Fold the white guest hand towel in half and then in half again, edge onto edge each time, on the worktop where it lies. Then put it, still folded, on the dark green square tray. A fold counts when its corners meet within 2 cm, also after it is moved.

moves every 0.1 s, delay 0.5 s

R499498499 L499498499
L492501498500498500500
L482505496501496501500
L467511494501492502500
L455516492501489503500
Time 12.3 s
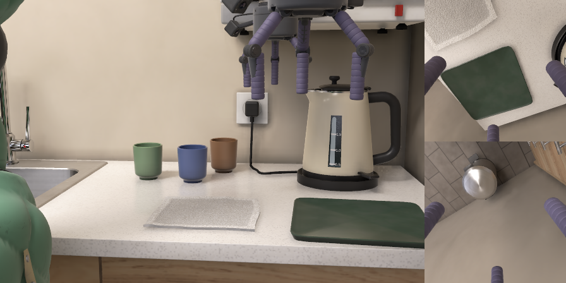C509 R527513388500600500511500599102e459423340 L531516492500600500511500599102e453422467

L446520491501486503500
R498499499 L442522490502486504500
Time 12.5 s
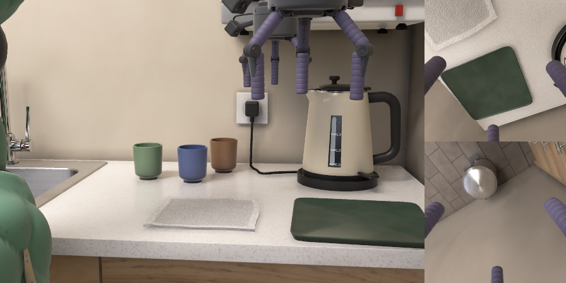C509 R527513388500600500511500599102e459423340 L531516492500600500511500599102e453423467

L441522490502485504500
L441522490502485504500
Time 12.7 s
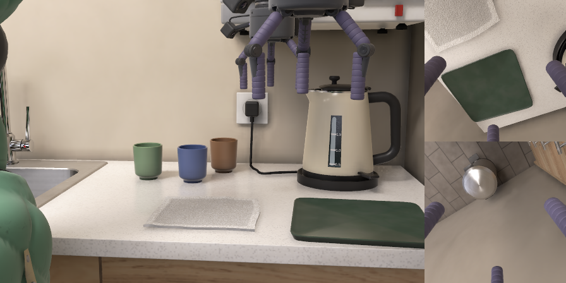C509 R527513388500600500511500599102e460423340 L528517492499600500509500600102e452422467

L442522490501485504500
L442522490501486504500
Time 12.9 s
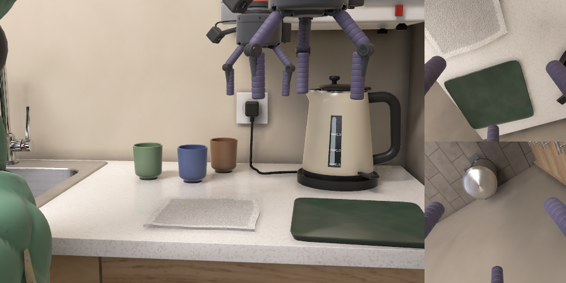C509 R527513388500600500511500599102e460423340 L521520491498600501502499600102e448420467

L442522490501486504500
L443521490502486504500
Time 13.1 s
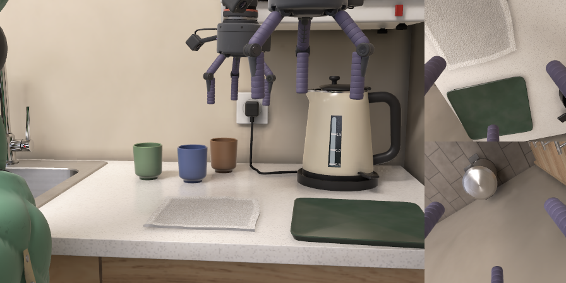C509 R527513388500600500511500599102e460423340 L511525489495600502493498600102e443418466

L449519490502487504500
L458515492501489503500
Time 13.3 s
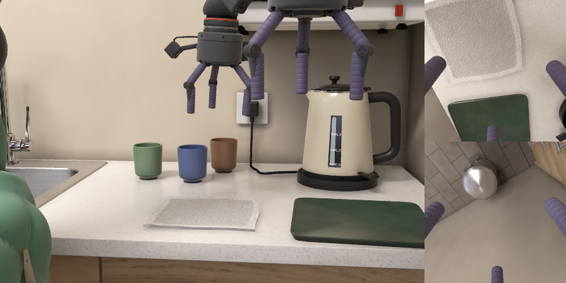C509 R527513388500600500511500599102e460423340 L501529488493600502484497599102e438417465

L472509494501493502500
L485504497
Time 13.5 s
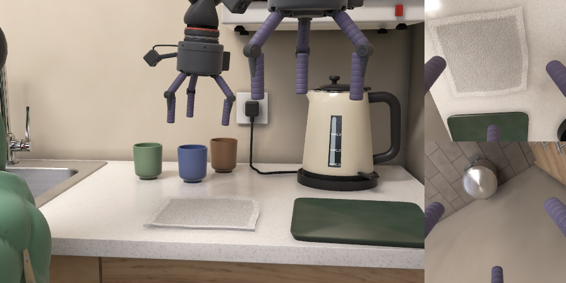C509 R527513388500600500511500599102e460423340 L492533486491600502476496597102e434415464

hold
hold
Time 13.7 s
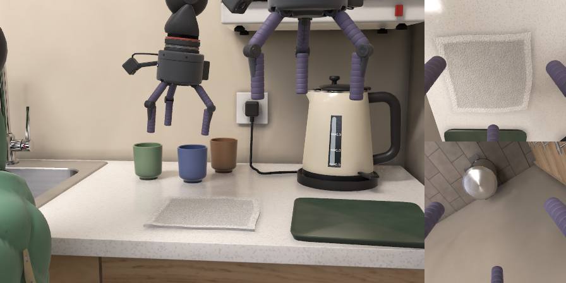C509 R527513388500600500511500599102e460423340 L482537485489599502468495595102e431415463

hold
hold
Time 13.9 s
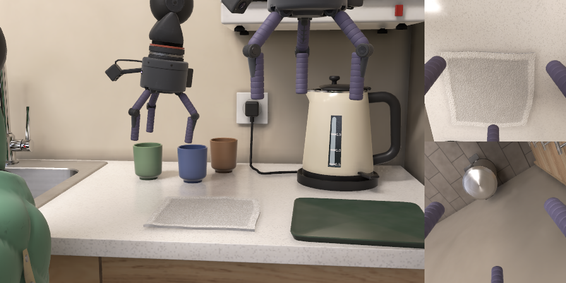C509 R527513388500600500511500599102e460423340 L475539483487599502462493592102e428414462

hold
L498497499
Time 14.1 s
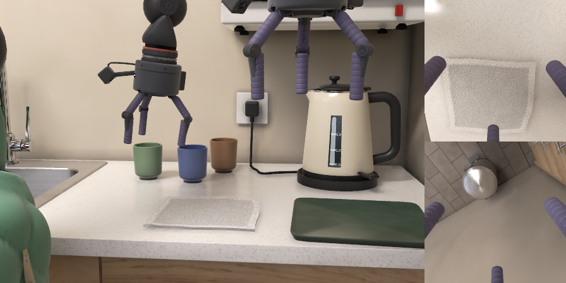C509 R527513388500600500511500599102e460423340 L473540483486599502461493592102e427414461

hold
L498497499
hold
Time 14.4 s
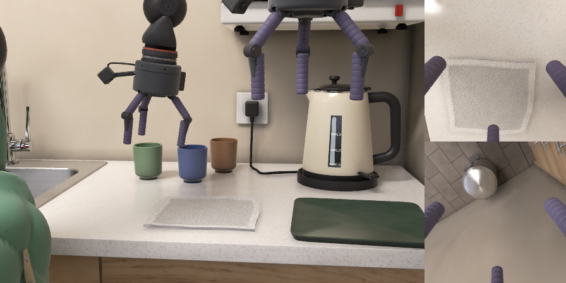C509 R527513388500600500511500599102e460423340 L473540483486599502461493592102e427414461

hold
L500508497500500498486
L501520496499500496460
L503536494499500494500
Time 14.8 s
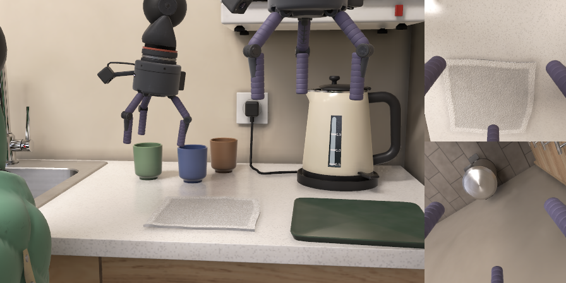C509 R527513388500600500511500599102e460423340 L473540483486599502461493592102e427414461

L505545494499499492460
L505549493499499492460
L505547493499499492460
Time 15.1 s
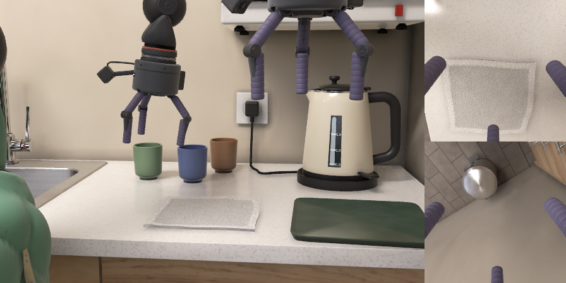C509 R527513388500600500511500599102e460423340 L473540483486599502461493592102e427414461

L504538494500500494466
L502529496500500495500
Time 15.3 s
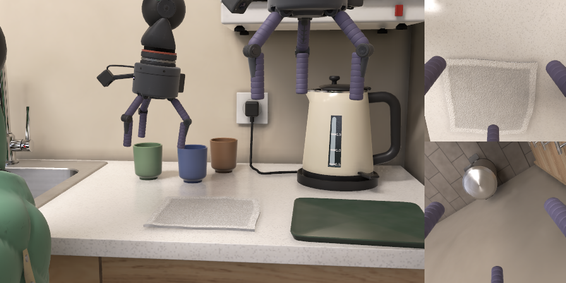C509 R527513388500600500511500599102e460423340 L473543483488599502461494592102e428414462

L500522497
L499518498
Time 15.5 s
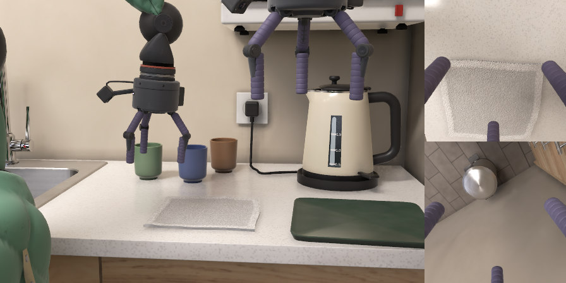C509 R527513388500600500511500599102e460423340 L474550482492600501460496592089e432417465

L499511499
hold
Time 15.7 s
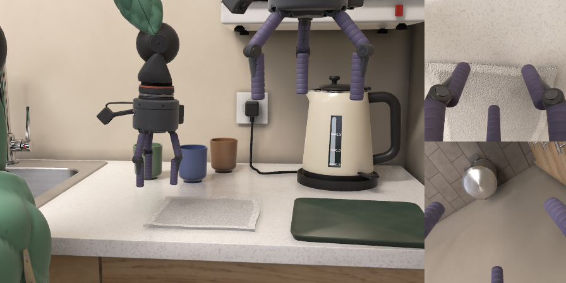C509 R527513388500600500511500599102e460423340 L475559481496600500460498591050e437421468

hold
hold
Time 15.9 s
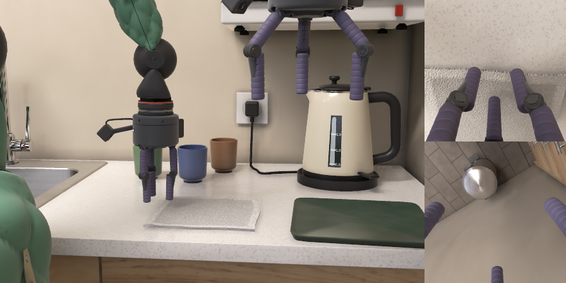C509 R527513388500600500511500599102e460423340 L476565480499600500460500592036e440425471

hold
L499499499500500501464
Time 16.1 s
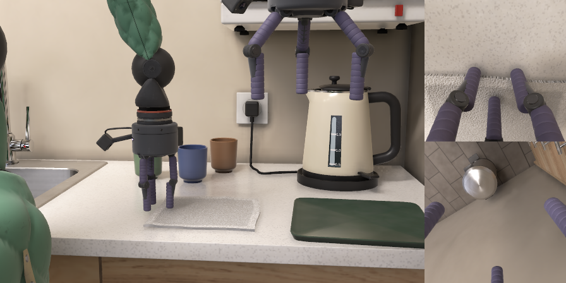C509 R527513388500600500511500599102e460423340 L476568480500600500459500591036e441427472

hold
hold
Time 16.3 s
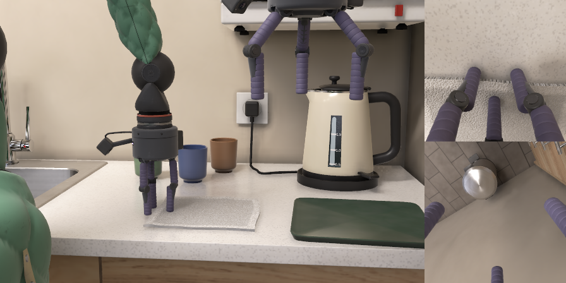C509 R527513388500600500511500599102e460423340 L476569480501600500459500591036e442428473

hold
hold
hold
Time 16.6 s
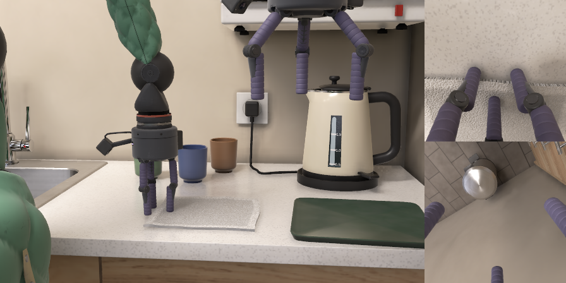C509 R527513388500600500511500599102e460423340 L476569480501600500459501591036e442428473

L499497500501500501500
L502488499501500505500
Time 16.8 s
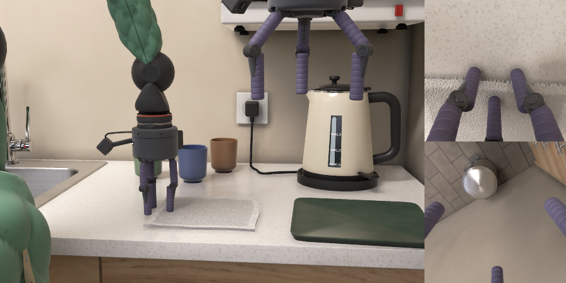C509 R527513388500600500511500599102e460423340 L476569480501600500459500591036e442428473

L507478499502500510500
L515468498502500516500
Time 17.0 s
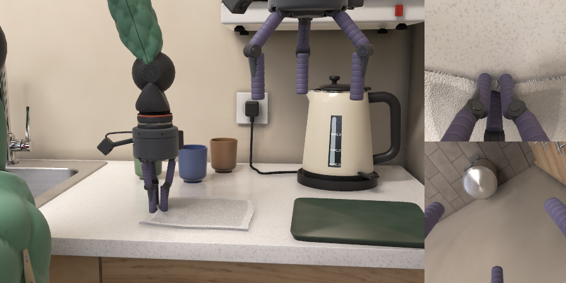C509 R527513388500600500511500599102e460423340 L476570480500600500459500591007e442428473

L521464496502500520500
L528464495502500523500
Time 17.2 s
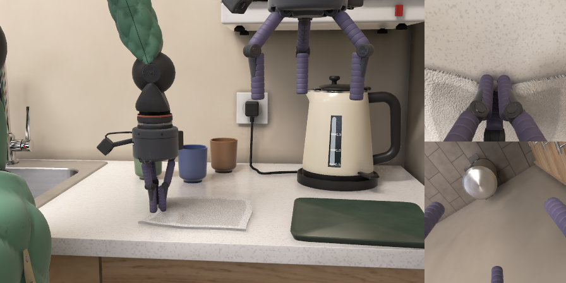C509 R527513388500600500511500599102e460423340 L476570480500600500459500591006e442428473

L534468494502500524500
L540477494502500524500
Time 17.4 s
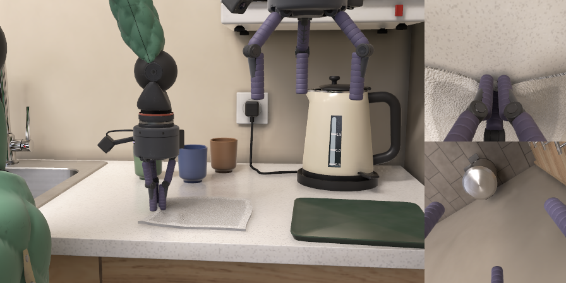C509 R527513388500600500511500599102e460423340 L476568480497600501459498591006e442428472

L545486494502500524500
L546498494502500525500
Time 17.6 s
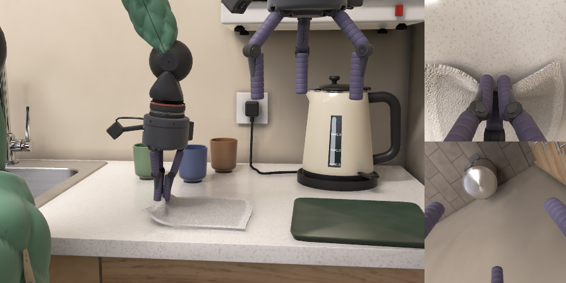C509 R527513388500600500511500599102e460423340 L479563480488599502460493591006e443426471

L546508493502500525500
L542519493503500525500
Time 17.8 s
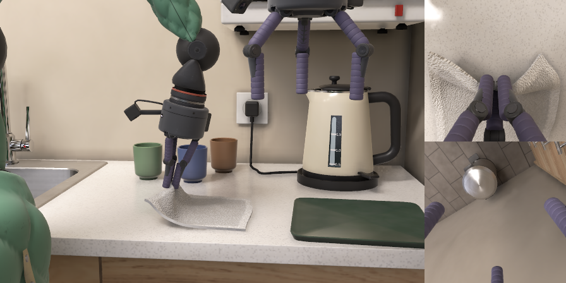C509 R527513388500600500511500599102e460423340 L484557479475597503461487591006e447426470

L537526494503500523500
L527528495503501520500
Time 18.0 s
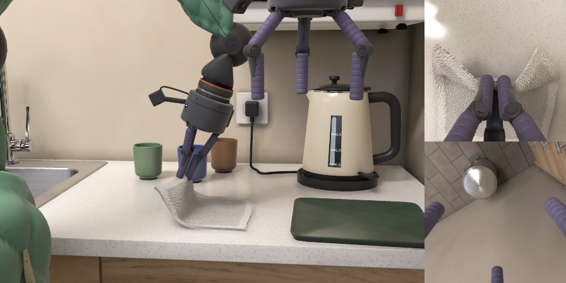C509 R527513388500600500511500599102e460423340 L491553478461592504463480591006e455429469

L518525497502501516500
L509516498
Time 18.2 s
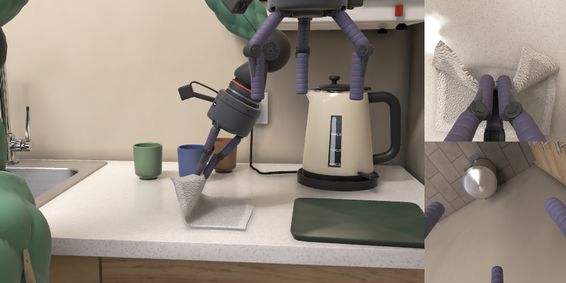C509 R527513388500600500511500599102e460423340 L499553477448586505467474591006e466435469

L503508498501500504500
hold
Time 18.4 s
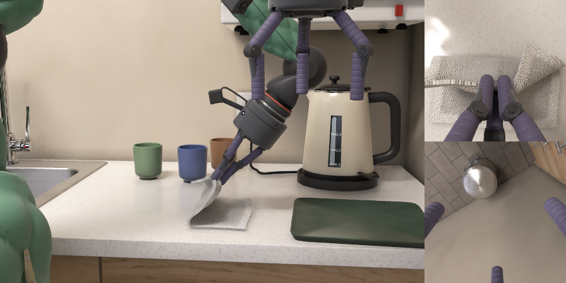C509 R527513388500600500511500599102e459423340 L505555477439579506470470590006e478446468

L498499499
hold
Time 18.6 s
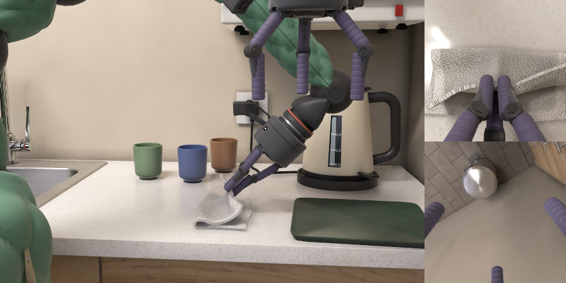C509 R527513388500600500511500599102e459423340 L512561476428569508475464590006e488457466

hold
L499499499500500501520
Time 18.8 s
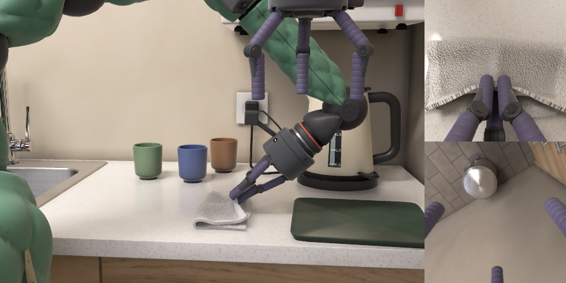C509 R527513388500600500511500599102e459423340 L513564475424565508478462590006e493465465

hold
hold
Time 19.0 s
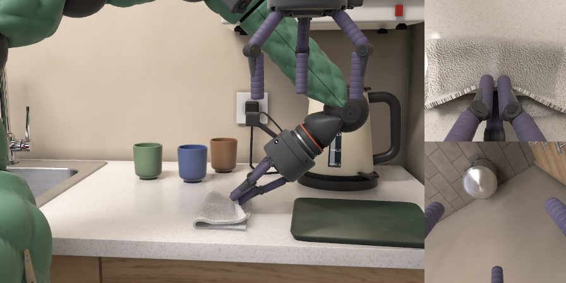C509 R527513388500600500511500599102e459423340 L513564475424565509477462590006e494466465

hold
hold
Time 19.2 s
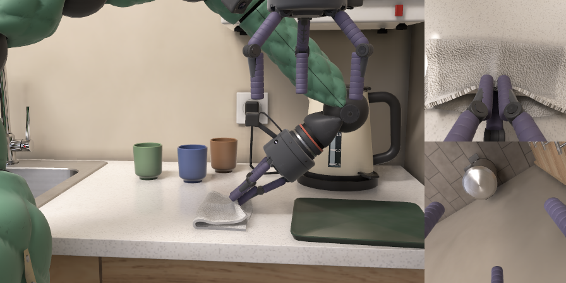C509 R527513388500600500511500599102e459423340 L513564475424565509477462590006e494466465

hold
L505496499
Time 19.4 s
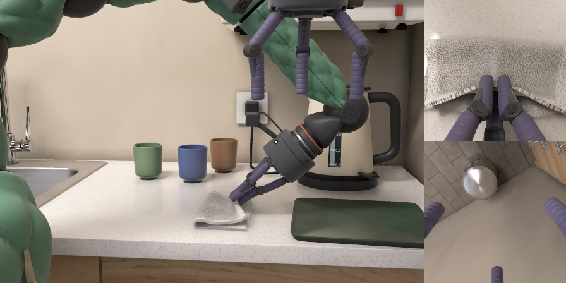C509 R527513388500600500511500599102e459423340 L513564475424564509478462590006e494467465

L516492498
L523488499499502499503
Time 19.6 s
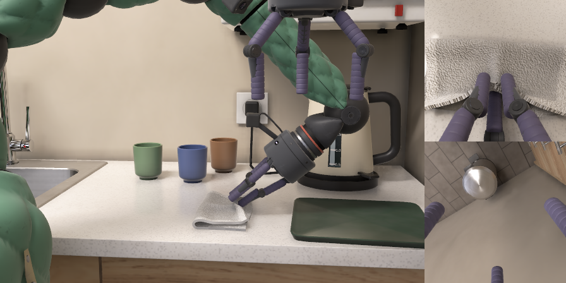C509 R527513388500600500511500599102e459423340 L513565475424564509478461590021e494467465

L522486502498505498500
L514487506496510496509
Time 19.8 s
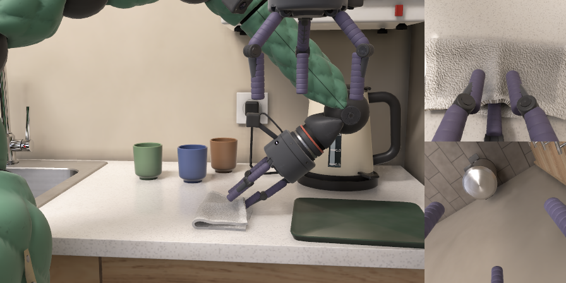C509 R527513388500600500511500599102e459423340 L513565475424564509478461590026e494467465

L506488509494515494500
L499490510492519493515
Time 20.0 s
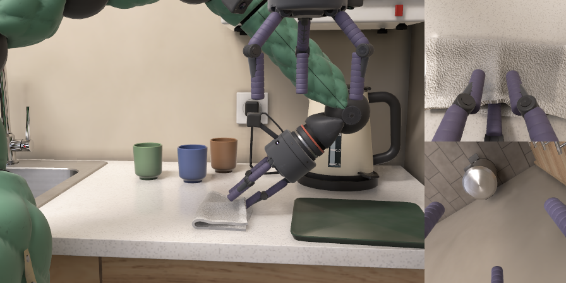C509 R527513388500600500511500599102e459423340 L514564475424564509478461590026e494467465

L495490512492520493500
L494490513491521493507
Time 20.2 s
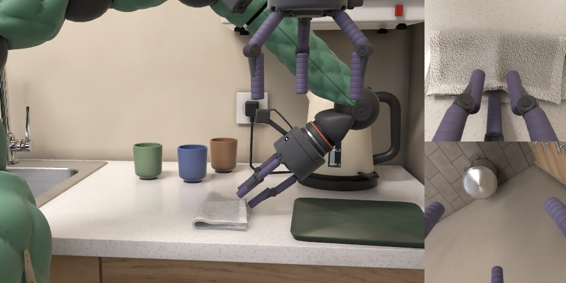C509 R527513388500600500511500599102e459423340 L519562475424564509479462590026e495469464

L493490513491521493500
L493490514491521493506
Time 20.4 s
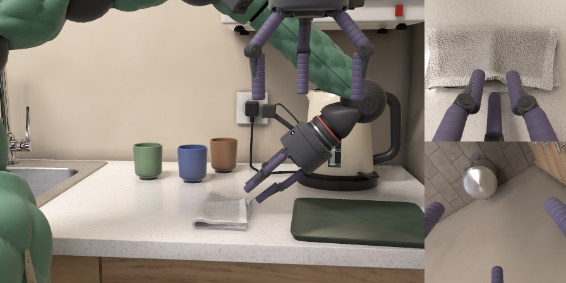C509 R527513388500600500511500599102e459423340 L521560476426566512483465592029e496468463

L492490514491521493500
L492490514491521492507
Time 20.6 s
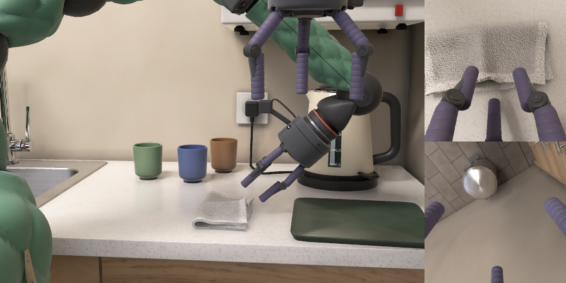C509 R527513388500600500511500599102e459423340 L521559478430570517492470595041e494464463

L492490513491521492500
L492489513492521492507
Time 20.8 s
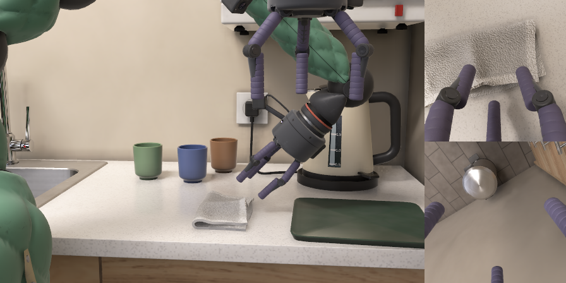C509 R527513388500600500511500599102e459423340 L520558481436574521503475597049e491459463

L493489513492521493500
L493489513492521493506
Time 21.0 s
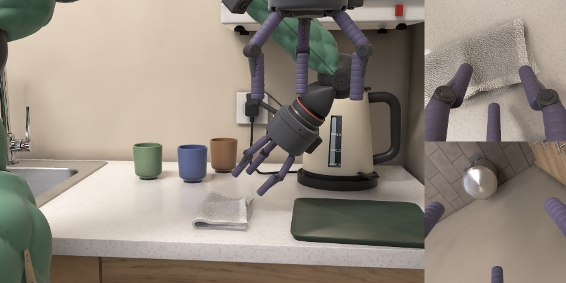C509 R527513388500600500511500599102e459423340 L519556483442577525514480597054e488454464

L493490513491521493500
L492490513491521492507
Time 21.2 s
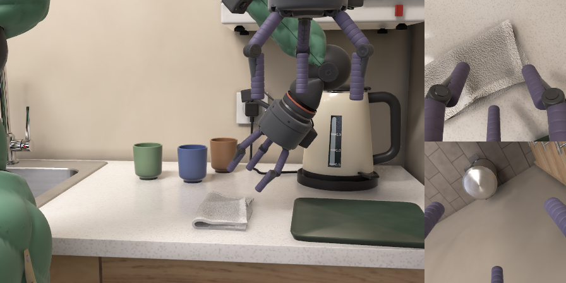C509 R527513388500600500511500599102e459423340 L518555486448581527526484595061e484449465

L492490513491521492500
L492489512491521492507
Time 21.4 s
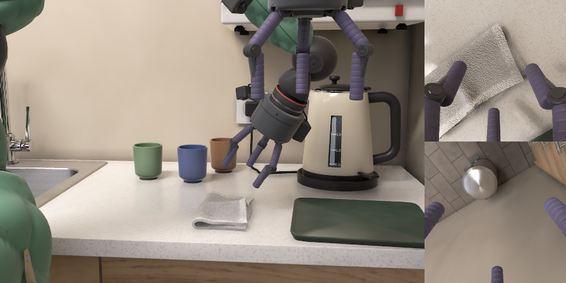C509 R527513388500600500511500599102e459423340 L517554488456585529537488592068e479445466

L493489512491521493500
L493489512491521493507
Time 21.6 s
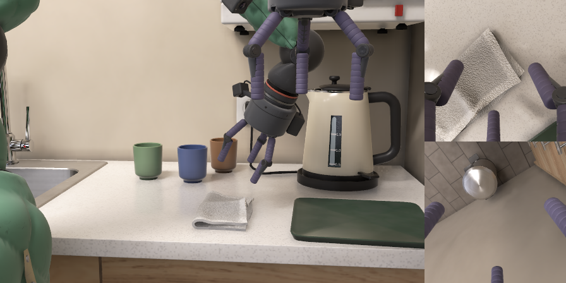C509 R527513388500600500511500599102e460423340 L516552490463588530547490587073e475440467

L493489513491521493500
L492489512492521493507
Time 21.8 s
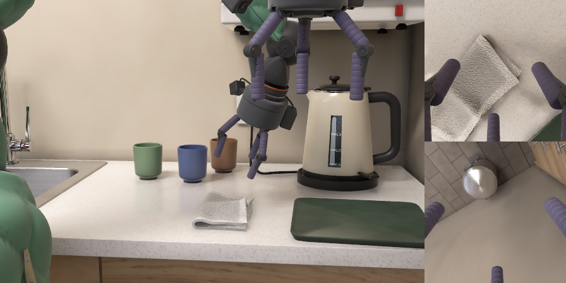C509 R527513388500600500511500599102e460423340 L515551493470591529558493581080e470437468

L492489512492521492500
L493490511492519493504
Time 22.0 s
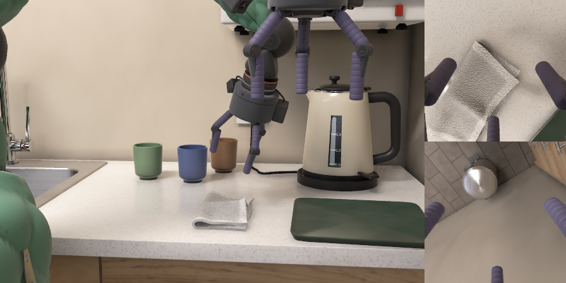C509 R527513388500600500511500599102e460423340 L514549495478594527567494574087e465433469

L494491509493516494500
L496494506495511496500
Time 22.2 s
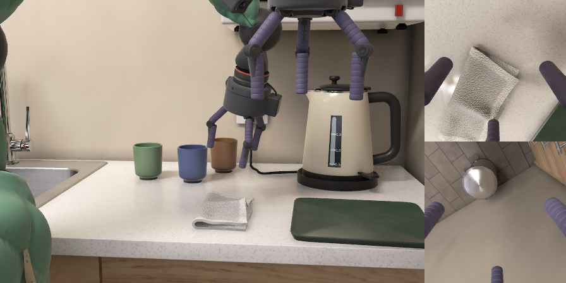C509 R527513388500600500511500599102e460423340 L513548497485596524576495565093e460430470

hold
hold
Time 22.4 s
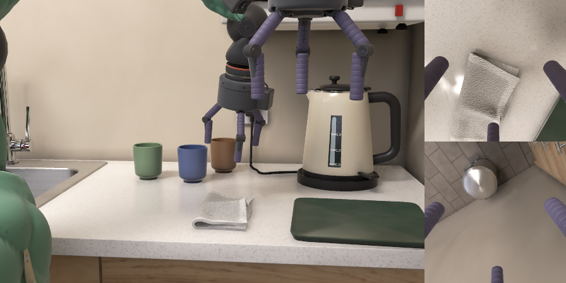C509 R527513388500600500511500599102e460423340 L512546500492597521583495556099e455428470

hold
hold
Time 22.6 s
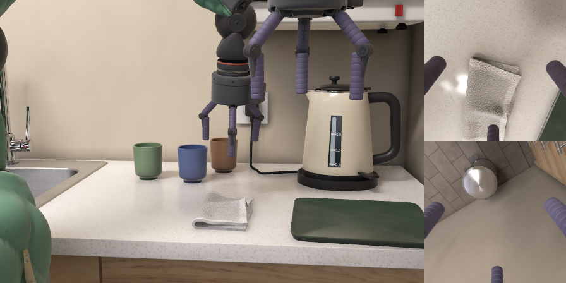C509 R527513388500600500511500599102e460423340 L511545502498599517588494546102e451426471

L498511498496500500476
L498525497491501501460
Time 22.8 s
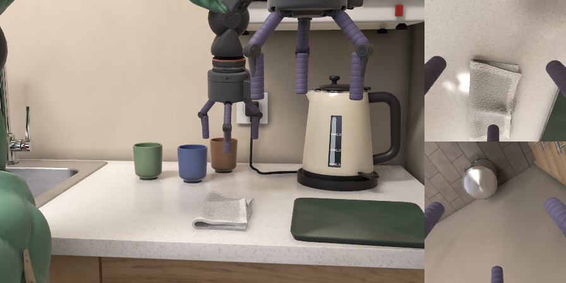C509 R527513388500600500511500599102e460423340 L510544503501599514591493541102e449425471

L498542496486501502460
L499549495484501502460
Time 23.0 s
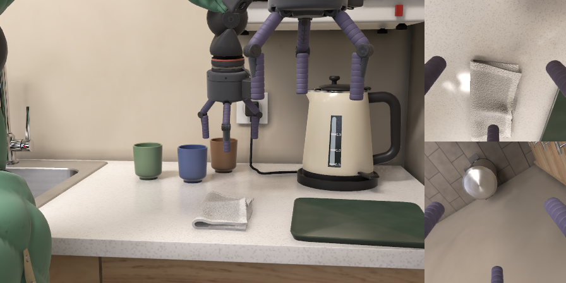C509 R527513388500600500511500599102e460423340 L510544503502599514591493540102e448424472

L499545495487500501460
L499535496492500500464
L498526498
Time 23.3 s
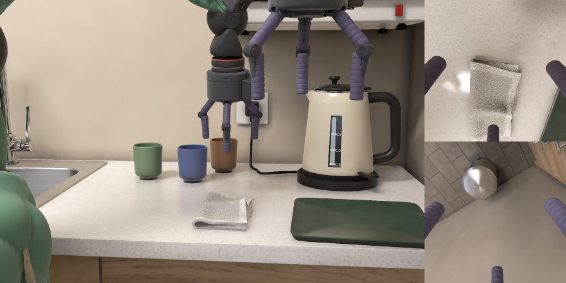C509 R527513388500600500511500599102e460423340 L510545503502599513591493540102e449425472

L498521498
L498514499500500500500
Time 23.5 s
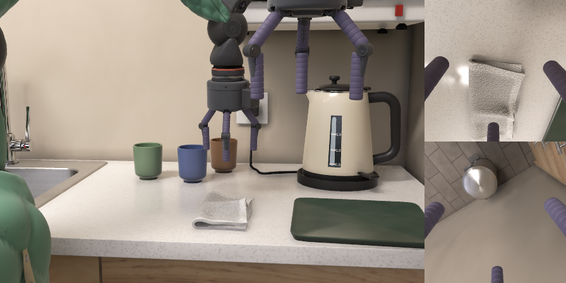C509 R527513388500600500511500599102e460423340 L510551502501600505592497540092e452429475

hold
hold
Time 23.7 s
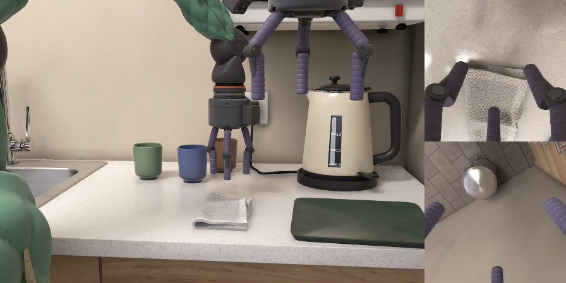C509 R527513389500600500511500599102e460423340 L510560502499600496592502539054e456434479

hold
L499500499500500500462
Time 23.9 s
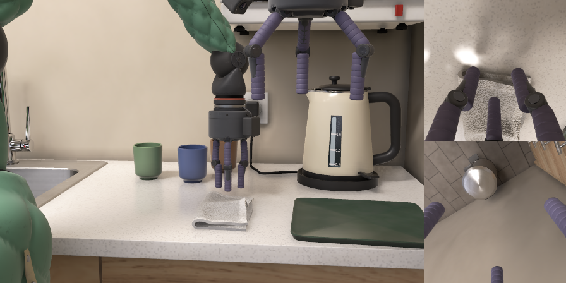C509 R527513388500600500511500599102e459423340 L510565501499600493592503539038e458438481

hold
hold
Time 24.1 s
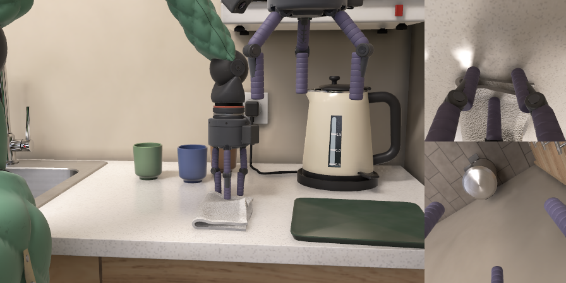C509 R527513388500600500511500599102e459423340 L510569501499600493592503539038e460440482

hold
hold
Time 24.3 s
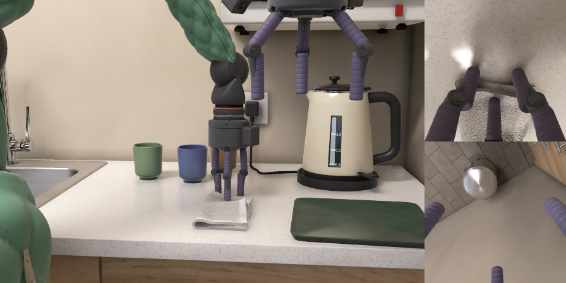C509 R527513388500600500511500599102e460423340 L510569501499600493592504539038e460440482

hold
L499496498503500499500
L499491496507501499500
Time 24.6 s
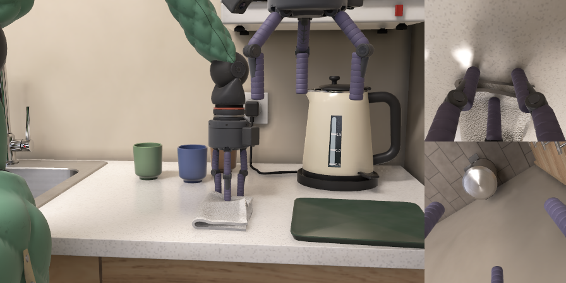C509 R527513388500600500511500599102e460423340 L510569501499600492592504539037e460440483

L498483492513501498500
L496475486517502498500
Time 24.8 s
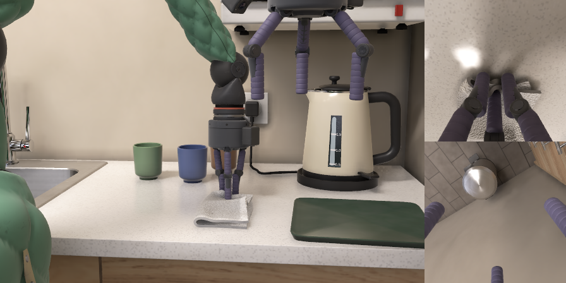C509 R527513388500600500511500599102e460423340 L510569501499600492592504539008e460440483

L496467480521502497500
L495463474522503497500e485471470
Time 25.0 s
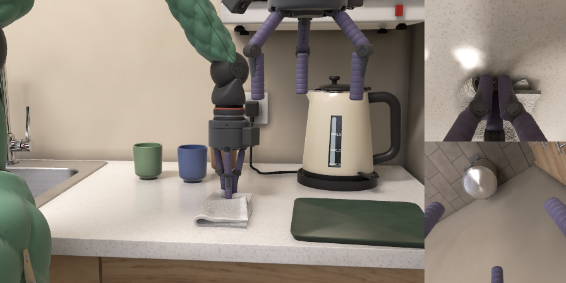C509 R527513388500600500511500599102e460423340 L510569501499600492592504539008e460440483

L495464469522503497500
L494468464522504497500
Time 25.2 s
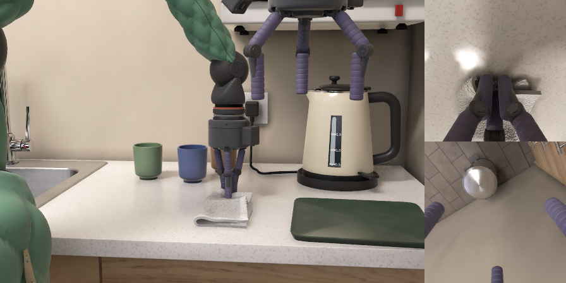C509 R527513388500600500511500599102e460423340 L510569501500600495592502539007e459439482

L494476459523504496500
L493485455523504496500
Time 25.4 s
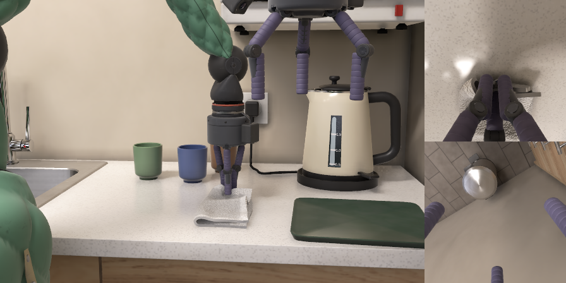C509 R527513389500600500511500599102e460423340 L510565499501600504592498538007e458435478

L493494453523503495500
L494504453522503495500
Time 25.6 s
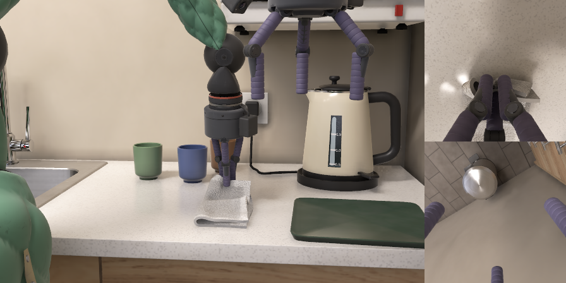C509 R527513388500600500511500599102e460423340 L509559495503599517593491536007e454430473

L494513456522503495500
L494521459522504494500
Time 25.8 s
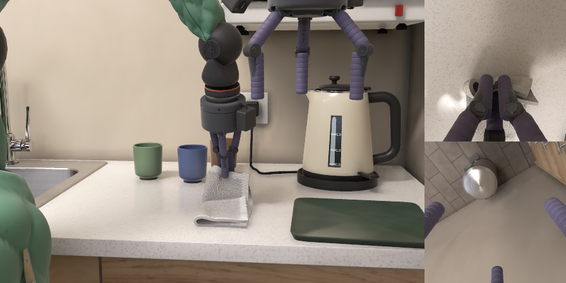C509 R527513388500600500511500599102e460423340 L508554489505596529593486533007e452426468

L494524465520504494500
L495523473517503495500
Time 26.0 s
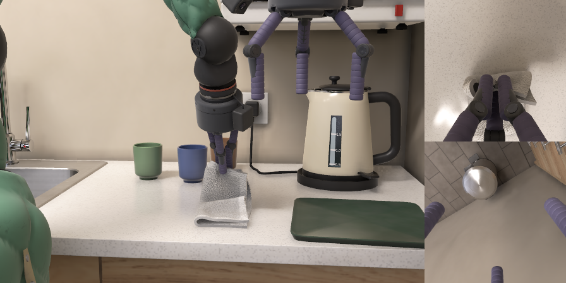C509 R527513388500600500511500599102e460423340 L507551482508591542594479528007e451425463

L496517482512502496500
L497510491
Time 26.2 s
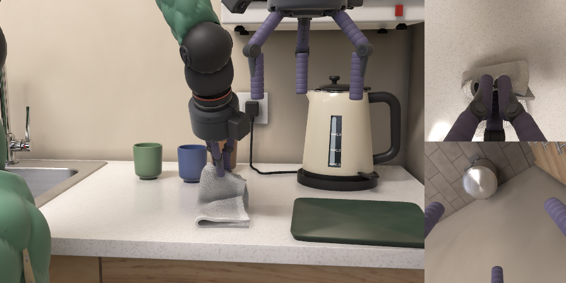C509 R527513388500600500511500599102e460423340 L506551474511584553594474523007e454426458

L498503496
hold
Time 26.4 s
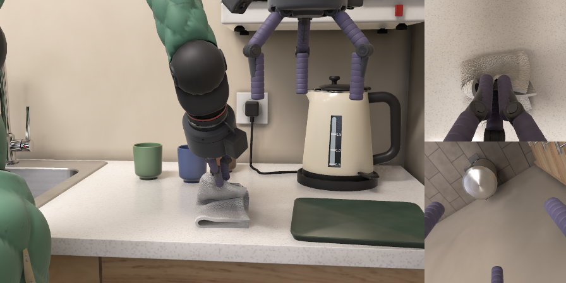C509 R527513388500600500511500599102e460423340 L505554467514576563593468517007e461431453

hold
hold
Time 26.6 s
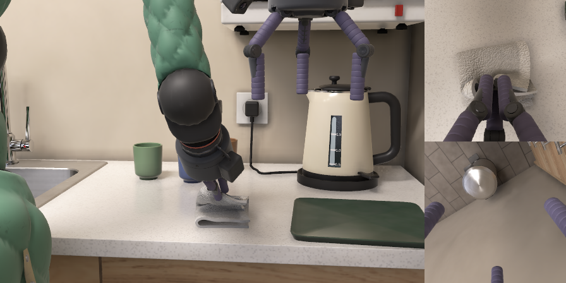C509 R527513388500600500511500599102e460423340 L504559462518569570592464511007e468438447

L499498499500500500521
hold
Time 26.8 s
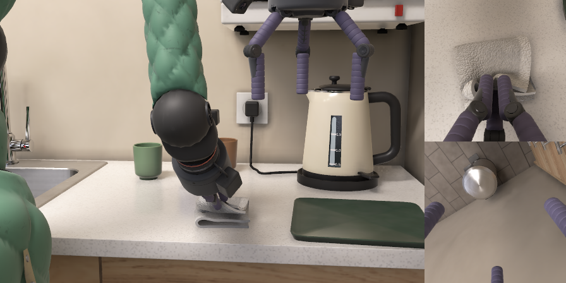C509 R527513388500600500511500599102e460423340 L504562460520565574592462509007e472442444

hold
hold
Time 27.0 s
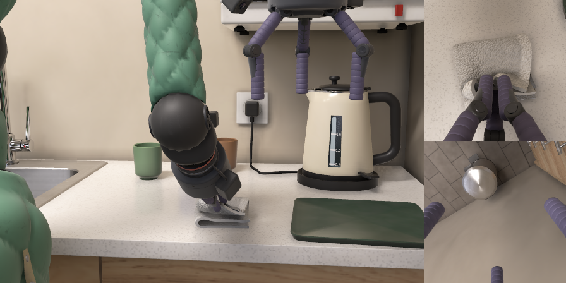C509 R527513388500600500511500599102e460423340 L504562460520564574592461509007e472442444

hold
hold
L499498498
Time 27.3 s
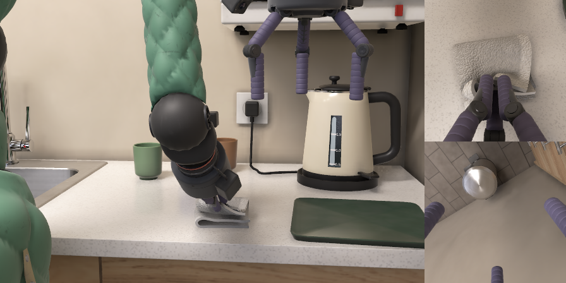C509 R527513388500600500511500599102e460423340 L504562460520564574592461509007e472442444

L498496489
L497493480500499500506
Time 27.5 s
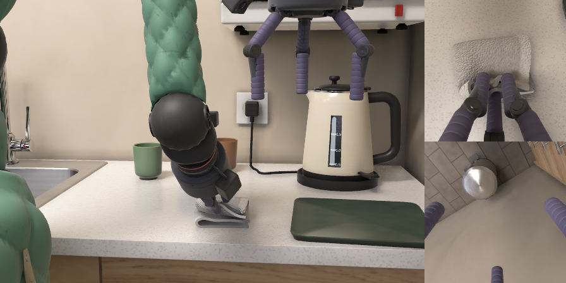C509 R527513388500600500511500599102e460423340 L504562460520565574592461509022e472442444

L496489476498499501500
L497486480494498501520
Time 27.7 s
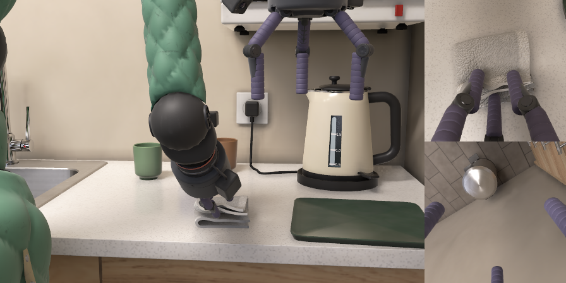C509 R527513388500600500511500599102e460423340 L504562460520564574592461509028e472442444

L499484490488497502500
L500484500483495503517
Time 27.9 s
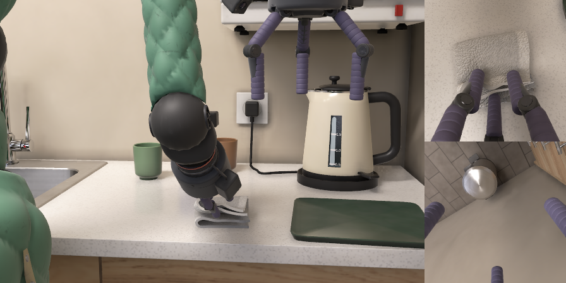C509 R527513388500600500511500599102e460423340 L504562460520564574592461509028e472442444

L501484509480494504500
L502483512479494504520
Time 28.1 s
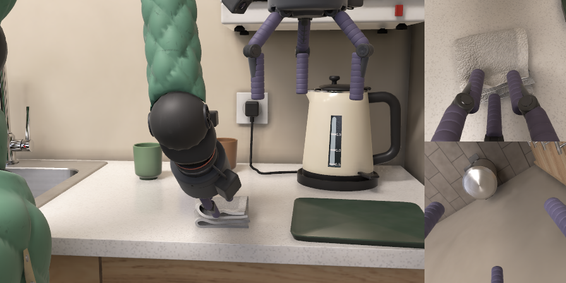C509 R527513388500600500511500599102e460423340 L504561458520564574592461509028e472442442

L503482514479494504500
L503482513480494504514
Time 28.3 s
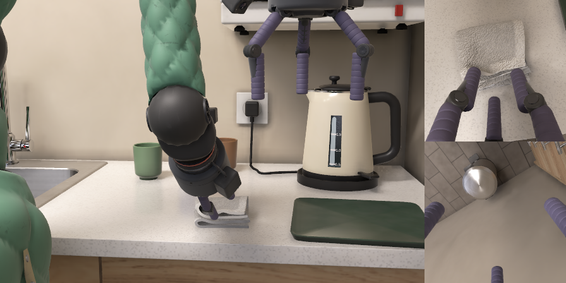C509 R527513388500600500511500599102e460423340 L503560454519565573592462510037e471439440

L503484511483495503500
L502487509487496502500
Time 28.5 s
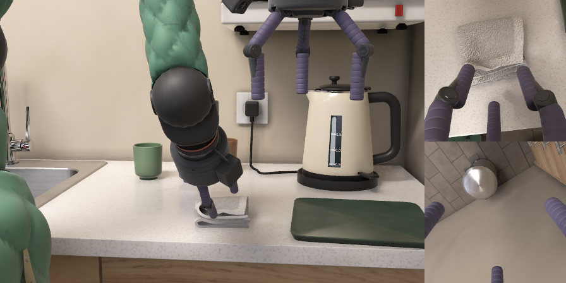C509 R527513388500600500511500599102e460423340 L503557452516573567592465516055e467435443

L501491505492498501500
hold
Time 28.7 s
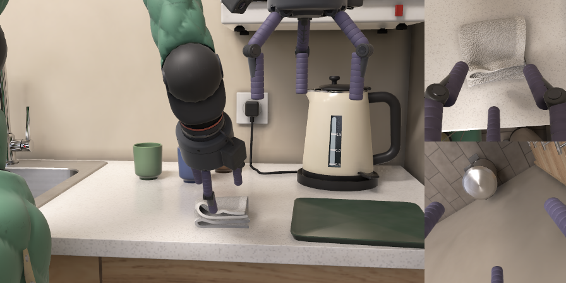C509 R527513388500600500511500599102e460423340 L504554455512581558592470523069e461430448

hold
hold
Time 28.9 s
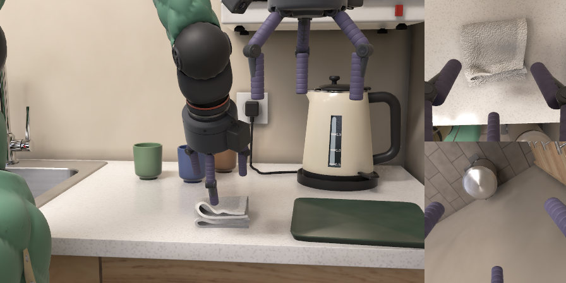C509 R527513388500600500511500599102e460423340 L504551457508587548592475530082e456426452

hold
L499500500498504501496
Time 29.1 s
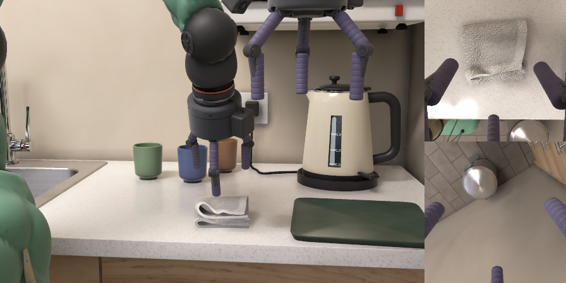C509 R527513388500600500511500599102e460423340 L505549459506591540592479534083e453424455

L500502500497508502490
L501504500495513503500
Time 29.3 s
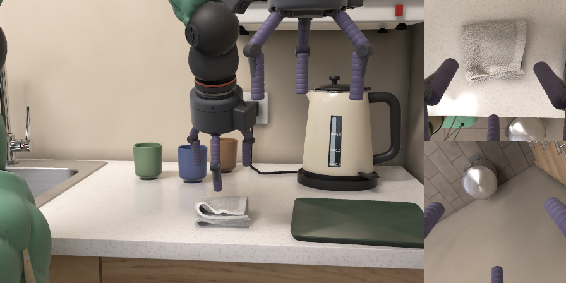C509 R527513388500600500511500599102e460423340 L505548460505593537592481535083e451423455

L502506500493517504484
L503507500492519504500
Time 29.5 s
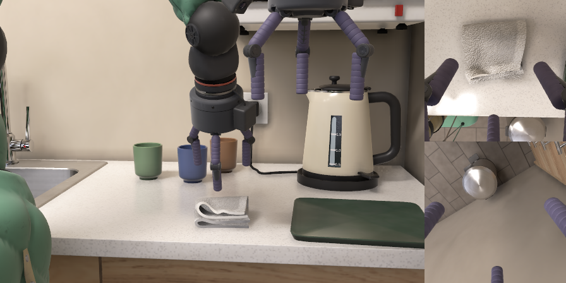C509 R527513388500600500511500599102e460423340 L505548460505593537592481535083e451423456

L503507501492520505486
L503507501492521505500
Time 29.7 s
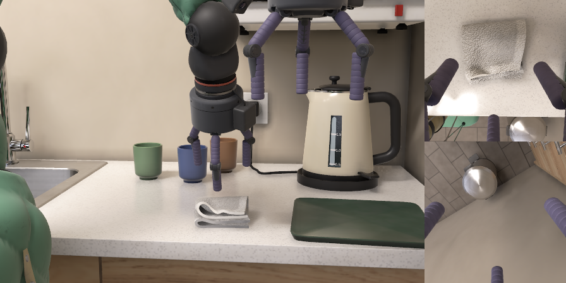C509 R527513388500600500511500599102e460423340 L505549460505593536592482534083e451423456

L503507501492521505493
L502507500492521504500
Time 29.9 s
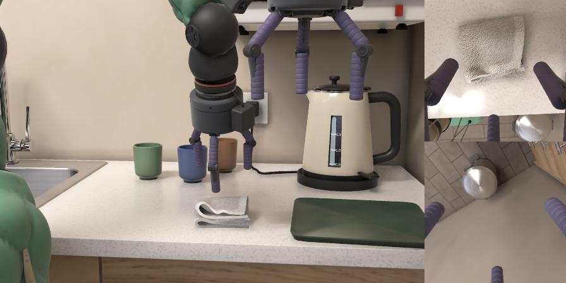C509 R527513388500600500511500599102e460423340 L506550460506594533595485527080e451423456

L502507500492520504494
L502507500492520504500
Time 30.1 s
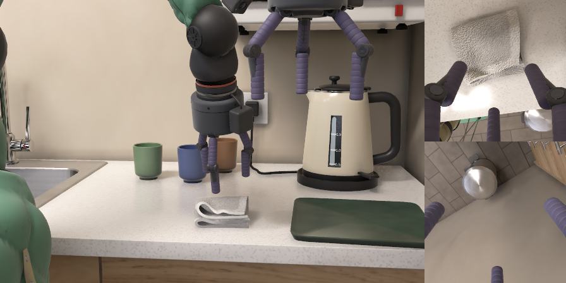C509 R527513388500600500511500599102e460423340 L506551460507596528598488516065e451423458

L502507501492520505493
L502507500492521505500
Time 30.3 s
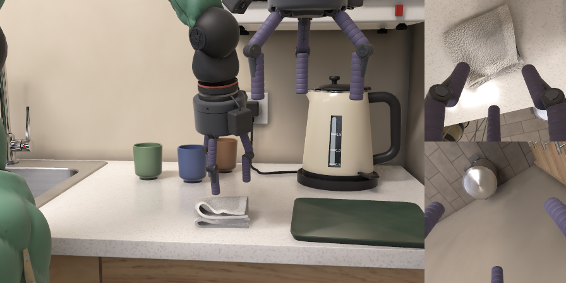C509 R527513388500600500511500599102e460423340 L507553460506597522600492505058e452423459

L502507500492521505497
L501507500493518504500
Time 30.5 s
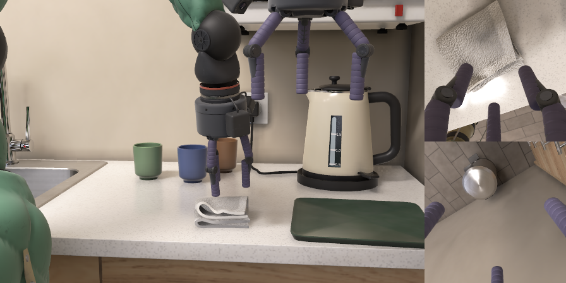C509 R527513388500600500511500599102e460423340 L508554461506598517600495493052e453423461

L500507500495514503500
L500511500497509501500
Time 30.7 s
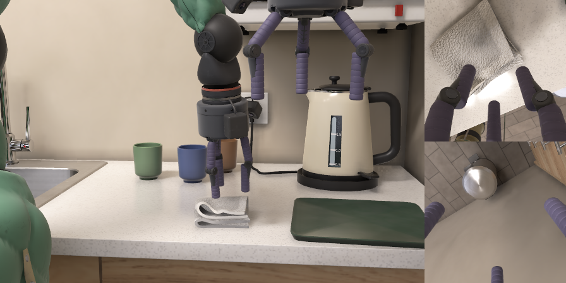C509 R527513388500600500511500599102e460423340 L508556461505599511598497482046e454424462

L500516499
L500520500
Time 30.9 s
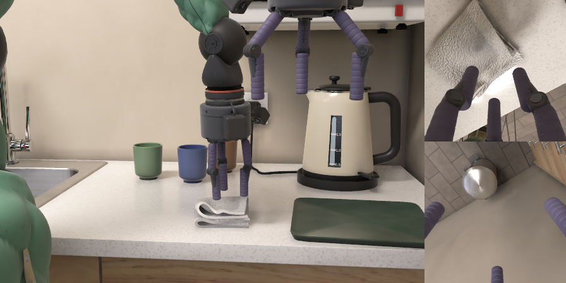C509 R527513388500600500511500599102e460423340 L509557461503600506595499470039e456424464

L499520499
L499513499
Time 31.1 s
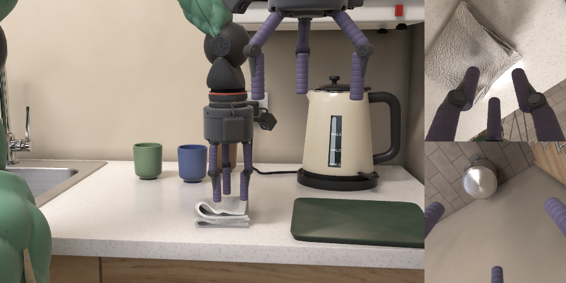C509 R527513388500600500511500599102e460423340 L509559461501600502592500460039e458426465

L498506499
hold
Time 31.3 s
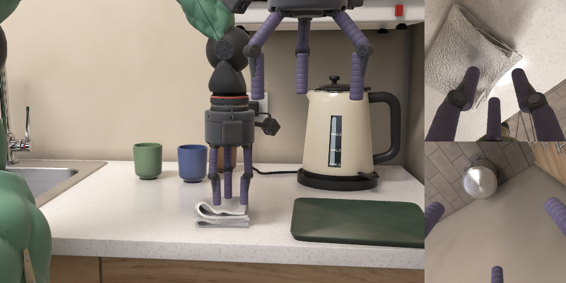C509 R527513388500600500511500599102e460423340 L509561461500600500589500455039e459427466

hold
L499500499
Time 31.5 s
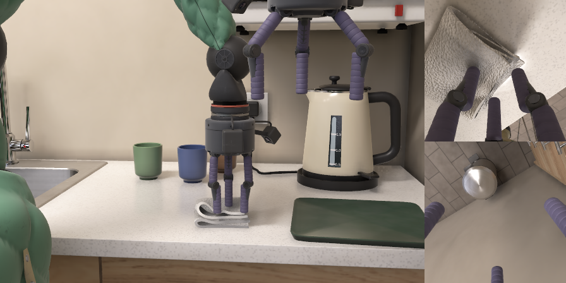C509 R527513388500600500511500599102e460423340 L509565461500600499589500455039e461429467

hold
L499500499500500501490
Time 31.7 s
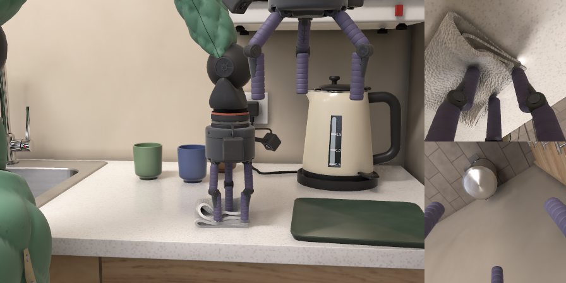C509 R527513388500600500511500599102e460423340 L509567461500600500589500455039e463431468

L499499499500500500490
L499500499500500500490
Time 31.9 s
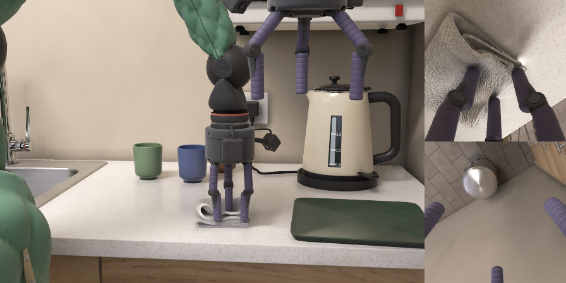C509 R527513388500600500511500599102e460423340 L509567461501600500589499455039e464431468

hold
L498500498499500500490
L498499498499500500490
L498499498499500500490
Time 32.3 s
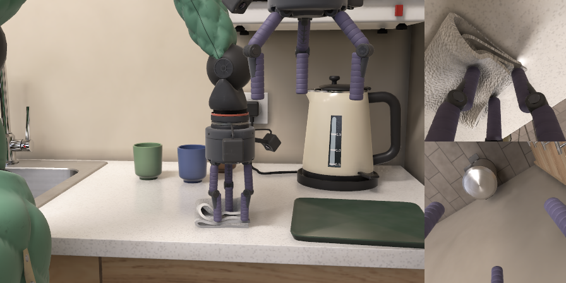C509 R527513388500600500511500599102e460423340 L509567461500600500589500455039e464431468

L498499498500500500490
L498500498500500500493
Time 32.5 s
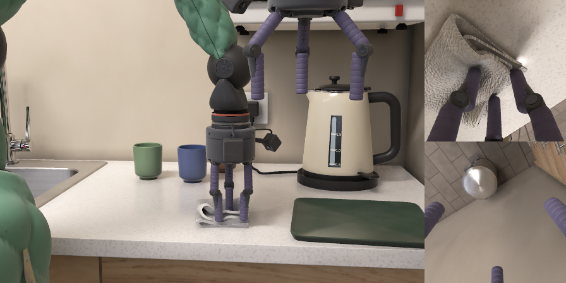C509 R527513388500600500511500599102e460423340 L510567462500600500589500455030e464431468

L498500498500500500495
hold
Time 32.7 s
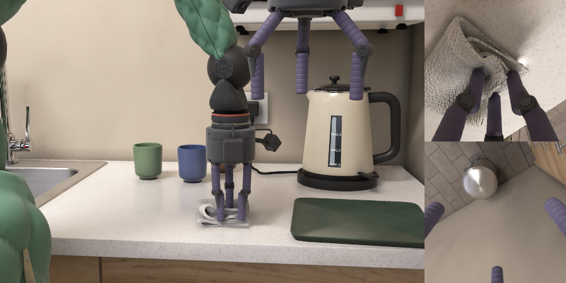C509 R527513388500600500511500599102e460423340 L510567462500600500589500455022e464431468

L498499499
L499497498
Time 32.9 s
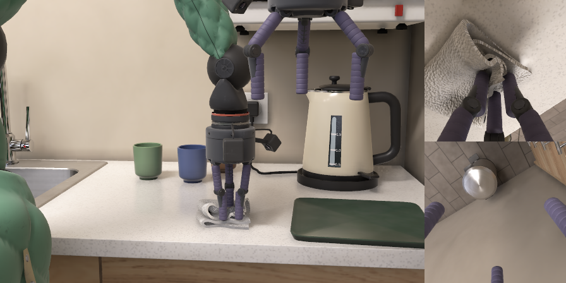C509 R527513388500600500511500599102e460423340 L510567461500600500589500455013e464431468

L499493497
L499491495
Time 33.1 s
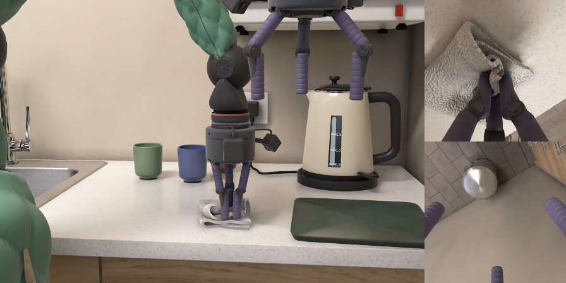C509 R527513388500600500511500599102e460423340 L509567461500600500589500455009e464431468

L500491492
L500493490
L501496489
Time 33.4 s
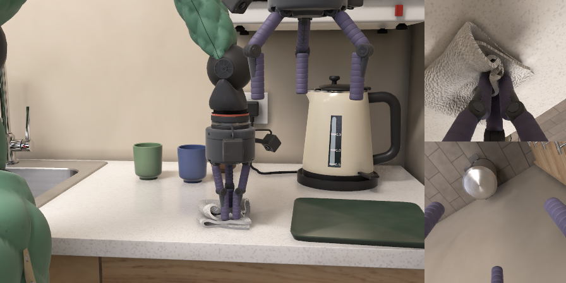C509 R527513388500600500511500599102e460423340 L509567461500600500589500455009e464431468

L501497492
L500498495
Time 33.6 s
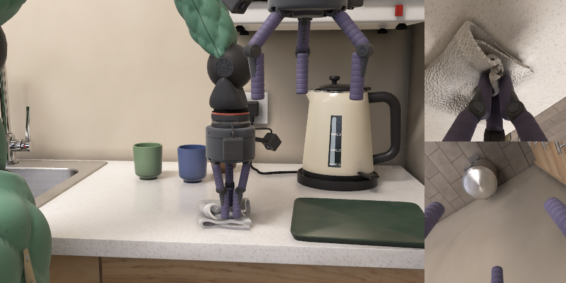C509 R527513388500600500511500599102e460423340 L510566461500600500589500455009e464431468

hold
hold
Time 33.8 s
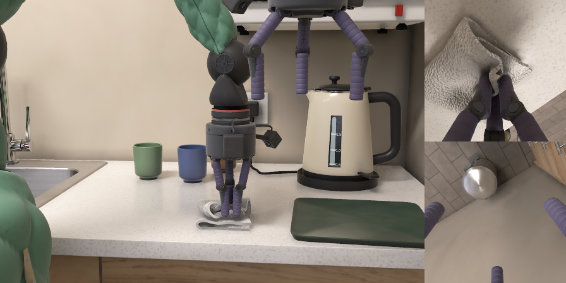C509 R527513388500600500511500599102e460423340 L510565460500600500589500455009e463430467

hold
L499503499
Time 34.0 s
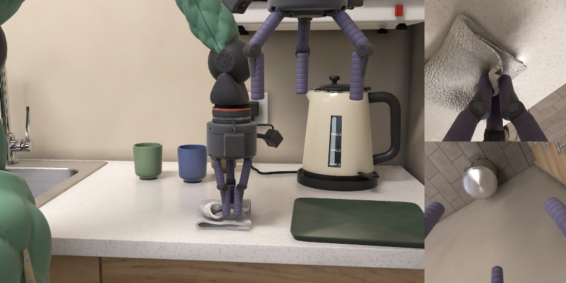C509 R527513388500600500511500599102e460423340 L510565458500600500589500455009e463430466

L499507499500500500535
L499507499
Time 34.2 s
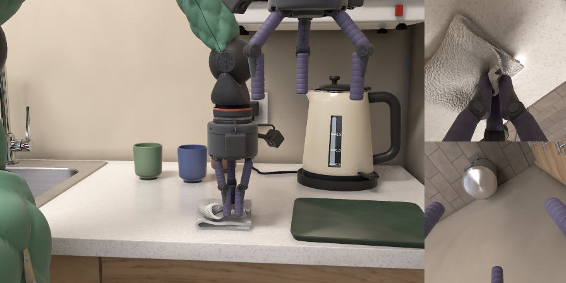C509 R527513388500600500511500599102e460423340 L510565458500600500589500455009e463430466

hold
L499500499
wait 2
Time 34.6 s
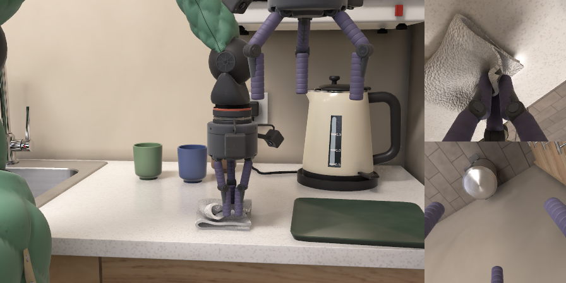C509 R527513388500600500511500599102e460423340 L510565458500600500589500455009e463430466

hold
hold
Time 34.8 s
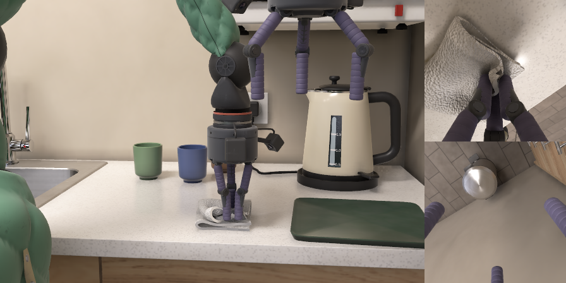C509 R527513388500600500511500599102e460423340 L510567457500600499589500455009e465431466

L499497499
L499488499
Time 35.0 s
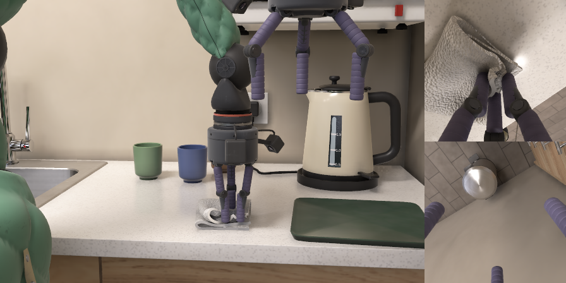C509 R527513388500600500511500599102e460423340 L510567457500600500589500455021e465431466

L498478500500499500504
L498474500502496499500
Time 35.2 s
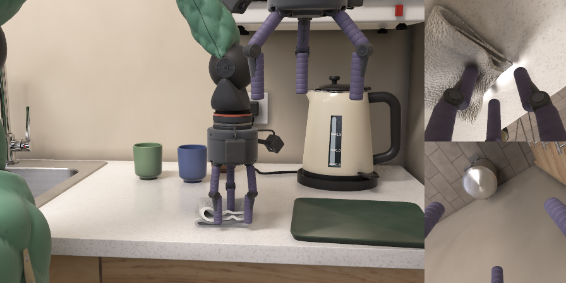C509 R527513388500600500511500599102e460423340 L510567457500600500589500455044e465431466

L496476500503492498509
L497481501505487497500
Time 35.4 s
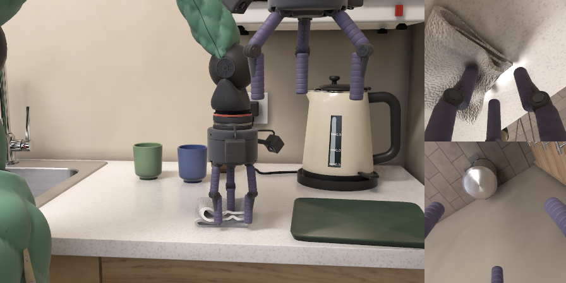C509 R527513388500600500511500599102e460423340 L510567457500600500589500455044e465431466

L496486501507483496511
L496489501508480495500
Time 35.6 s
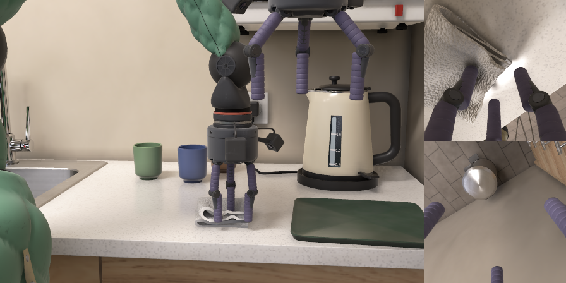C509 R527513388500600500511500599102e460423340 L510565457500600500589500455044e464431466

L496490502508479495506
L495489502508479495500
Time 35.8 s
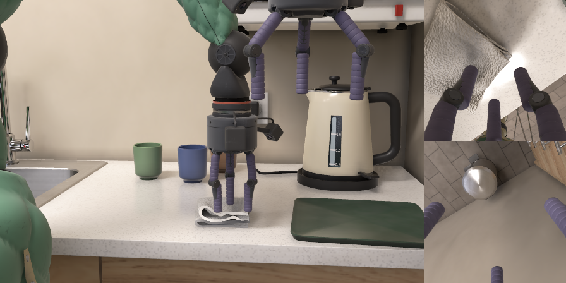C509 R527513388500600500511500599102e460423340 L510561458501600501590500457044e461428465

L495489502508479495505
L495489502509479495500
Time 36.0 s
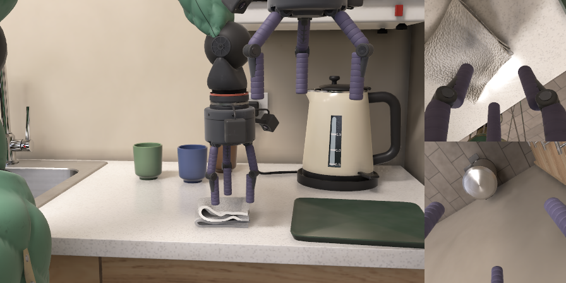C509 R527513388500600500511500599102e460423340 L509558458502600504593499464055e458426464

L495490502509479495506
L495490502508479495500
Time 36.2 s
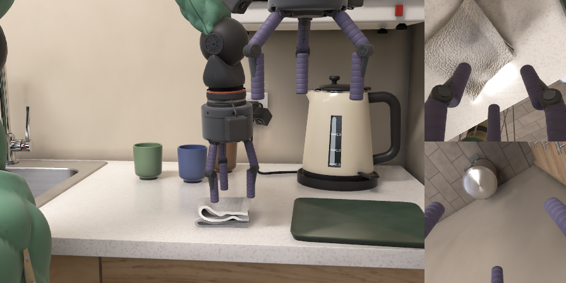C509 R527513388500600500511500599102e460423340 L509557458504600509597498476060e457425463

L494490502508480495505
L494489502508480495500
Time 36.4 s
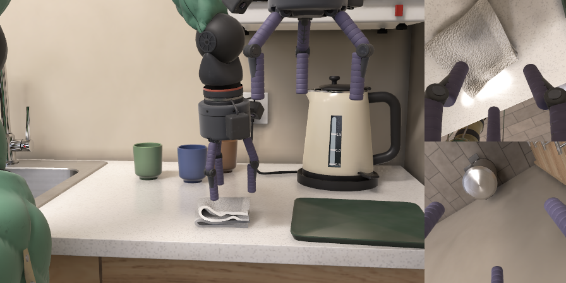C509 R527513388500600500511500599102e460423340 L508555459506599514599496487066e455424461

L495489501508480495503
L495491501507483496500
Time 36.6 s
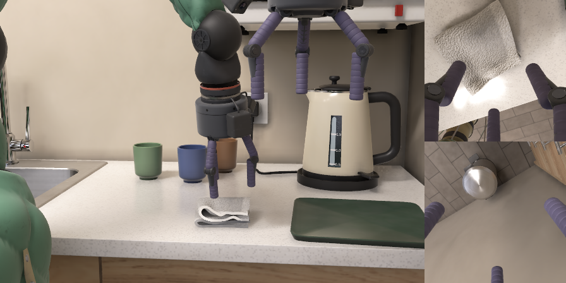C509 R527513388500600500511500599102e460423340 L508553459507598520600493499070e453423460

L496493501506487497500
L497495500504492498500
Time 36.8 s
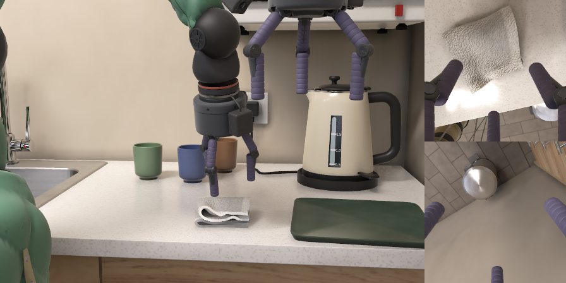C509 R527513388500600500511500599102e460423340 L507552460507597525599490511076e452423459

hold
hold
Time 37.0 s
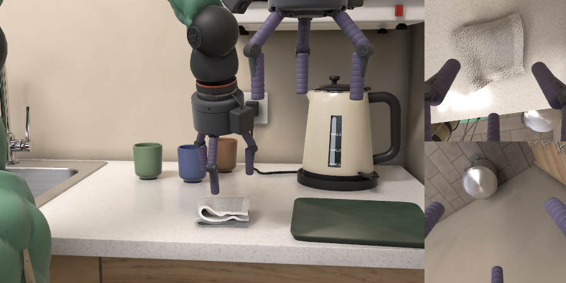C509 R527513388500600500511500599102e460423340 L506551460506595529597488519079e451423458

hold
hold
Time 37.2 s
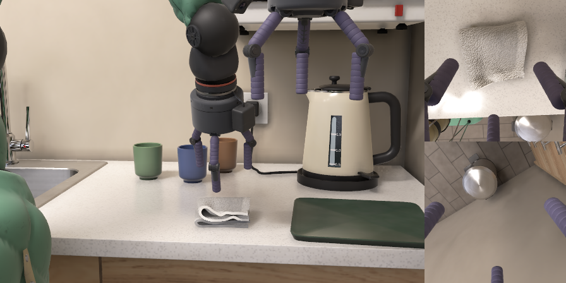C509 R527513388500600500511500599102e460423340 L506549460505594535593483531082e451423457

L499505500495500500491
L500512501491500501475
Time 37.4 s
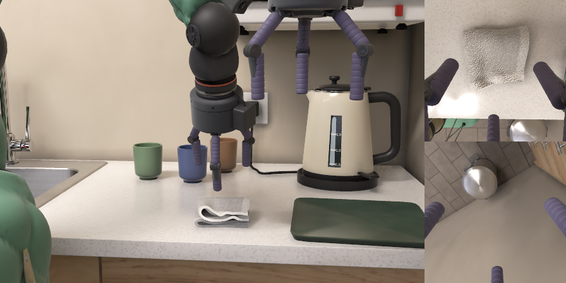C509 R527513388500600500511500599102e460423340 L505549461505593537592481535082e451423456

L500520502485500502500
L500525503482500502466
L501525503482500501500
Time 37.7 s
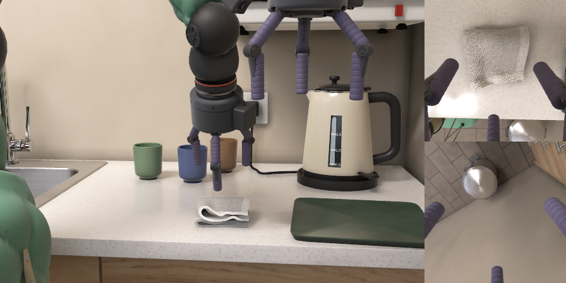C509 R527513388500600500511500599102e460423340 L505549461505593537592481536082e451423456

L501523502485500501500
L500521501
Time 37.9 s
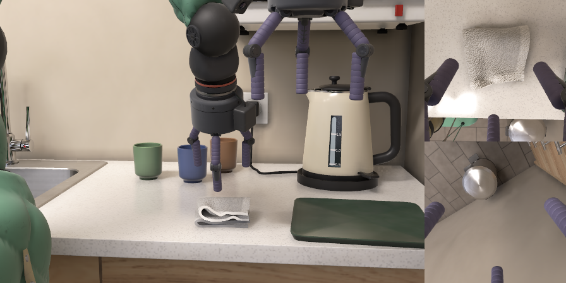C509 R527513388500600500511500599102e460423340 L505550461504594535592482536082e451423456

L499521500496500500500
L498521499
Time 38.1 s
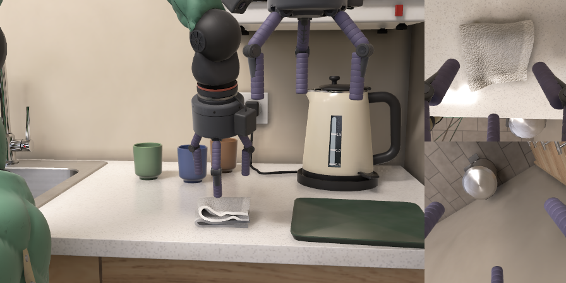C509 R527513388500600500511500599102e460423340 L505553461503596527592487537075e453424458

L499519499
L499513499500500500500
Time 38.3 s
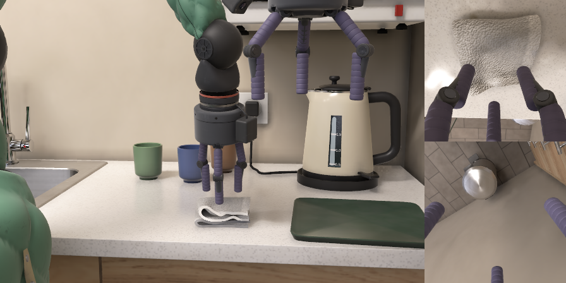C509 R527513388500600500511500599102e460423340 L506558462502599516592492539048e455426461

hold
hold
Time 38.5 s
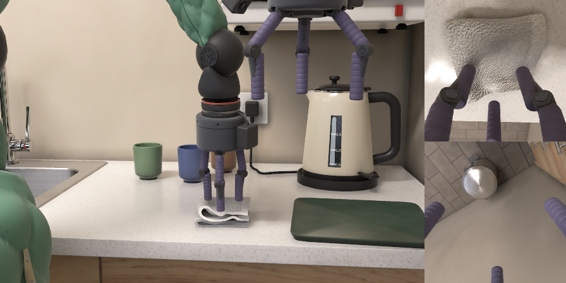C509 R527513388500600500511500599102e460423340 L506562462501599511592495539048e457428463

hold
hold
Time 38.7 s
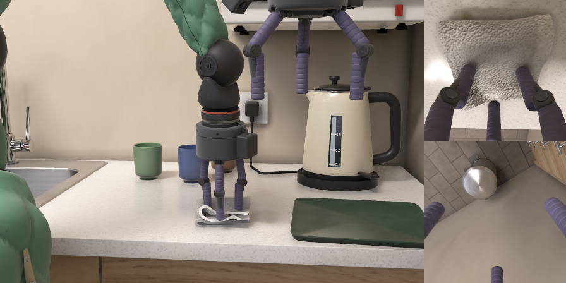C509 R527513388500600500511500599102e460423340 L506566462502599510592495539048e459430464

L498502499499500500490
L498502499499500500490
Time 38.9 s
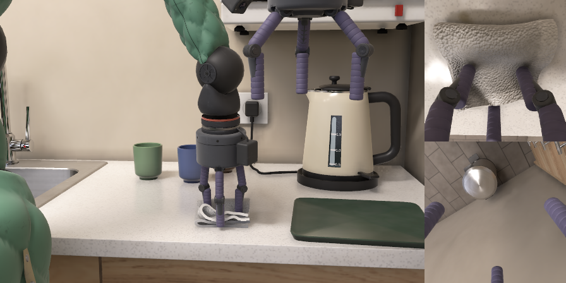C509 R527513388500600500511500599102e460423340 L506568462501599510592495539049e461432465

L498502499500500500490
hold
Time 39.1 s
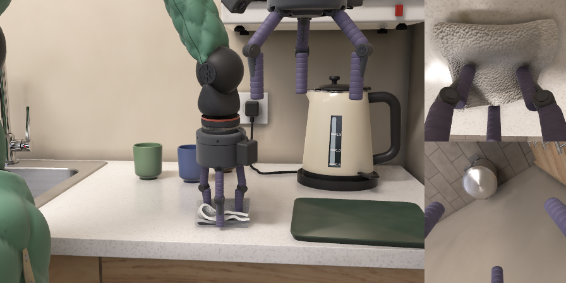C509 R527513388500600500511500599102e460423340 L506568462502599511592494539049e461432465

hold
L498502498499500501490
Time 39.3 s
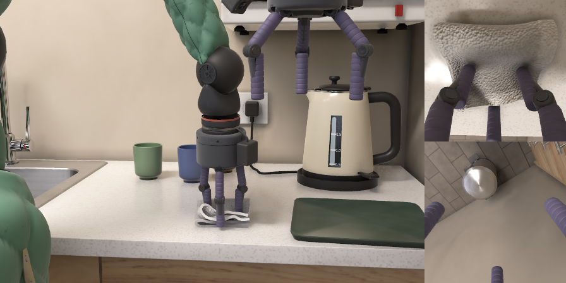C509 R527513388500600500511500599102e460423340 L506568462502599511592494539049e461432465

L498502498499500501490
L498502498499500500490
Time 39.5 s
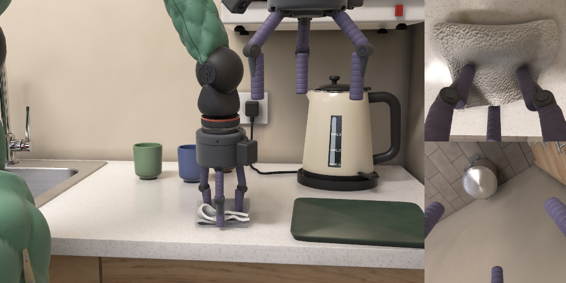C509 R527513388500600500511500599102e460423340 L506568462502599510592494539049e461432465

hold
L497502498499500500490
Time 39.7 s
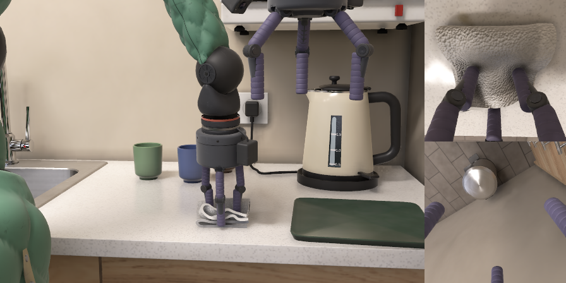C509 R527513388500600500511500599102e460423340 L506568462502599511592494539040e461432465

L497502498499500501490
L497503498499500501490
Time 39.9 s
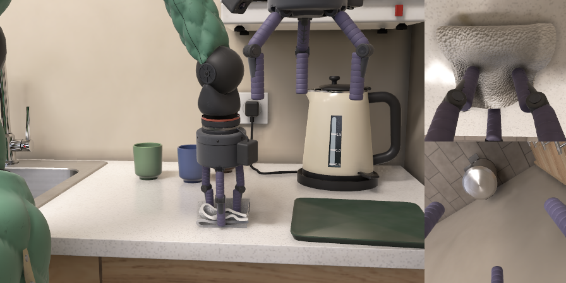C509 R527513388500600500511500599102e460423340 L506568462502599511592494539040e461432465

L497503498500500501490
L497502497500500500491
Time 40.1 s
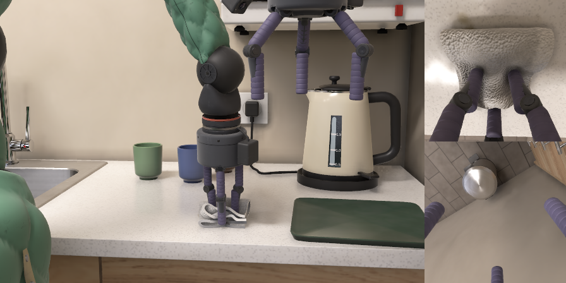C509 R527513388500600500511500599102e460423340 L506568462502599511592494539031e461432465

L497502497499500500491
L497503497499501500492
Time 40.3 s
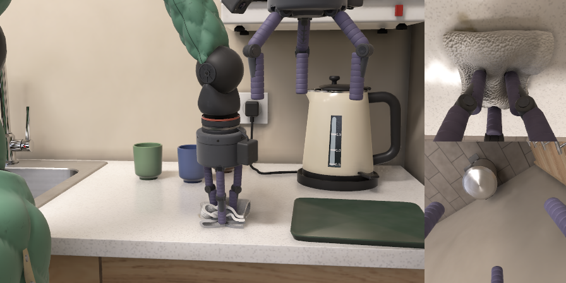C509 R527513388500600500511500599102e460423340 L506568462502599511592494539023e461432465

L498502498499501501492
L498497498499500501492
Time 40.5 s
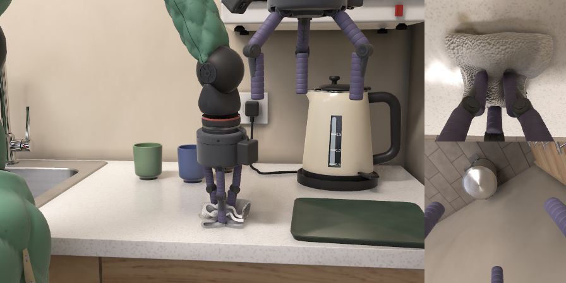C509 R527513388500600500511500599102e460423340 L506568463502599511592494539018e461432465

L498488498
L498479498
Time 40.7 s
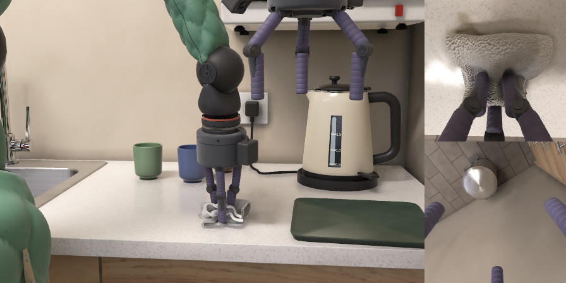C509 R527513388500600500511500599102e460423340 L506568462502599511592494540016e461432465

L498470498
L498468498
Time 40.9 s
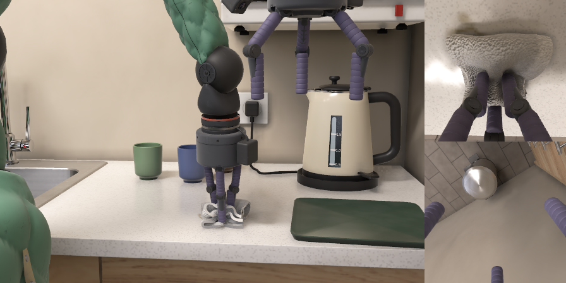C509 R527513388500600500511500599102e460423340 L506568462502599511592494539016e461432465

L499471499
L498480499
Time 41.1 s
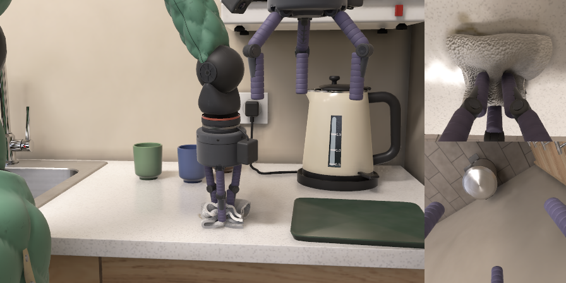C509 R527513388500600500511500599102e460423340 L506567462501599510592495539015e461432465

hold
L499495499
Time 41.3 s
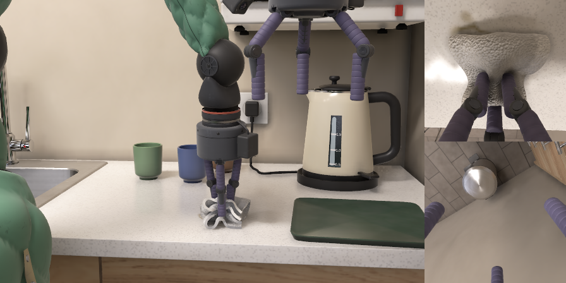C509 R527513388500600500511500599102e460423340 L506564462501600510592495539015e459430464

hold
hold
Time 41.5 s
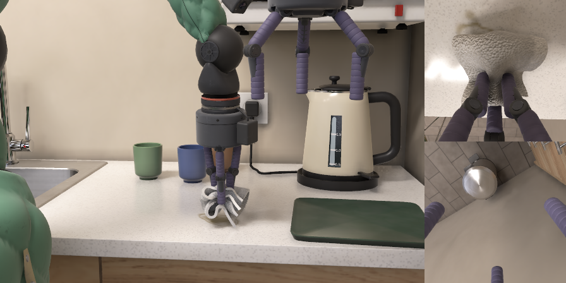C509 R527513388500600500511500599102e460423340 L506558462501599510592495539015e456427463

L512495498
L526492497
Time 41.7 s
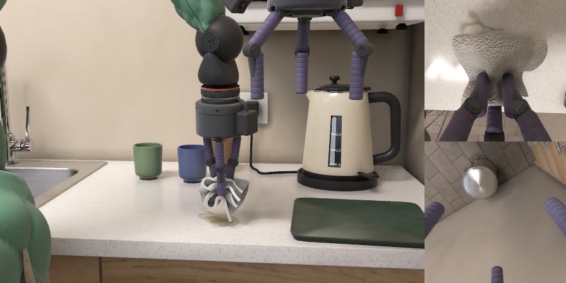C509 R527513388500600500511500599102e460423340 L506555462501600510592495539015e453425463

L545489496
L556489494
L563490493
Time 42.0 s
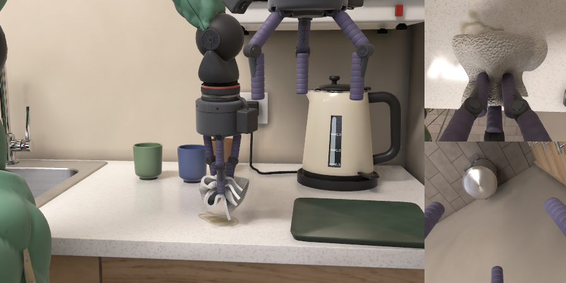C509 R527513388500600500511500599102e460423340 L506555462501600510592495540015e453424463

L565492493
L566495493
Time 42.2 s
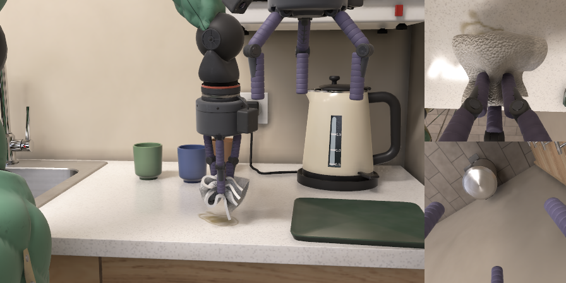C509 R527513388500600500511500599102e460423340 L506555462501600510592495540015e453424463

L566497493
L566499493
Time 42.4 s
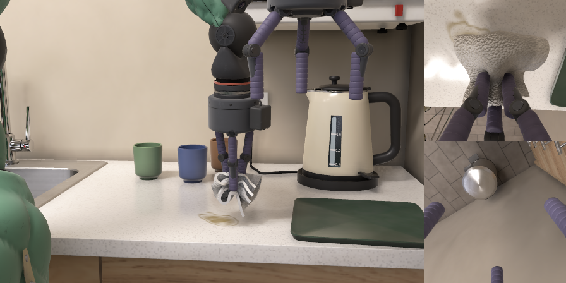C509 R527513388500600500511500599102e460423340 L513553462501600510592495540015e457425462

L566500493
L564501493
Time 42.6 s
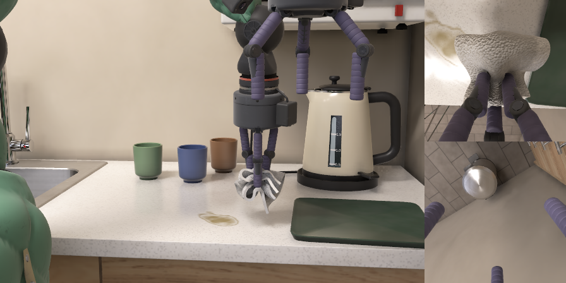C509 R527513388500600500511500599102e460423340 L524552461501600510592496540015e463428461

L559502493
L548503494
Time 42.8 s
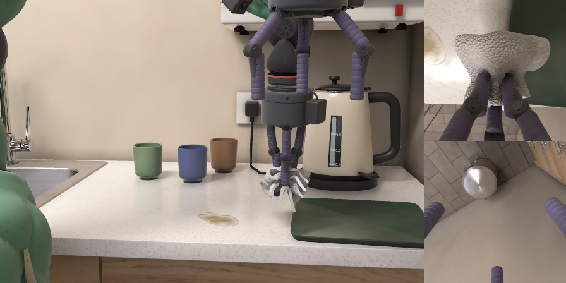C509 R527513388500600500511500599102e460423340 L535551460501600510592496540015e470431460

L534504495
L518507497
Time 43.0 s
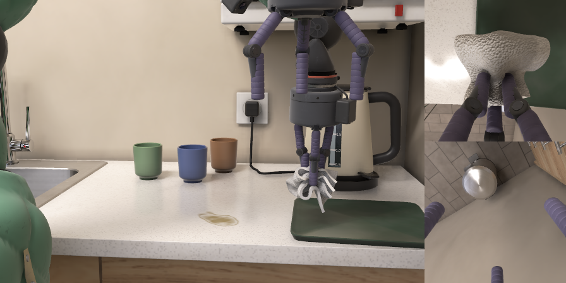C509 R527513388500600500511500599102e459423340 L547551458500600510592496540015e477436458

L504510499
L489513501
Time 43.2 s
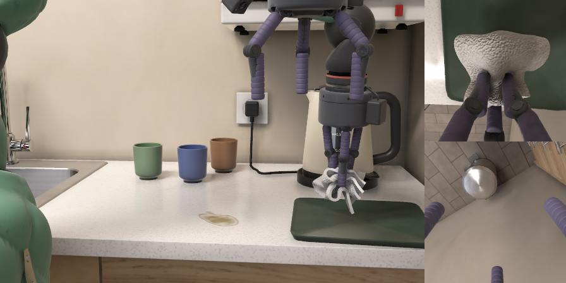C509 R527513388500600500511500599102e459423340 L558551457500600510592496540015e484442456

L479515502
L474516502
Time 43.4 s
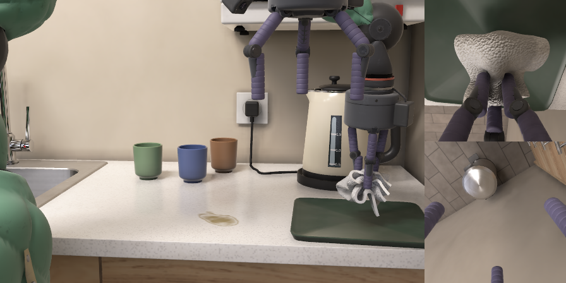C509 R527513388500600500511500599102e459423340 L568552456500600510592496540015e490449453

L477517501
L485520500
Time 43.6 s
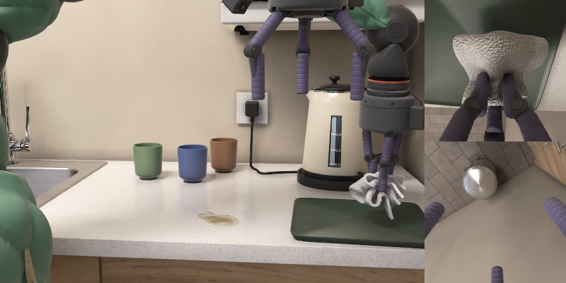C509 R527513388500600500511500599102e459423340 L572553456501600510592496539015e493452452

L494520500
L498515499
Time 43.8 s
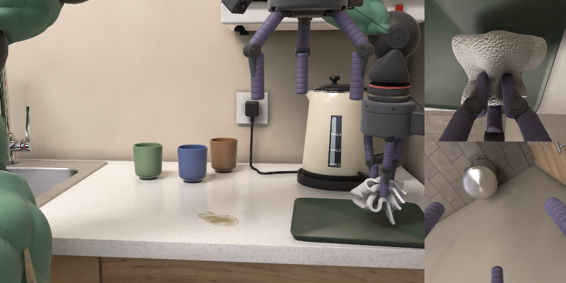C509 R527513388500600500511500599102e459423340 L571556456501600510592495539015e493453453

L500507499
hold
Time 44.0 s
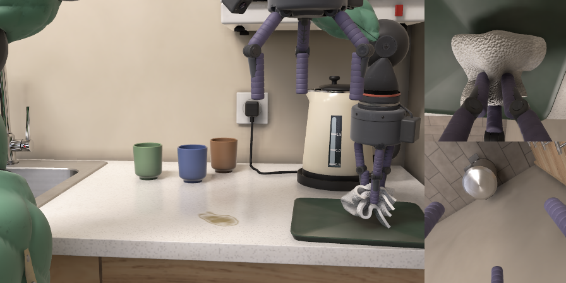C509 R527513388500600500511500599102e459423340 L567559456501600510592495539015e492452454

hold
hold
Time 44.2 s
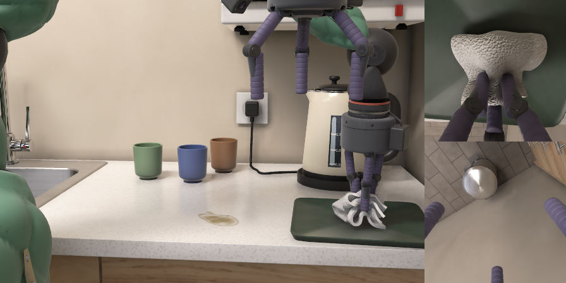C509 R527513388500600500511500599102e459423340 L564562457501600510592495540015e491451455

L499501499500501500532
hold
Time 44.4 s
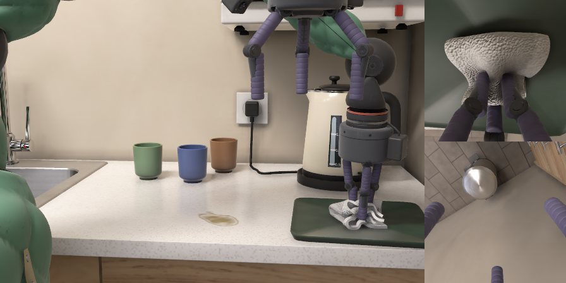C509 R527513388500600500511500599102e459423340 L564565457501600510592495539015e492453455

L498501499
L498501499500500500500
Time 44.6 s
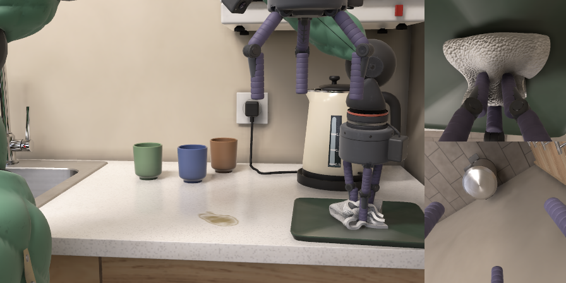C509 R527513388500600500511500599102e460423340 L564566457501599510592495540015e492454455

hold
hold
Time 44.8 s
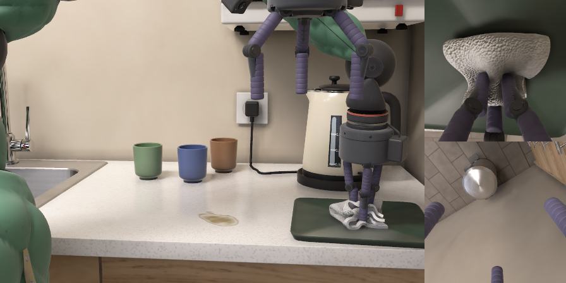C509 R527513388500600500511500599102e460423340 L564566457501599510592495540015e492454455

hold
hold
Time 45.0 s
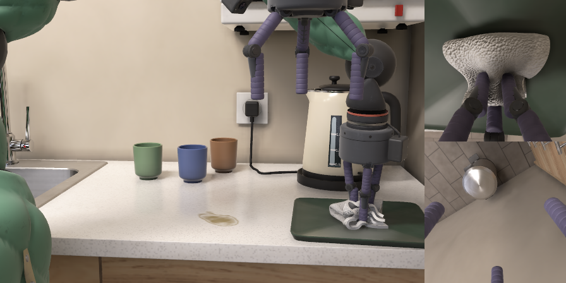C509 R527513388500600500511500599102e460423340 L564566457502599510592495539015e492454455

L498499499
L498490499
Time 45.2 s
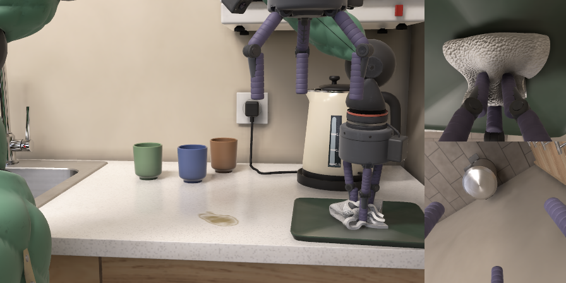C509 R527513388500600500511500599102e460423340 L564566457502599510592494539018e492454455

L498480499500500500506
L498469499
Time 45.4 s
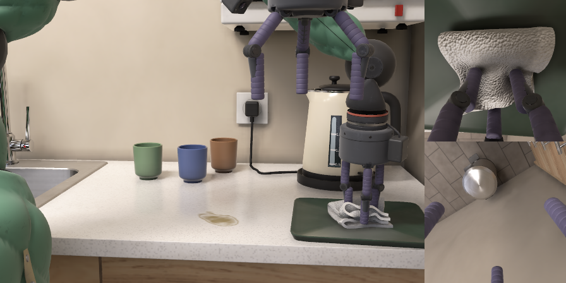C509 R527513388500600500511500599102e460423340 L564566457502599510592494539043e492454455

L499461499500500500539
L499453499
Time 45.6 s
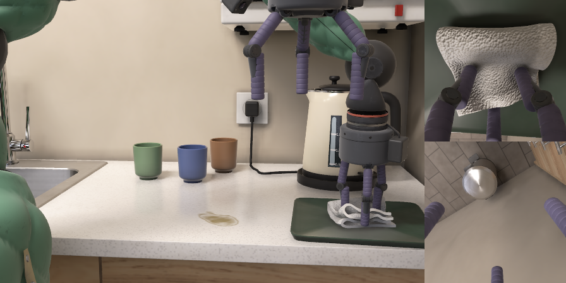C509 R527513388500600500511500599102e460423340 L564566457502599510592494539047e492454455

L499449499500500500540
L499452498500500500526
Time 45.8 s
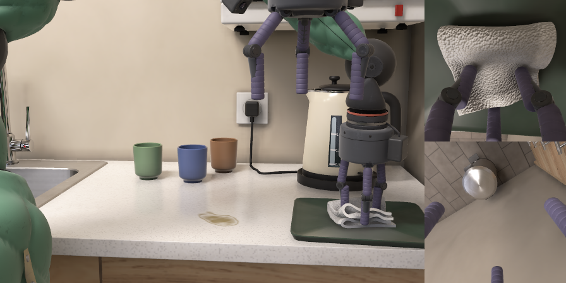C509 R527513388500600500511500599102e460423340 L564565457502599510592495539047e492453455

L499461499
L498476499
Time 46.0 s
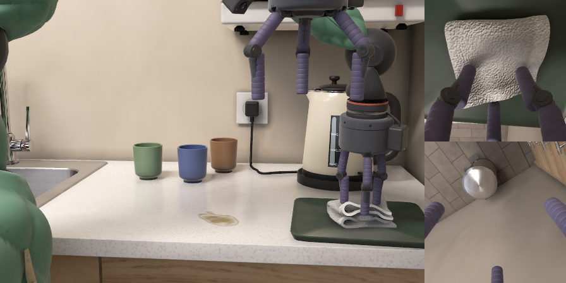C509 R527513388500600500511500599102e459423340 L564560457502599510592494539052e490451455

hold
L499495499
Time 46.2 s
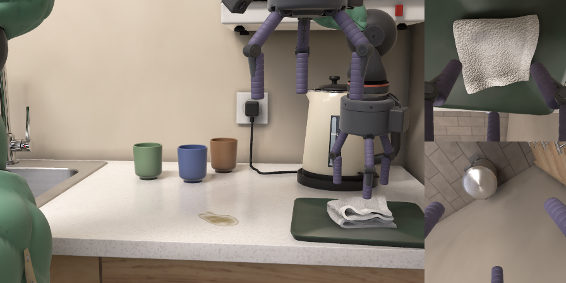C509 R527513388500600500511500599102e459423340 L564552457502599510592494539085e488447454

hold
hold
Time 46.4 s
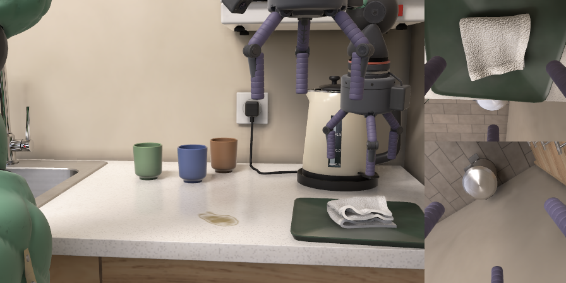C509 R527513388500600500511500599102e459423340 L564544457502599510592494539102e486443454

hold
hold
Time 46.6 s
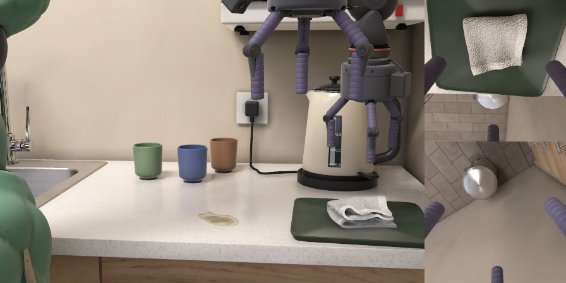C509 R527513388500600500511500599102e459423340 L564540457502599510592494539102e484441454

hold
hold
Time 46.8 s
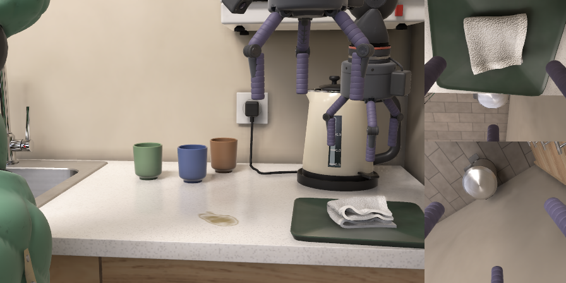C509 R527513388500600500511500599102e459423340 L564540457502599510592494539102e484441454

hold
hold
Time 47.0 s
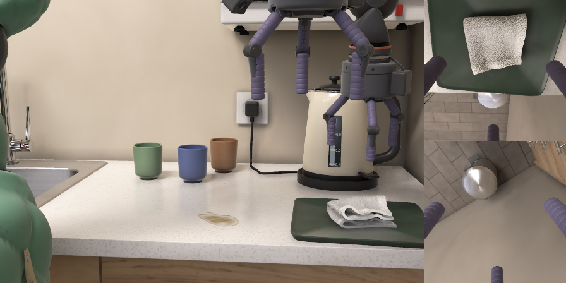C509 R527513388500600500511500599102e459423340 L564540457502599510592494539102e484441454

hold
hold
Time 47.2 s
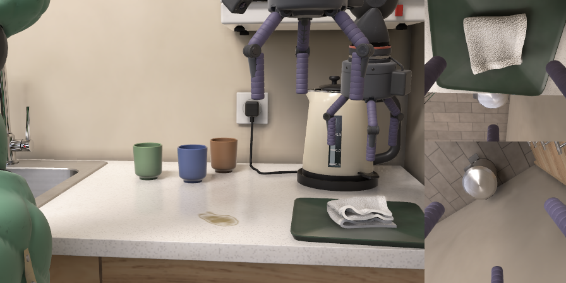C509 R527513388500600500511500599102e459423340 L564540457502599510592494539102e484441454

hold
hold
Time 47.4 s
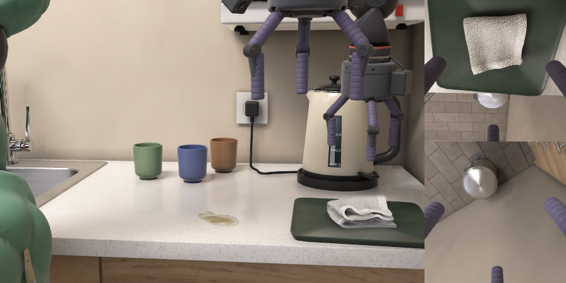C509 R527513388500600500511500599102e459423340 L564540457502599510592494539102e484441454

hold
hold
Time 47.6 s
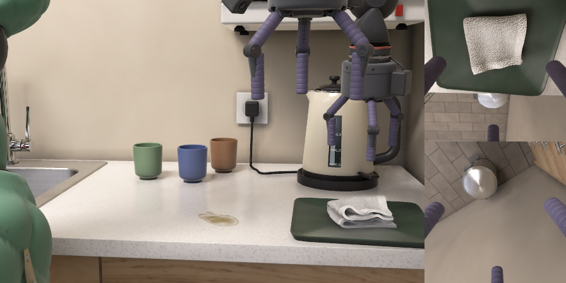C509 R527513388500600500511500599102e459423340 L564540457502599510592494539102e484441454

done
